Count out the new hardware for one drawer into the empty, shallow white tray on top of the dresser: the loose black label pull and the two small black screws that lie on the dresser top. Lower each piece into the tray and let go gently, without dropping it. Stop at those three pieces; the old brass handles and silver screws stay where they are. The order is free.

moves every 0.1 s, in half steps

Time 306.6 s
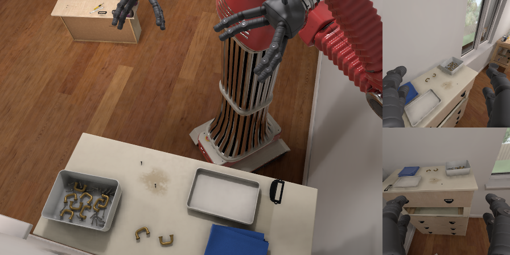C562 R445670435487545412402509519126t518426647i518574647m482574647r482426647e437708534 L517627362420535452450504586126t518574647i518426647m482426647r482574647e610660350

R502498500 L502498500
L507504493500502498500t500496500i500504500m500504500r500496500
L512514479501506494500t500495502i500507503m500507503r500493503
R500496502 L521528461502512489500t500487504i500520505m500520505r500480505
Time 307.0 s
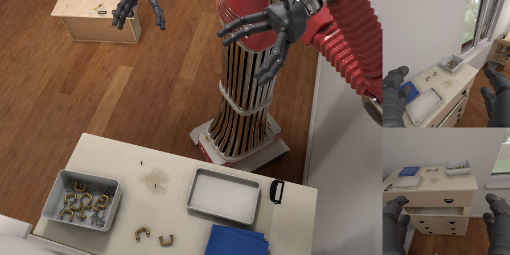C562 R445670435487545412402509519126t518426647i518574647m482574647r482426647e437708534 L519630360420538454453505588123t518570648i518431648m482431648r482569648e609665350

L531544447503518485500t500499499i500501499m500501499r500499499
L536560441503520481500t500499498i500500497m500500497r500500497
L539572434502522477500t500498498
L541578434504524477500t500492499i500502498m500502498r500498498
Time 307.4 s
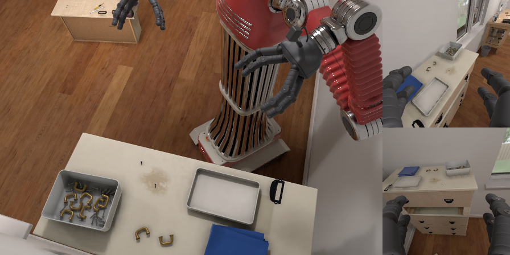C562 R445670435487546412402509519126t518426647i518574647m482574647r482426647e437708534 L526645347419550468468509594113t518564647i518435647m482435647r482565647e603687351

L539580436504526477500t500496500i500504500m500504500r500496500
L537584438504526475500t500496499i500507500m500507500r500493500
L536586441504524475500t500494500i500506500m500506500r500494500
L534588441504524475500t500491500i500508500m500508500r500492500
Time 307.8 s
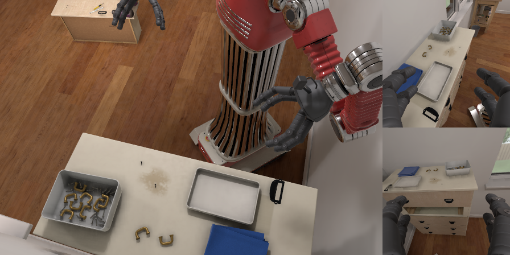C562 R445670435487545412402509519126t518426647i518574647m482574647r482426647e437708534 L534664334425564486489509599098t518556647i518442646m482442646r482558646e601702357

L532590443502524475500t500492500
L531590447502524475500t500494500i500507500m500507500r500493500
L529594450504524475500t500495500i500505500m500505500r500495500
L523596451504524477500t500495500i500505500m500505500r500495500
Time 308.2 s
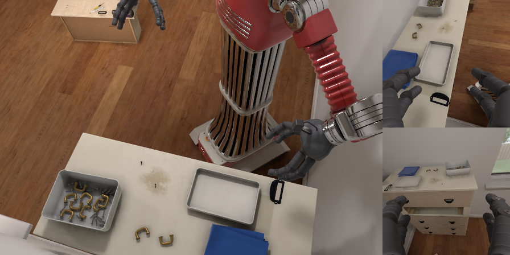C562 R445670435487545412402509519126t518426647i518574647m482574647r482426647e437708534 L541685323436577501509506599083t518548647i518449646m482449646r482551646e604707361

L518598456502524477500i500505500m500505500r500495500
L515596463502524477500t500501500i500505500m500505500r500495500
L509586472502522479500t500501500
L503574481501516484500t500499500
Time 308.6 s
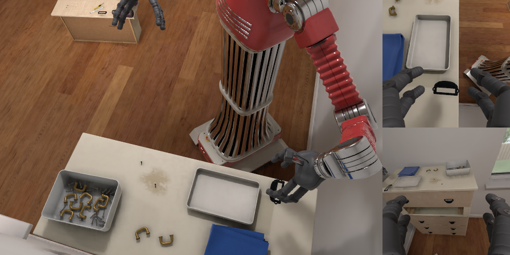C562 R445670435487546412402509519126t518426647i518574647m482574647r482426647e437708534 L543705316449585513527501596077t518547647i518454646m482454646r482546646e607707362

L498558490500512488500t500495500i500511500m500511500r500489500
L497542496499508492500t500487499i500521498m500521498r500479498
L496526501t500500499i500498500m500498500r500502500
L498512502t500504500
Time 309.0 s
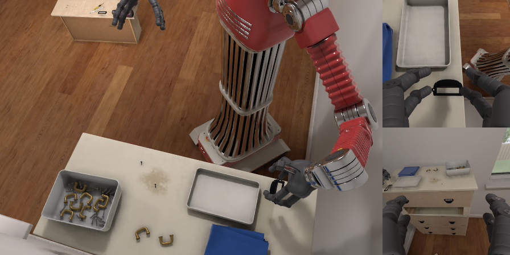C562 R445670435487546412402509519126t518426647i518574647m482574647r482426647e437708534 L543714315454587515532500595061t518541646i518463646m482463646r482537646e608707363

L500502502500498500500
Li500495500m500495500r500505500
hold
Lt500499500i500501500m500501500r500499500
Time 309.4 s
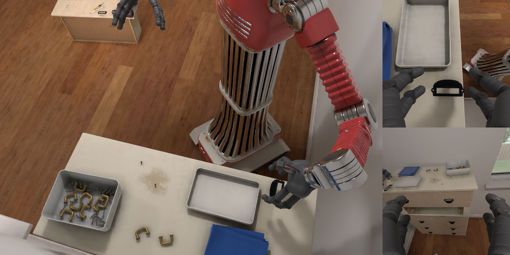C562 R445670435487546412402509519126t518426647i518574647m482574647r482426647e437708534 L543715315454587515531500595074t518545647i518455647m482455647r482545647e608708363

L500502502t500498500i500502500m500502500r500498500
L499510504t500494500i500508500m500508500r500492500
L499520504502500498500t500498500i500501500m500501500r500499500
L499528504
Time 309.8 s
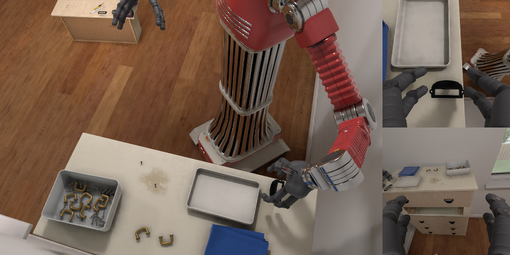C562 R445670435487545412402509519126t518426647i518574647m482574647r482426647e437708534 L542718316455588515531499595066t518541647i518459647m482459647r482541647e608709364

L500530502502500498500i500498500m500498500r500502500
L500526502t500501500
L500520502
L500516502
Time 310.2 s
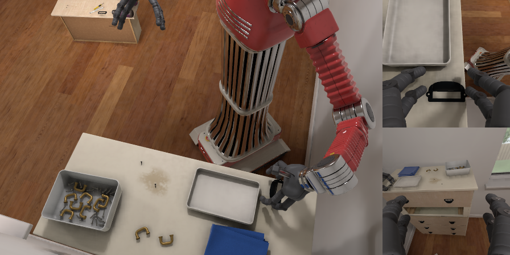C562 R445670435487546412402509519126t518426647i518574647m482574647r482426647e437708534 L542724316455588516531499595068t518542646i518458647m482458647r482542647e608711366

L500510502
L502504500
L502502500
hold
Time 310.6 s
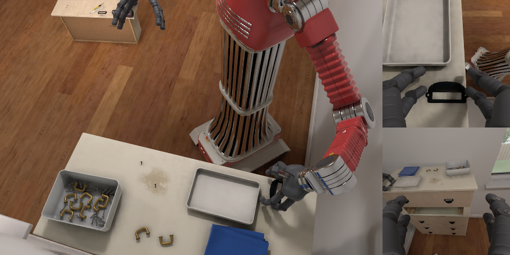C562 R445670435487545412402509519126t518426647i518574647m482574647r482426647e437708534 L542725316455588515531499595068t518542646i518458647m482458646r482542647e609712367

hold
L502502502t500498500i500502500m500502500r500498500
L502500502t500496500i500505500m500505500r500495500
Lt500493499i500511499m500511499r500489499
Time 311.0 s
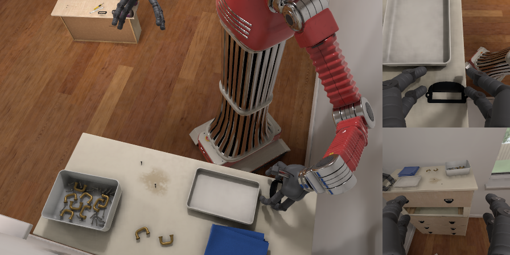C562 R445670435487545412402509519126t518426647i518574647m482574647r482426647e437708534 L542725316455588515531499595063t518539646i518461647m482459646r482540647e609712367

L500500502502500498500t500489499i500516498m500518498r500484498
Lt500495500i500507499m500510500r500490499
Lt500499500i500501500m500503500r500492499
L499500496498500500500t500500501i500499501m500498501r500501500
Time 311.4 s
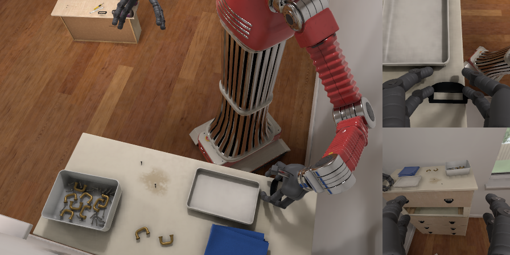C562 R445670435487545412402509519126t518426647i518574647m482574647r482426647e437708534 L542725317456589516531499595047t518533646i518470646m482471645r482538646e609712367

Lt500496500i500503501
L500502498498500500500t500492501i500508501
Lt500490500i500504500
L502502500498500498500t500495500i500505500r500499500
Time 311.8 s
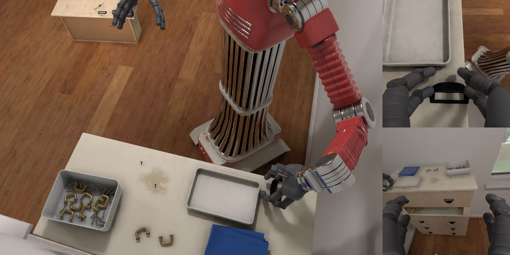C562 R445670435487545412402509519126t518426647i518574647m482574647r482426647e437708534 L542725316456589514531500595033t518524647i518475646m482471645r482540646e609712367

Lt500495500i500504500r500500501
Lt500498499i500504499m500503500r500495500
Lt500495498i500508497m500509499r500489499
L502500500t500492497i500513495m500515497r500482497
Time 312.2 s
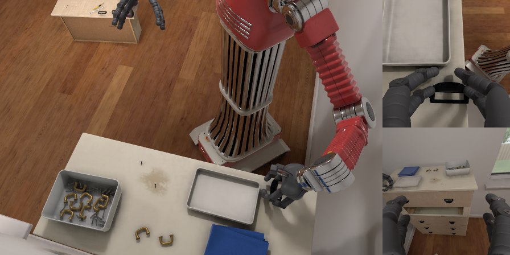C562 R445670435487545412402509519126t518426647i518574647m482574647r482426647e437708534 L542725316457589514531500595021t518519645i518482645m482473645r482539647e609712367

L500496500t500492497i500512496m500514497r500481497
L500488500
L502478498
L501470496500500502500i500501500m500515496
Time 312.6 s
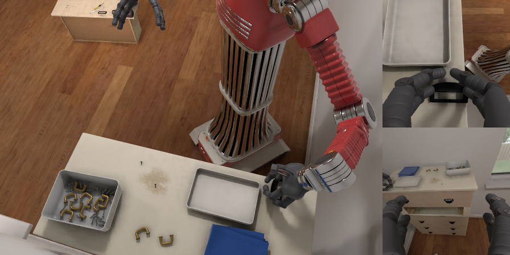C562 R445670435487546412402509519126t518426647i518574647m482574647r482426647e437708534 L542723316457589514531500595005t518513643i518492642m482472646r482538647e609711366

L499466496503500504500
L499466496503500506500
L501472494
L501478494500500502500
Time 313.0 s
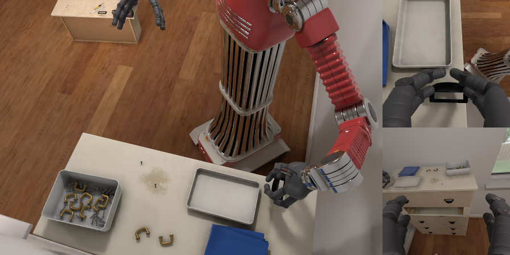C562 R445670435487545412402509519126t518426647i518574647m482574647r482426647e437708534 L542717315454588515531500595005t518513643i518492642m482472646r482538647e608708364

L500484498500500502500
L500492500
hold
hold
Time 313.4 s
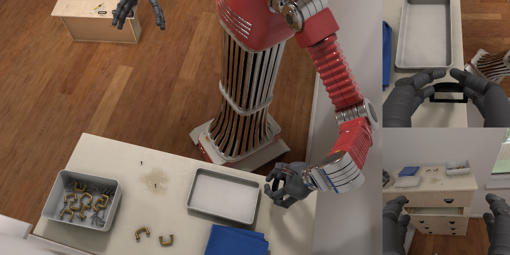C562 R445670435487546412402509519126t518426647i518574647m482574647r482426647e437708534 L542716315454587515531500595005t518513643i518492642m482472646r482538647e608707363

hold
hold
hold
hold
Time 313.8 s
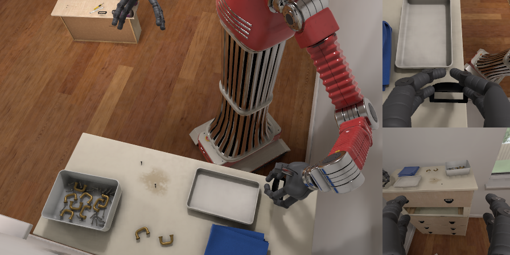C562 R445670435487546412402509519126t518426647i518574647m482574647r482426647e437708534 L542716315454587515531500595005t518513643i518492642m482472646r482538647e608707363

hold
hold
hold
hold
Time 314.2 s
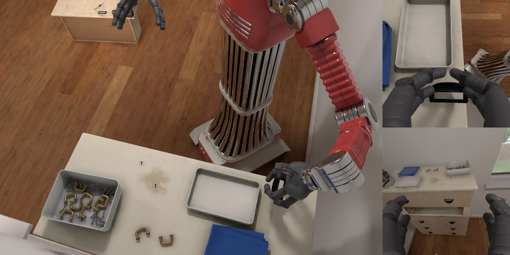C562 R445670435487546412402509519126t518426647i518574647m482574647r482426647e437708534 L542716315454587515531500595005t518513643i518492642m482472646r482538647e608707363

hold
hold
hold
hold
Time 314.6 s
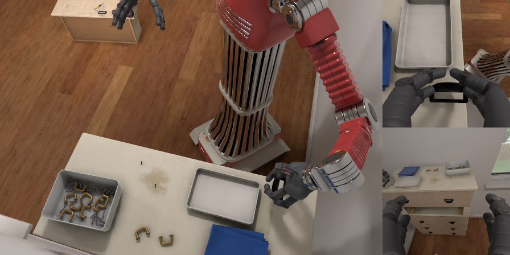C562 R445670435487546412402509519126t518426647i518574647m482574647r482426647e437708534 L542716315454587515531500595005t518513643i518492642m482472646r482538647e608707363

hold
hold
hold
hold
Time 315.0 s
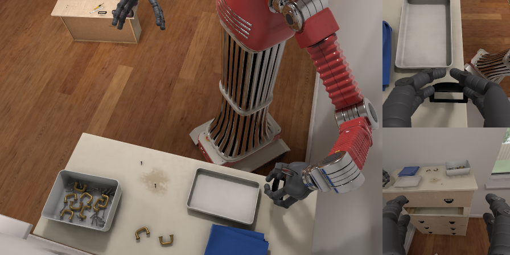C562 R445670435487546412402509519126t518426647i518574647m482574647r482426647e437708534 L542716315454587515531500595005t518513643i518492642m482472646r482538647e608707363

hold
hold
hold
hold
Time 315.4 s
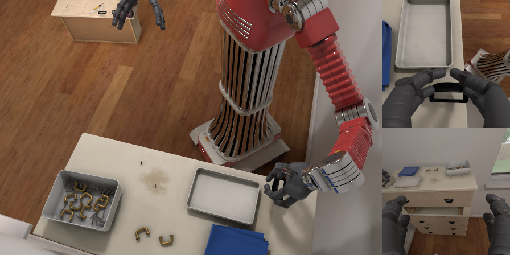C562 R445670435487546412402509519126t518426647i518574647m482574647r482426647e437708534 L542716315454587515531500595005t518513643i518492642m482472646r482538647e608707363

hold
hold
hold
hold
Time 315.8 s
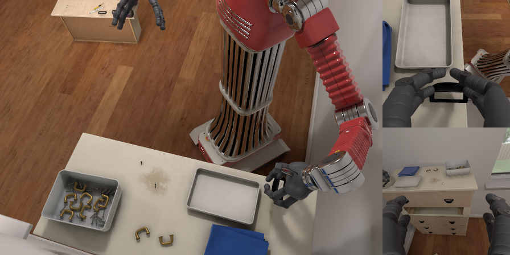C562 R445670435487546412402509519126t518426647i518574647m482574647r482426647e437708534 L542716315454587515531500595005t518513643i518492642m482472646r482538647e608707363

hold
hold
hold
hold
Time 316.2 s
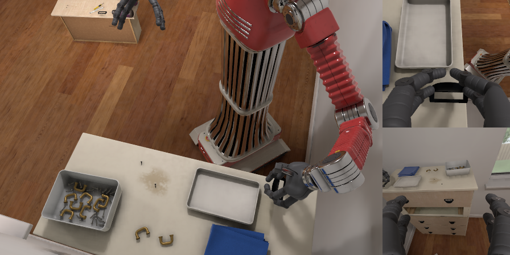C562 R445670435487546412402509519126t518426647i518574647m482574647r482426647e437708534 L542716315454587515531500595005t518513643i518492642m482472646r482538647e608707363

hold
hold
hold
hold
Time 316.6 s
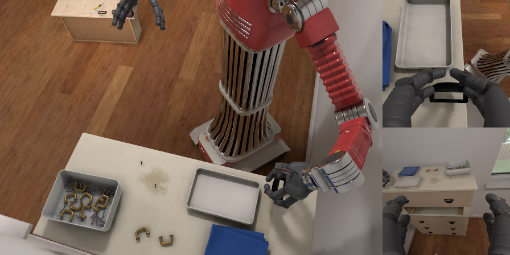C562 R445670435487546412402509519126t518426647i518574647m482574647r482426647e437708534 L542716315454587515531500595005t518513643i518492642m482472646r482538647e608707363

hold
hold
hold
hold
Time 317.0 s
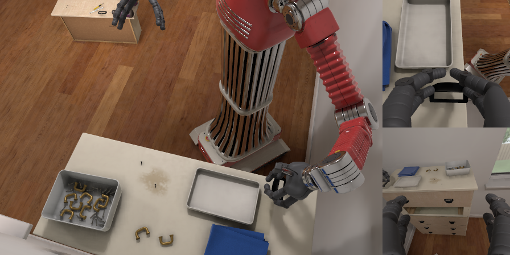C562 R445670435487546412402509519126t518426647i518574647m482574647r482426647e437708534 L542716315454587515531500595005t518513643i518492642m482472646r482538647e608707363

hold
hold
hold
hold
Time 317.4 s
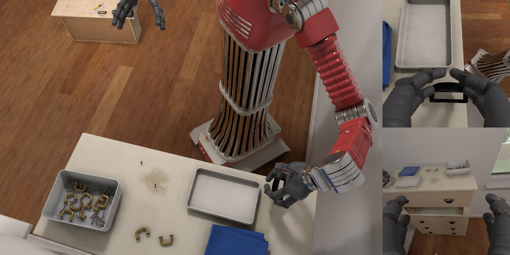C562 R445670435487546412402509519126t518426647i518574647m482574647r482426647e437708534 L542716315454587515531500595005t518513643i518492642m482472646r482538647e608707363

hold
hold
hold
hold
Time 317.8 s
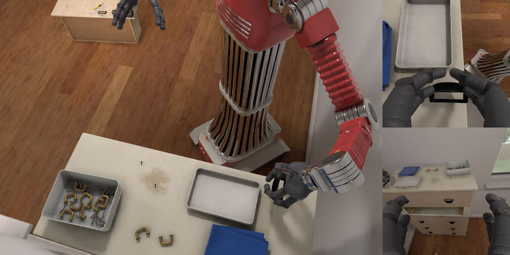C562 R445670435487546412402509519126t518426647i518574647m482574647r482426647e437708534 L542716315454587515531500595005t518513643i518492642m482472646r482538647e608707363

hold
hold
hold
hold
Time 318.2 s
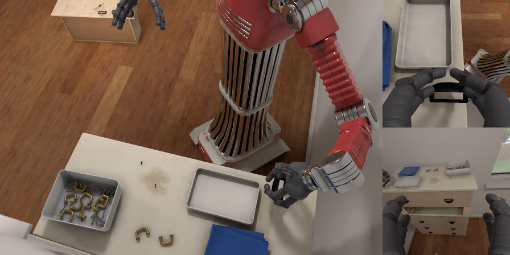C562 R445670435487546412402509519126t518426647i518574647m482574647r482426647e437708534 L542716315454587515531500595005t518513643i518492642m482472646r482538647e608707363

hold
hold
hold
hold
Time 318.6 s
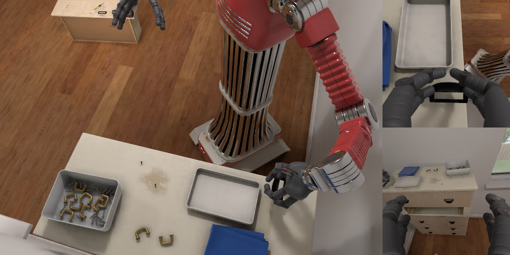C562 R445670435487546412402509519126t518426647i518574647m482574647r482426647e437708534 L542716315454587515531500595005t518513643i518492642m482472646r482538647e608707363

hold
hold
hold
hold
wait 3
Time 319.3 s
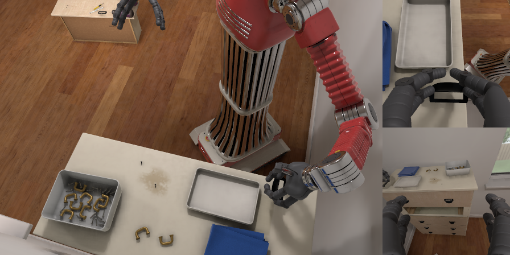C562 R445670435487546412402509519126t518426647i518574647m482574647r482426647e437708534 L542716315454587515531500595005t518513643i518492642m482472646r482538647e608707363

hold
hold
hold
hold
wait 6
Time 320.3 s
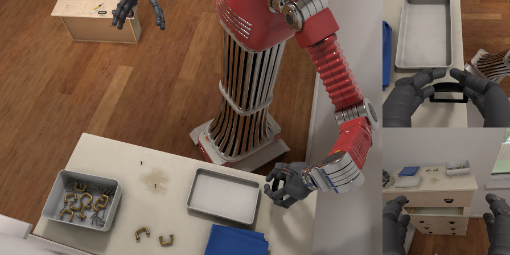C562 R445670435487546412402509519126t518426647i518574647m482574647r482426647e437708534 L542716315454587515531500595005t518513643i518492642m482472646r482538647e608707363

L500496502500498500500
L498490502500492500500
L494484501500484500500
L486482503500476498500
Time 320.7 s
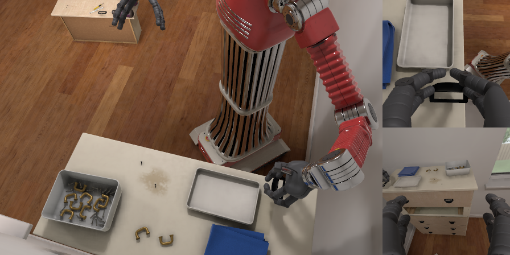C562 R445670435487546412402509519126t518426647i518574647m482574647r482426647e437708534 L541715315453587512525500597005t518513643i518492642m482472646r482538647e608708363

L476482504500470498500
L470484505502466500500
L468486504502462500500
L466490504500462498500
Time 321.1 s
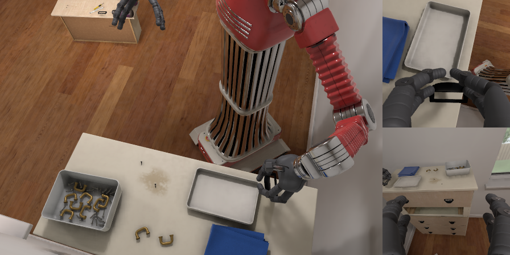C562 R445670435487546412402509519126t518426647i518574647m482574647r482426647e437708534 L535712315453588501500499600005t518513643i518492642m482472646r482538647e607708363

L465490507500462498500
L465492507500462500500
L464494505502462500500
L464494505502460500500
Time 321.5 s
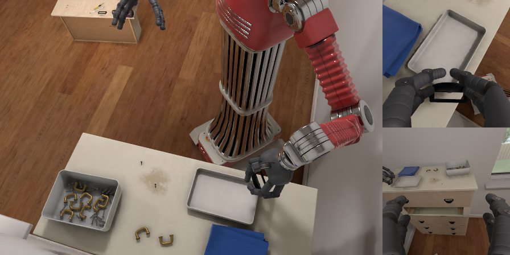C562 R445670435487546412402509519126t518426647i518574647m482574647r482426647e437708534 L527711316455589489473498596005t518513643i518492642m482472646r482538647e605708362

L464494505500460500500
L465496507500462498500
L465496507502462498500
L464498505502462500500
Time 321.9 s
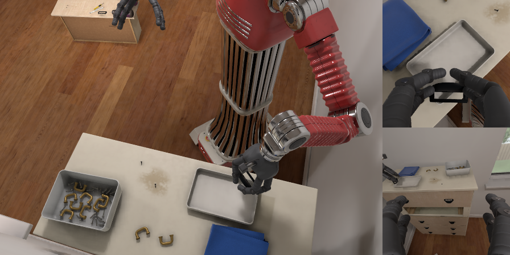C562 R445670435487545412402509519126t518426647i518574647m482574647r482426647e437708534 L520711316462590477446499584005t518513643i518492642m482472646r482538647e602706359

L464500505500462500500
L464500505500460500500
L464498505500462500500
L464502505502462500500
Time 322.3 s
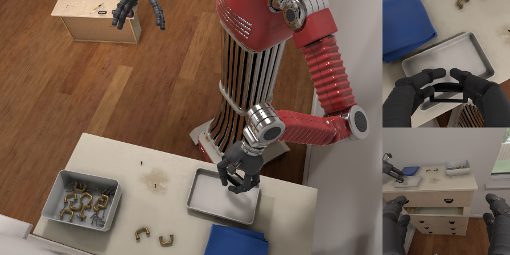C562 R445670435487545412402509519126t518426647i518574647m482574647r482426647e437708534 L512712317471590468424499565005t518513643i518492642m482472646r482538647e596702355

L466504504502462498500
L466506504502462498500
L466506504500464500500
L470510503500464500500
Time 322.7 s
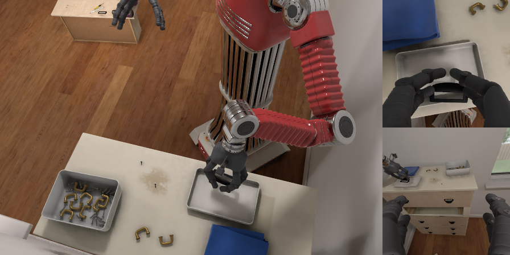C562 R445670435487546412402509519126t518426647i518574647m482574647r482426647e437708534 L505714317482591462409500542005t518513643i518492642m482472646r482538647e584702352

L476512504500468500500
L486510503500478500500
L494508501500486500500
hold
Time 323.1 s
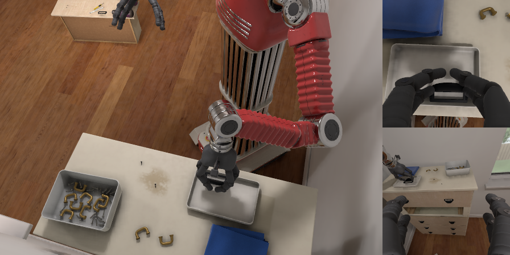C562 R445670435487546412402509519126t518426647i518574647m482574647r482426647e437708534 L501717317490591459403500525005t518513643i518492642m482472646r482538647e577704352

L502500502500498500500
hold
hold
hold
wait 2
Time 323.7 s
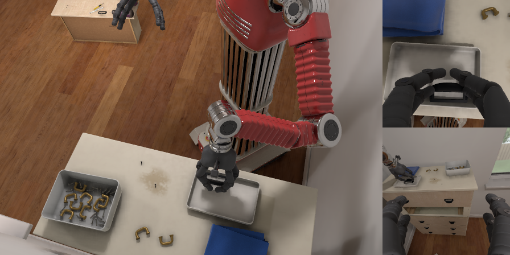C562 R445670435487546412402509519126t518426647i518574647m482574647r482426647e437708534 L501717317490591459403500524005t518513643i518492642m482472646r482538647e577704352

L500506502
L500518502e510500500
L500524502e516494499
L502520500e518492497
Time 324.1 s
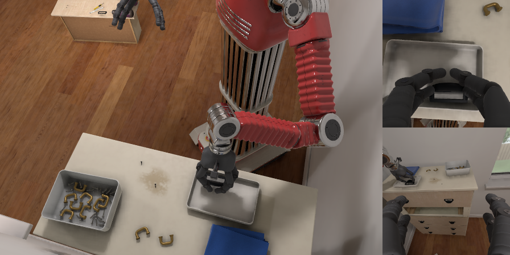C562 R445670435487546412402510519126t518426647i518574647m482574647r482426647e437708534 L501721317490591459403500524005t518513643i518492642m482472646r482538647e579704352

L502516500e514490497
L500512502e511490496
L500506502e509486494
L502504502e509488494
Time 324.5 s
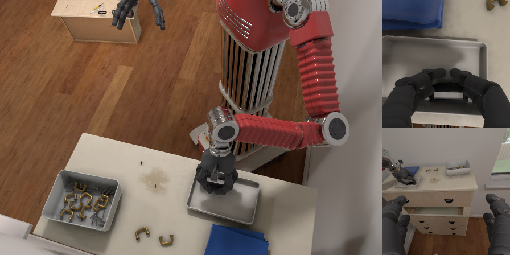C562 R445670435487546412402509519126t518426647i518574647m482574647r482426647e437708534 L501724317490591459403500524005t518513643i518492642m482472646r482538647e582702351

L502502500e506492497
hold
hold
hold
L500498500500500500500
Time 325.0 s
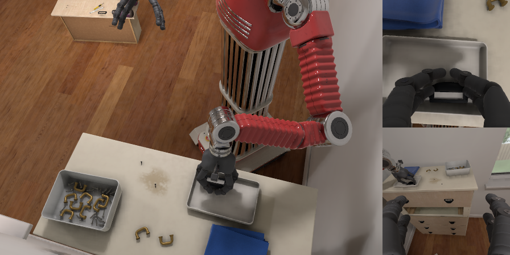C562 R445670435487545412402509519126t518426647i518574647m482574647r482426647e437708534 L501724317490591459403500524005t518513643i518492642m482472646r482538647e582701351

hold
hold
hold
hold
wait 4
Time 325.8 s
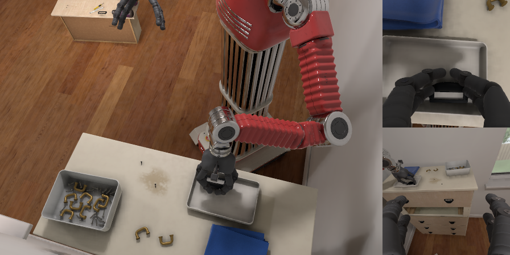C562 R445670435487545412402509519126t518426647i518574647m482574647r482426647e437708534 L501724317490591460403500524005t518513643i518492642m482472646r482538647e582701351

Lt500504502i500496502m500512497r500485498
Lt500516503i500482504m500499499r500495499
Lt500528504i500468505m500486501r500505500
Lt500528502i500468503m500483500r500508500
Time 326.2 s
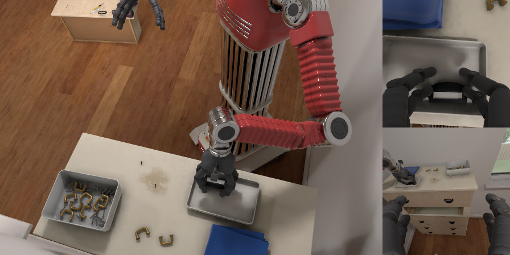C562 R445670435487545412402509519126t518426647i518574647m482574647r482426647e437708534 L501724317490591459403500524048t518534647i518470647m482467646r482538646e582701351

Lm500481500r500511500
Lm500485500r500506500
Lt500502500m500489500r500504500
Li500498500
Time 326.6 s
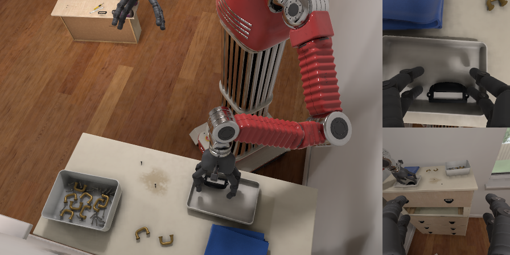C562 R445670435487545412402509519126t518426647i518574647m482574647r482426647e437708534 L501724317490591459403500524075t518546647i518455647m482450646r482546647e582701351

L502492500
L502482500m500499500e501486494
L498464500m500504500r500499500e497468484
L492446503t500502500i500498500m500504500r500501500e490450477
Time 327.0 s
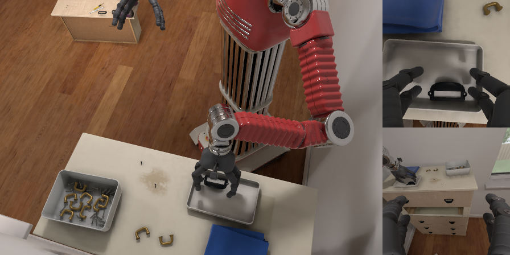C562 R445670435487546412402509519126t518426647i518574647m482574647r482426647e437708534 L500720317490591459403500524076t518546647i518454647m482450646r482547647e582698349

L484442503t500505500i500494500m500501500r500504500e480452479
L476450502t500507500i500493500m500497500r500506500e471464485
L472464503t500505500m500496500e468476490
L474476503500500500500e472486493
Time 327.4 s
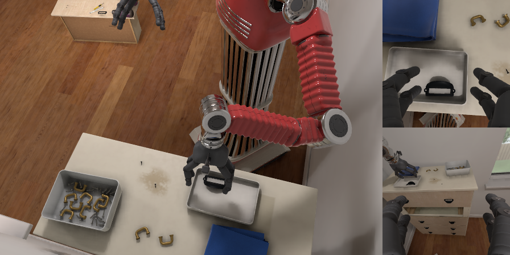C562 R445670435487546412402509519126t518426647i518574647m482574647r482426647e437708534 L495710318490591459403500524089t518553647i518448647m482448647r482552647e577690346

L484486503e481492495
L494492501
hold
hold
hold
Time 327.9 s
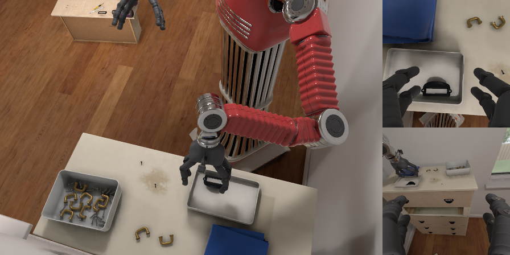C562 R445670435487546412402509519126t518426647i518574647m482574647r482426647e436708534 L493710318490591459403500524090t518553647i518447647m482447646r482553647e574689345

hold
hold
L502494502
hold
hold
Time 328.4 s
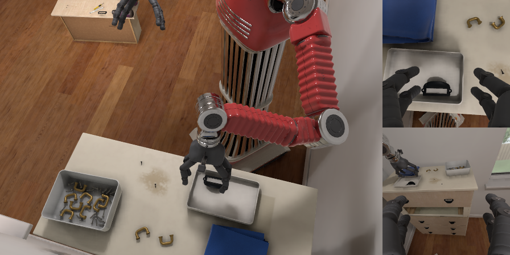C562 R445670435487546412402509519126t518426647i518574647m482574647r482426647e436708534 L493709318490591459403500524090t518553647i518447647m482447646r482553647e574689345

L502496502
hold
Lr500501500
Lt500504501i500496501m500496501r500504501
Lt500511501i500489501m500489501r500511501
Lt500517500i500483500m500483500r500517500
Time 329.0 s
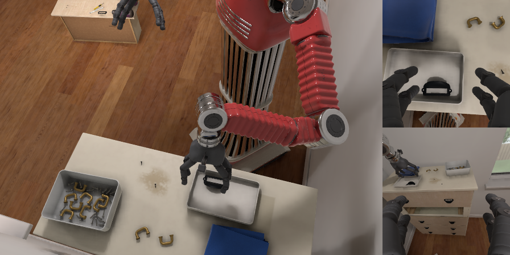C562 R445670435487546412402509519126t518426647i518574647m482574647r482426647e436708534 L493709318490591459403500524100t518558648i518442648m482442647r482558647e575689345

Lt500515499i500484499m500484499r500516499
Lt500509499
Lt500504499
hold
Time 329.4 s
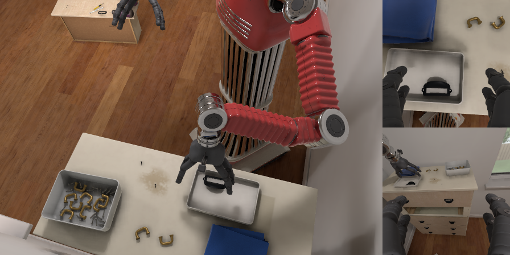C562 R445670435487546412402509519126t518426647i518574647m482574647r482426647e436708534 L493709318490591459403500524126t518573647i518427647m482426646r482574646e574689345

hold
L494494501t500495500i500502500m500503500r500497500
L484490501500498500500t500491500i500506500m500507500r500494500e481492497
L471490499500496500500t500489500i500509500m500509500r500491500e471484495
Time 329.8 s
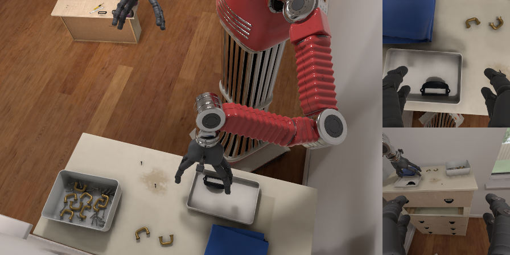C562 R445670435487546412402509519126t518426647i518574647m482574647r482426647e436708534 L492709318490591459403500523123t518569647i518429647m482430647r482570647e572688345

L461494499500496500500t500490500i500510500m500510500r500490500e463484497
L453498499500496500500t500492500i500510500m500510500r500490500e455486498
L451502499500494500500t500494500i500510500m500510500r500490500e453484499
L449504499500494500500t500496500i500510500m500511500r500489500e451486501
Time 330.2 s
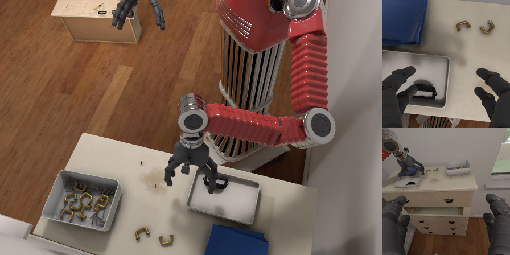C562 R445670435487546412402509519126t518426647i518574647m482574647r482426647e437708534 L482709317492591459402501520099t518557647i518442647m482442647r482558647e563685344

L447504500500494502500t500495500i500511500m500511500r500489500e452486503
L447506500500494502500t500494500i500511499m500511499r500489499e452488505
L449508499500494500500t500493500i500511495m500511494r500489494e449490507
L449510499500494500500t500492500i500511491m500512490r500489490e447498512
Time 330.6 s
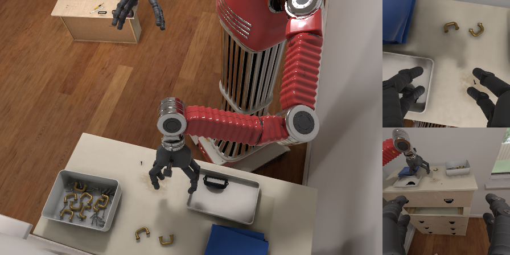C562 R445670435487546412402509519126t518426647i518574647m482574647r482426647e437708534 L471711317494591460401501515078t518550647i518456645m482457645r482543645e552682345

L447510500500494502500t500492497i500511487m500511486r500489486
L451514499500496502500t500492494i500510489m500510490r500490490
L453516499500496500500t500492491i500510493m500509494r500490494
L457518500500494500500t500491488i500510497m500510498r500490498
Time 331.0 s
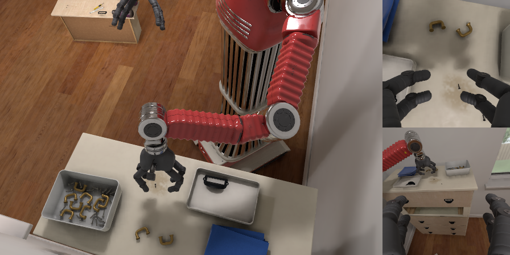C562 R445670435487546412402509519126t518426647i518574647m482574647r482426647e437708534 L460715316496592460401500511053t518539641i518470632m482470631r482530632e541682349

L463518499t500490490i500509499m500510499r500490499
L476518500498496500500t500491494m500505500r500494500
L486514501t500493498i500506500m500505500r500495500
L494510501t500494499i500504500
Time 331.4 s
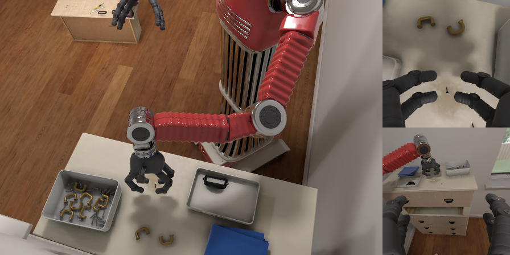C562 R445670435487546412402509519126t518426647i518574647m482574647r482426647e437708534 L453719316497591459400501508032t518527631i518479631m482479631r482520631e535683352

L498506500t500495500m500503500
L500502500t500494500
Lt500495500r500499500
Lt500499499i500502499m500502499r500497499
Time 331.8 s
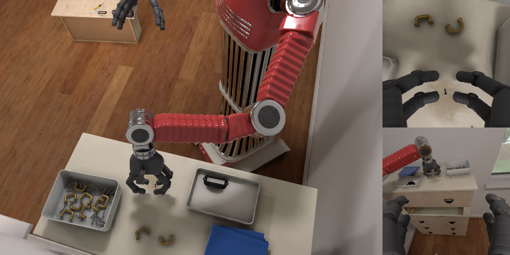C562 R445670435487546412402509519126t518426647i518574647m482574647r482426647e437708534 L453721316497591459400501508023t518520631i518482631m482482631r482519631e534684352

Lt500498498i500506497m500506497r500494497
Lt500501500i500501500m500501500r500500499
L502496502t500498501i500498501m500498501r500502501
hold
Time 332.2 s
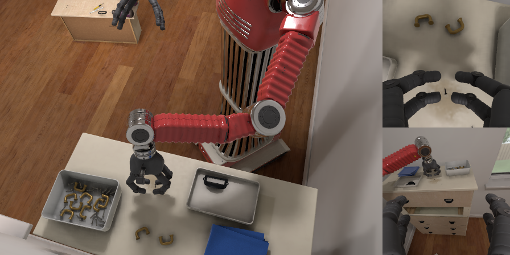C562 R445670435487546412402509519126t518426647i518574647m482574647r482426647e437708534 L453721316497591459400500508020t518520630i518484630m482484630r482516630e534684352

L502494502
hold
hold
L502496502
hold
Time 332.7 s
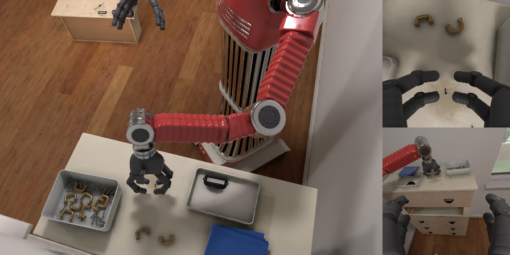C562 R445670435487546412402509519126t518426647i518574647m482574647r482426647e437708534 L453721316497591459400500508020t518518631i518482631m482482630r482518631e534684352

L502502502502498500500
L505514503504496501500
L507524503506494501500
L506528501506494499500
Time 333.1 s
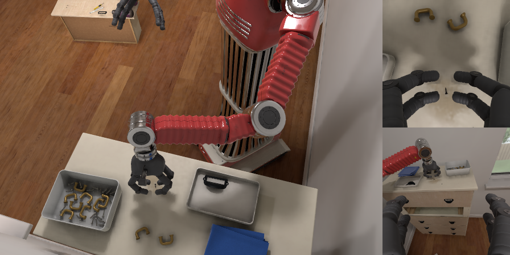C562 R445670435487546412402509519126t518426647i518574647m482574647r482426647e437708534 L454724317498592462400500505020t518518631i518482631m482482630r482518631e535685352

L502524502506494499500
L502518502
L502512502
L502506502
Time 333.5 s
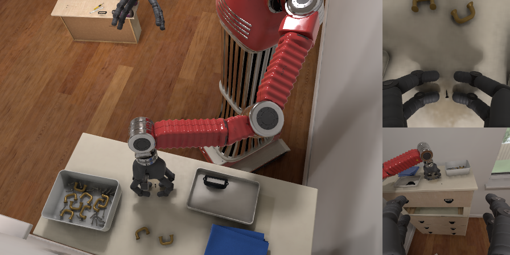C562 R445670435487546412402510519126t518426647i518574647m482574647r482426647e437708534 L454729317500593464400500503020t518518631i518482631m482482630r482518631e534687353

L502502502
Lt500498500i500502500m500502500r500498500
Lt500495500i500505500m500505500r500495500
Lt500495500i500505500
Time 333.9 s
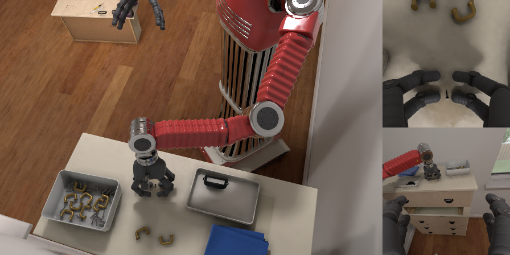C562 R445670435487545412402509519126t518426647i518574647m482574647r482426647e437708534 L454729317499593464400500503014t518515631i518485631m482485630r482515630e534687353

L502500500t500496500i500505500m500504501r500496501
Lt500497500i500505500m500504501r500496501
Lt500497500i500505500m500504501r500496501
Lt500497500i500505500m500505500r500495500
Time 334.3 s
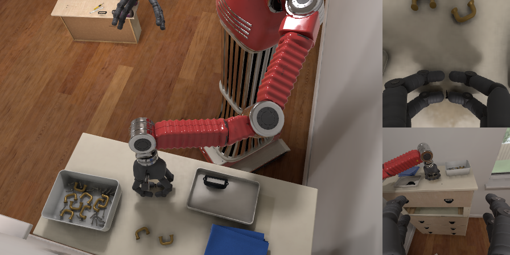C562 R445670435487545412402509519126t518426647i518574647m482574647r482426647e437708534 L454729317499593464400500503004t518511631i518490631m482490630r482510630e534687353

Lt500496500i500505500m500505500r500495500
Lt500496500i500505500m500505501r500495501
Lt500496500m500504501r500496501
L502500502500500500500t500500499i500502499m500501500r500499500
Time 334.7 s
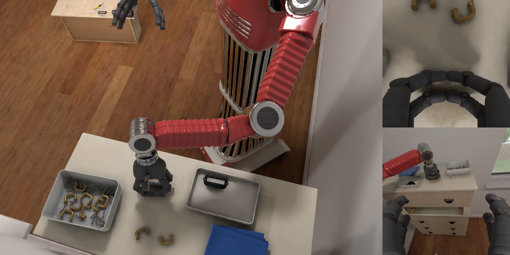C562 R445670435487545412402509519126t518426647i518574647m482574647r482426647e437708534 L454729317499593464400500503000t518507631i518494632m482493631r482507631e534687353

Lt500498498i500505497m500504497r500496497
L500500500t500498497i500505496m500504496r500495496
L500494500
L502486502
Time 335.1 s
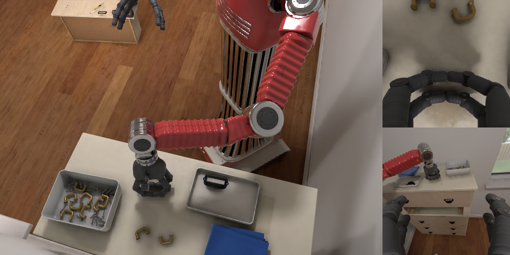C562 R445670435487546412402509519126t518426647i518574647m482574647r482426647e437708534 L454729317499594465400500503000t518507630i518495630m482493630r482507630e534687353

L502476502
L503472504
L501468506
L501470508
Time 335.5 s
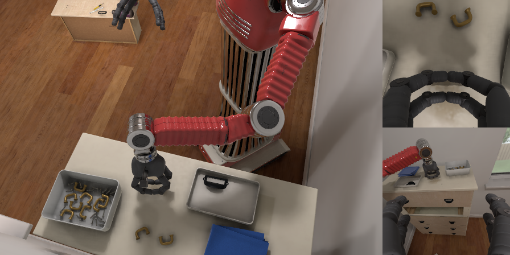C562 R445670435487546412402509519126t518426647i518574647m482574647r482426647e437708534 L454724317499593464400500503000t518507630i518495630m482493630r482507630e534685352

L501472508
L503478508
hold
hold
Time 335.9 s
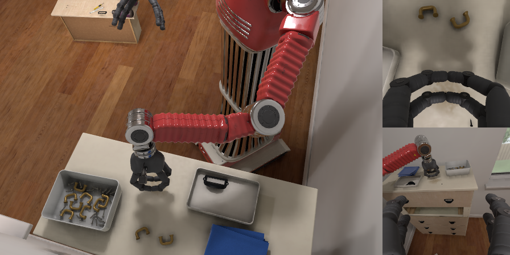C562 R445670435487546412402509519126t518426647i518574647m482574647r482426647e437708534 L454721318499593464400500503000t518507630i518495630m482493630r482507630e534683352

hold
L516484497
L533474494498500500500
L559472487498498500500e556486473
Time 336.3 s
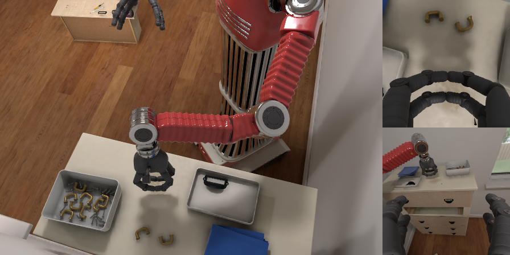C562 R445670435487546412402510519126t518426647i518574647m482574647r482426647e437708534 L458718317499593464400500503000t518507630i518495630m482493630r482507630e537683351

L580478483498498500500e575486468
L594484479498498500500
L600488478498498500500
L604492477498496498500
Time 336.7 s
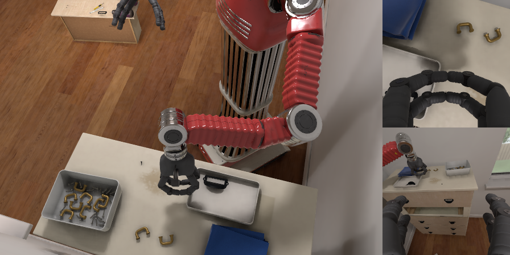C562 R445670435487546412402510519126t518426647i518574647m482574647r482426647e437708534 L478715313499592462400500501000t518507630i518495630m482493630r482507630e555681344

L604494477498496498500
L604498477498498500500
L604502477496498501500
L596508478
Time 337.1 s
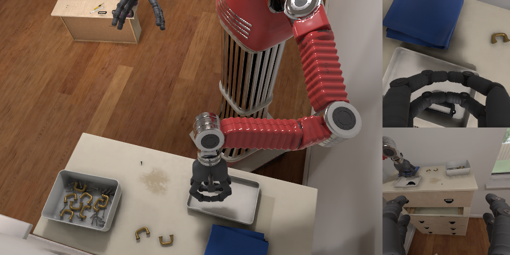C562 R445670435487546412402510519126t518426647i518574647m482574647r482426647e437708534 L500716308500591459400500499000t518507630i518495630m482493630r482507630e577677343

L582512481498498498500
L557516487
L535518493
L516510497
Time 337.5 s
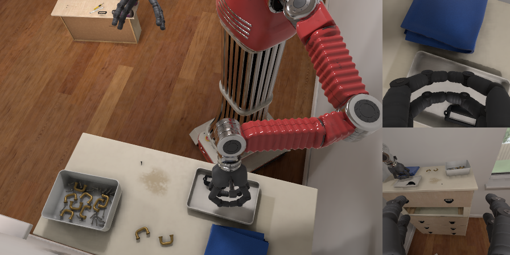C562 R445670435487546412402510519126t518426647i518574647m482574647r482426647e437708534 L511720305501591458400500499000t518507630i518495630m482493630r482507630e591673344

L506502499
hold
hold
L500508500504498501500
L500520500506498501500
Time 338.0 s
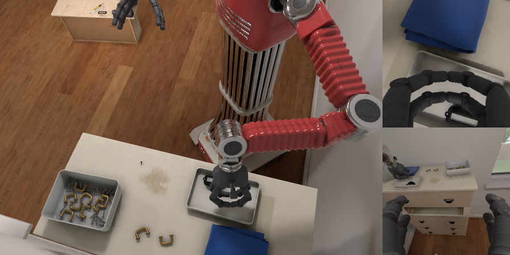C562 R445670435487545412402509519126t518426647i518574647m482574647r482426647e437708534 L511721305501591459400500498000t518507630i518495630m482493630r482507630e591673344

L502524500508500501500
L502522500510502500500
L502516500508500501500
L500512502
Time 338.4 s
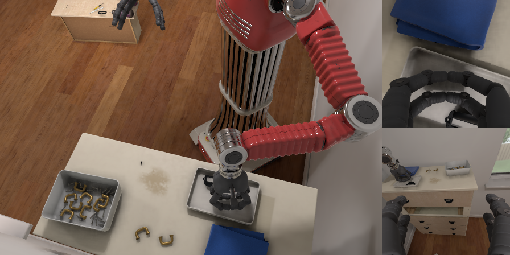C562 R445670435487546412402509519126t518426647i518574647m482574647r482426647e437708534 L511727305501594465400500498000t518507630i518495630m482493630r482507630e591675344

L500508502502500500500
L502506502
hold
hold
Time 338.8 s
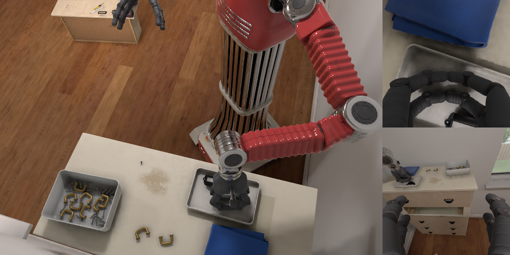C562 R445670435487546412402509519126t518426647i518574647m482574647r482426647e437708534 L511729305501594466400500498000t518507630i518495630m482493630r482507630e590675344

hold
L500496500r500496498
Lt500501500i500500499m500501499r500499499
Lt500507501i500492500m500494500r500506500
Lt500510502i500487501m500490501r500511501
Lt500508501m500490501r500511501
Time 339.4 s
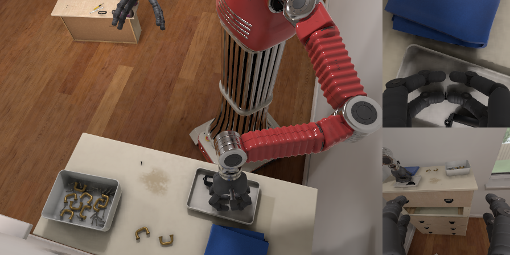C562 R445670435487546412402509519126t518426647i518574647m482574647r482426647e437708534 L511729305501594466400500498009t518514631i518489630m482488630r482511630e590675344

hold
Lm500496500r500505500
Lt500501499m500497500
hold
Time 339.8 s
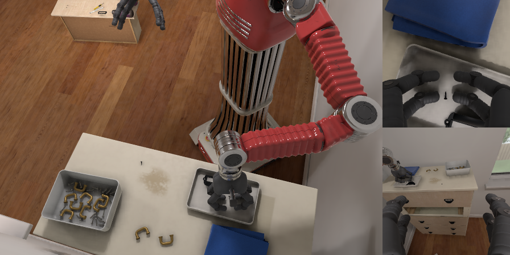C562 R445670435487546412402509519126t518426647i518574647m482574647r482426647e437708534 L511729305501594466400500498020t518518631i518482631m482482630r482519630e590675344

hold
hold
L500486502
L496474503r500500501
L481460510m500501500
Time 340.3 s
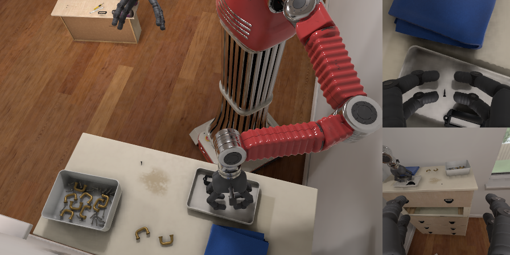C562 R445670435487546412402509519126t518426647i518574647m482574647r482426647e437708534 L510725305501594466400500498020t518518630i518482631m482481630r482520631e590675344

L465452519r500499500
L440450527498502500500
L419456537498504500500
L408466543498504500500r500499500
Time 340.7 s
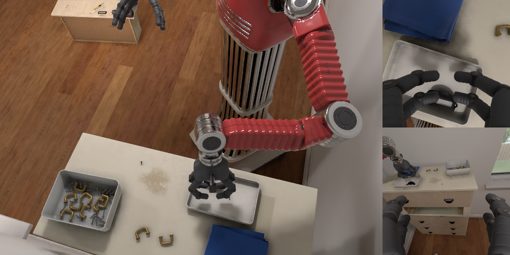C562 R445670435487546412402509519126t518426647i518574647m482574647r482426647e437708534 L496716312500594465400500500020t518518630i518482631m482482630r482519631e578678343

L404476544496504499500
L402484544
L403488546496504501500
L403494546e405494515
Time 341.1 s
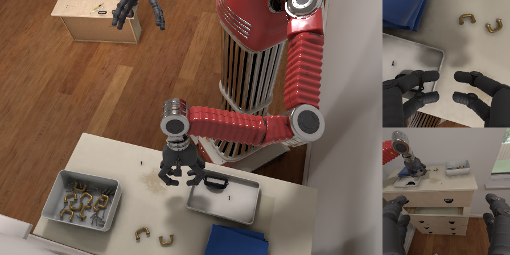C562 R445670435487546412402509519126t518426647i518574647m482574647r482426647e437708534 L475714321499593463400500503020t518518630i518482631m482482630r482518631e557681344

L403498546496504501500e410486519
L402500544496504501500e409488525
L406506544496504501500e412500532
L414510542498504502500
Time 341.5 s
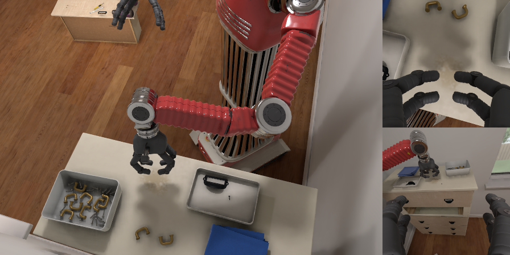C562 R445670435487546412402509519126t518426647i518574647m482574647r482426647e436708534 L454715330499592461400501505020t518518630i518482631m482482630r482518631e537679350

L423514537498504502500
L440516529
L459516522496502501500
L476516513
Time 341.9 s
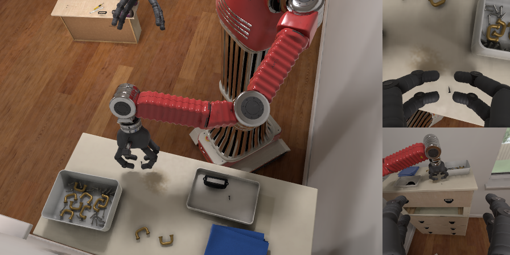C562 R445670435487546412402509519126t518426647i518574647m482574647r482426647e436708534 L442719336498592460400501507020t518518630i518482631m482482630r482518631e525680356

L489510506
L498504502
L500500502
hold
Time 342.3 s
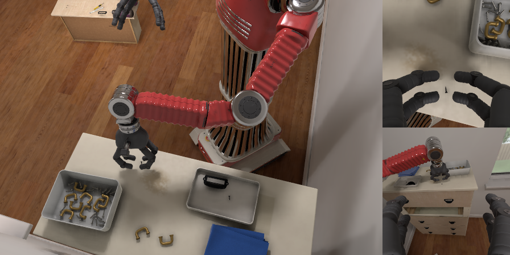C562 R445670435487546412402509519126t518426647i518574647m482574647r482426647e436708534 L441721336498592460400500507020t518518630i518482631m482482630r482518631e523680357

L502496502
L502498502
L502508500502500500500
L502518500506498501500
L502524500506496501500
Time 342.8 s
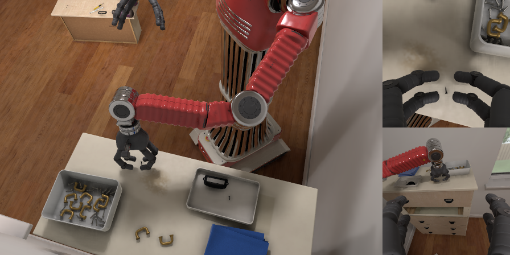C562 R445670435487546412402509519126t518426647i518574647m482574647r482426647e436708534 L441723336498592462400500506020t518518630i518482631m482482630r482518631e523681357

L502526500506494499500
L502522502504496499500
L502516502
L502508502
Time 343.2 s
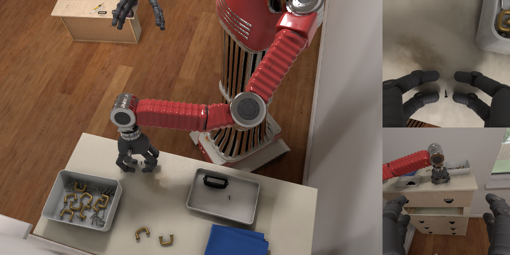C562 R445670435487546412402510519126t518426647i518574647m482574647r482426647e436708534 L441729336499593464400500503020t518518630i518482631m482482630r482518631e523684358

L502504502
hold
Lt500497500i500504499m500503500r500497500
Lt500495501i500505500m500504501r500495501
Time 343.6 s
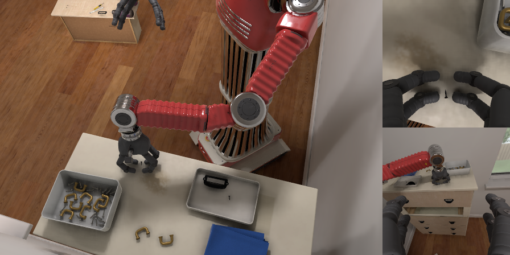C562 R445670435487546412402509519126t518426647i518574647m482574647r482426647e436708534 L441729336499593464400500503017t518517630i518484631m482483630r482517630e523684358

Li500505500m500504501
Lt500496500i500505500m500504501r500496501
L502500500t500497500i500505500m500505501r500495501
Lt500497500i500505500m500505500r500495500
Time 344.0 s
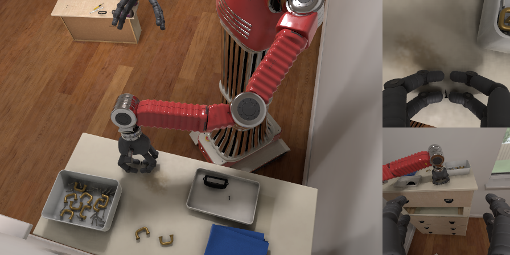C562 R445670435487545412402509519126t518426647i518574647m482574647r482426647e436708534 L441729336499593465400500503006t518512631i518490631m482489630r482511630e523684358

L502500500500500500500t500496500i500505500m500505500r500495500
Lt500496500i500505500m500505500r500495500
Lt500496500i500504500m500504501r500496501
Lt500496500m500504501
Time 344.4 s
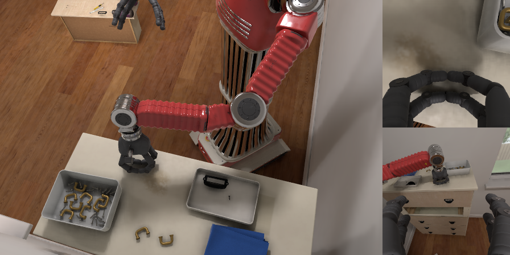C562 R445670435487545412402509519126t518426647i518574647m482574647r482426647e436708534 L441729336499594465400500503000t518508631i518494631m482493631r482507631e523684358

Lt500499498i500503498m500502499r500498499
Lt500498497i500505496m500504497r500496497
L502498500
L502490500r500495497
L502480502
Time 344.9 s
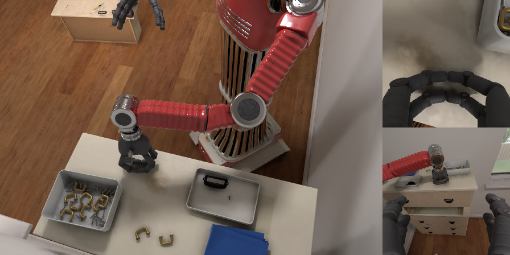C562 R445670435487546412402510519126t518426647i518574647m482574647r482426647e436708534 L441729336499594465400500503000t518507630i518495630m482493630r482507630e523684358

L503474504
L501472506
L501470506
L501470508
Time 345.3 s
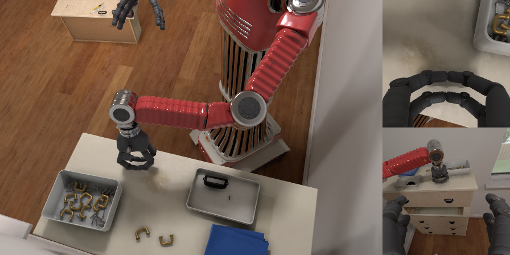C562 R445670435487546412402509519126t518426647i518574647m482574647r482426647e436708534 L441724337499593465400500504000t518507630i518495630m482493630r482507630e523681358

L501474508
L503482506
L503490504
hold
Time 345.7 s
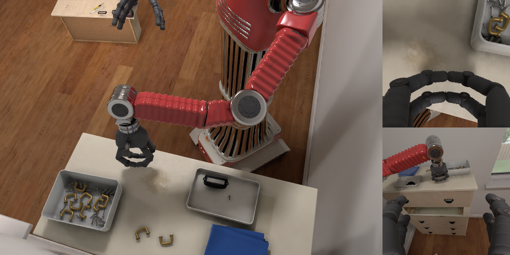C562 R445670435487546412402509519126t518426647i518574647m482574647r482426647e436708534 L441721338499593465400500504000t518507630i518495630m482493630r482507630e523680357

hold
L517486493500502500500
L536474483500504500500
L559472469498506500500
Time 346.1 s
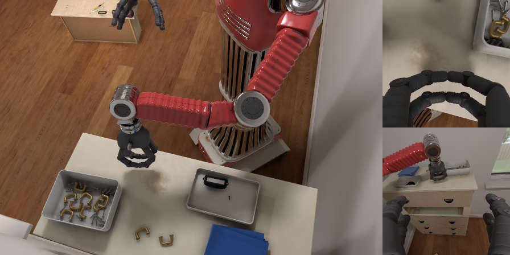C562 R445670435487546412402510519126t518426647i518574647m482574647r482426647e436708534 L444719336498593464400500505000t518507630i518495630m482493630r482507630e526680355

L578478459498508500500
L594484450496508501500
L600486447496510501500
L602492445498510500500
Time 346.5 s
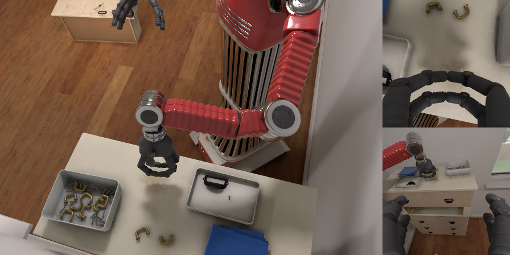C562 R445670435487546412402510519126t518426647i518574647m482574647r482426647e436708534 L462715326495592462401499511000t518507630i518495630m482493630r482507630e545679346

L602496445498510498500
L600498447498510498500
L598502447496510501500
L593508450498510500500
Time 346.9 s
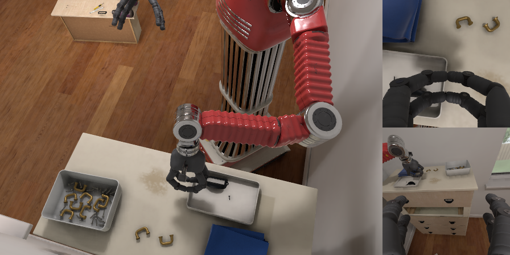C562 R445670435487546412402510519126t518426647i518574647m482574647r482426647e436708534 L483716314492591460402500519000t518507630i518495630m482493630r482507630e569677342

L583512456498508500500
L557516469498506500500
L535518481
L515512493
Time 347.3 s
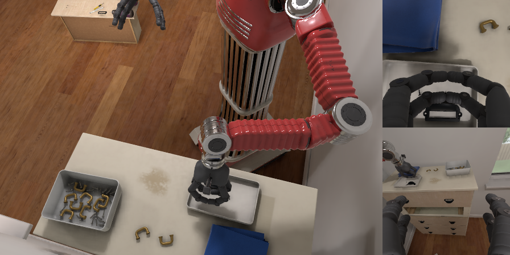C562 R445670435487546412402509519126t518426647i518574647m482574647r482426647e436708534 L496720307490591459403500523000t518507630i518495630m482493630r482507630e583674343

L506502499
hold
hold
L500508500504502499500
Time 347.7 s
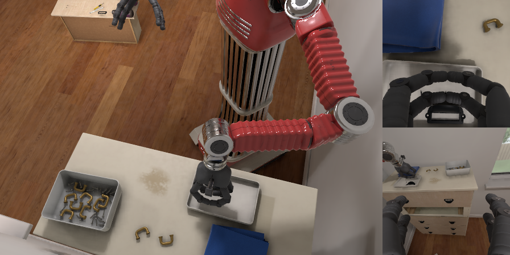C562 R445670435487546412402509519126t518426647i518574647m482574647r482426647e436708534 L497721307490591460403500524000t518507630i518495630m482493630r482507630e584674343

L500520500508502499500
L502524500509500496500
L502520500508500499500
L500516502506500499500
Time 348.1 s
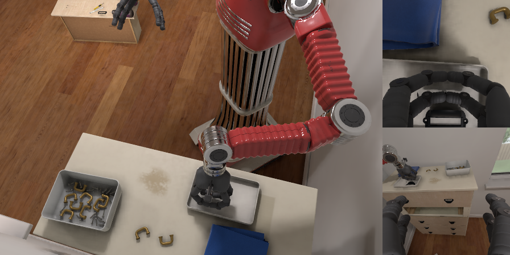C562 R445670435487546412402509519126t518426647i518574647m482574647r482426647e436708534 L497726307491593466403500524000t518507630i518495630m482493630r482507630e583675343

L500512502506500499500
L500508500
L502506500
hold
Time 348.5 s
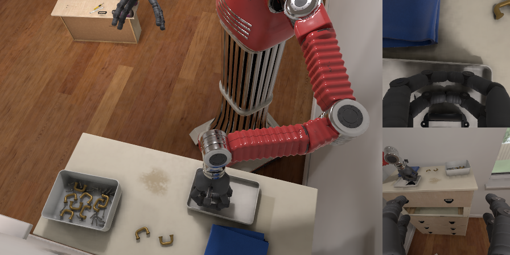C562 R445670435487546412402509519126t518426647i518574647m482574647r482426647e436708534 L497729307492594468403500524000t518507630i518495630m482493630r482507630e582676343

hold
hold
hold
Lt500501499i500501499m500501498r500499498
Lt500506501i500493500m500495500r500506500
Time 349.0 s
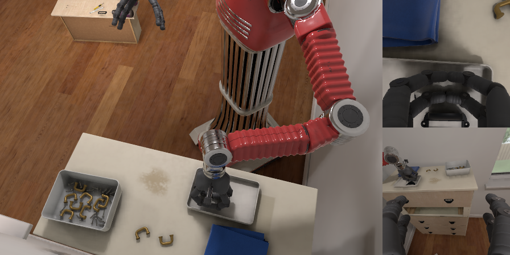C562 R445670435487546412402509519126t518426647i518574647m482574647r482426647e436708534 L497729307492594468403500524000t518509630i518495630m482492630r482507630e582676343

Lt500510501i500488501m500490501r500511501
Li500488501m500490501r500511501
Lm500492501r500509501
Lm500494500
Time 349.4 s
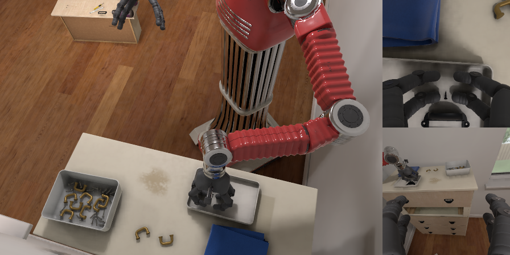C562 R445670435487545412402509519126t518426647i518574647m482574647r482426647e436708534 L497729307492594468403500524019t518518631i518483631m482483630r482517630e582676343

Lr500504501
Lm500497501
L502488500
L502476500
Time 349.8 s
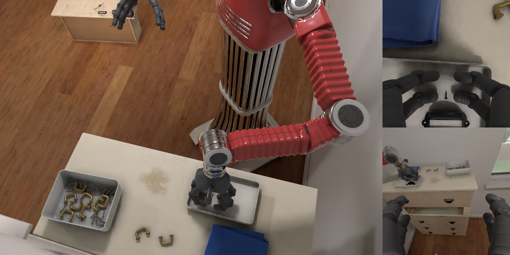C562 R445670435487546412402509519126t518426647i518574647m482574647r482426647e436708534 L497727307492594468403500524020t518518631i518482631m482480631r482520631e582676343

L500456502498502500500m500501500r500499500
L501440506496506501500t500502500i500498500m500500499r500500499
L506420513494514503500t500505500i500495500m500497500r500503500
L512406522491524504500t500509500i500491500m500493500r500507500
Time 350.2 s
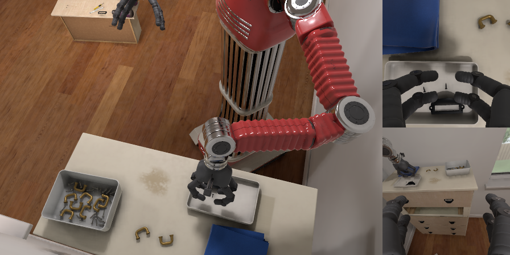C562 R445670435487546412402510519126t518426647i518574647m482574647r482426647e436708534 L497714309488593465405500531026t518521631i518479631m482479631r482521631e584673343

L516406532489528504500t500510500i500489500m500490500r500510500
L519422539491526504500t500511502i500489502m500489502r500511502
L519438537492522503500t500511507i500489507m500489507r500512507
L516456530494516503500t500510510i500491510m500491510r500509510
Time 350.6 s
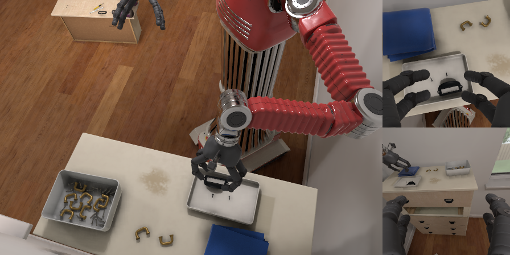C562 R445670435487545412402509519126t518426647i518574647m482574647r482426647e436708534 L501699316479590461412500548055t518536636i518465635m482465635r482535635e592667344

L512468520496510503500t500509512i500488513m500489513r500511513
L508480513498506500500t500507508i500491509m500491509r500509509
L505486505500504500500t500504505
hold
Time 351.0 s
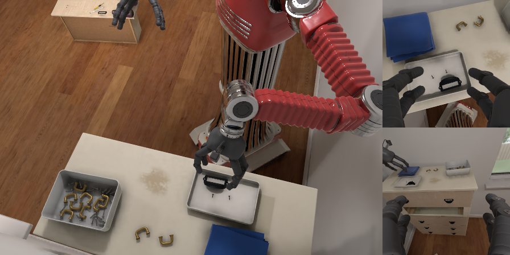C562 R445670435487546412402509519126t518426647i518574647m482574647r482426647e436708534 L502695318477589461414500552074t518544646i518454646m482454646r482546646e595665344

hold
hold
Lt500501499
Lt500501499
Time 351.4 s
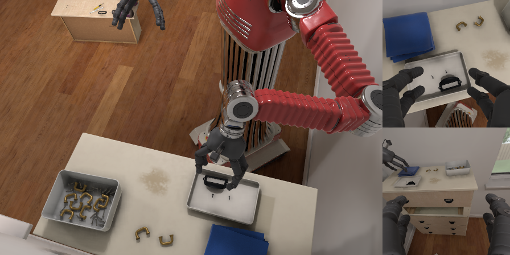C562 R445670435487546412402509519126t518426647i518574647m482574647r482426647e436708534 L502695318477589461414500552074t518545646i518454646m482454646r482546646e595665344

Lt500501500
hold
hold
hold
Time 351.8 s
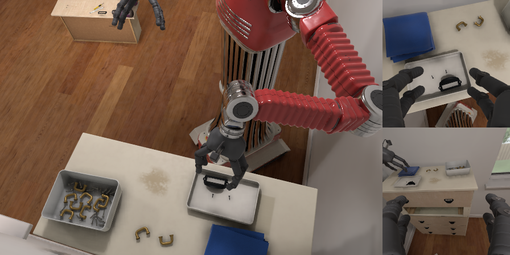C562 R445670435487546412402509519126t518426647i518574647m482574647r482426647e436708534 L502696318477589461414500552075t518545646i518454646m482454646r482546646e595665344

hold
hold
hold
hold
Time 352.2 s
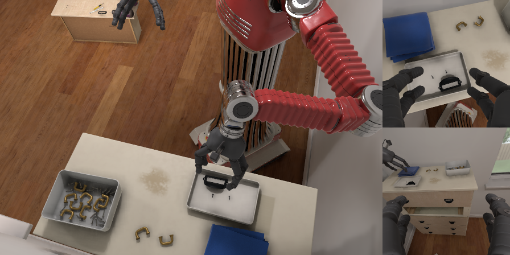C562 R445670435487546412402509519126t518426647i518574647m482574647r482426647e436708534 L502696318477589461414500552075t518545647i518454646m482454646r482546646e595665344

done
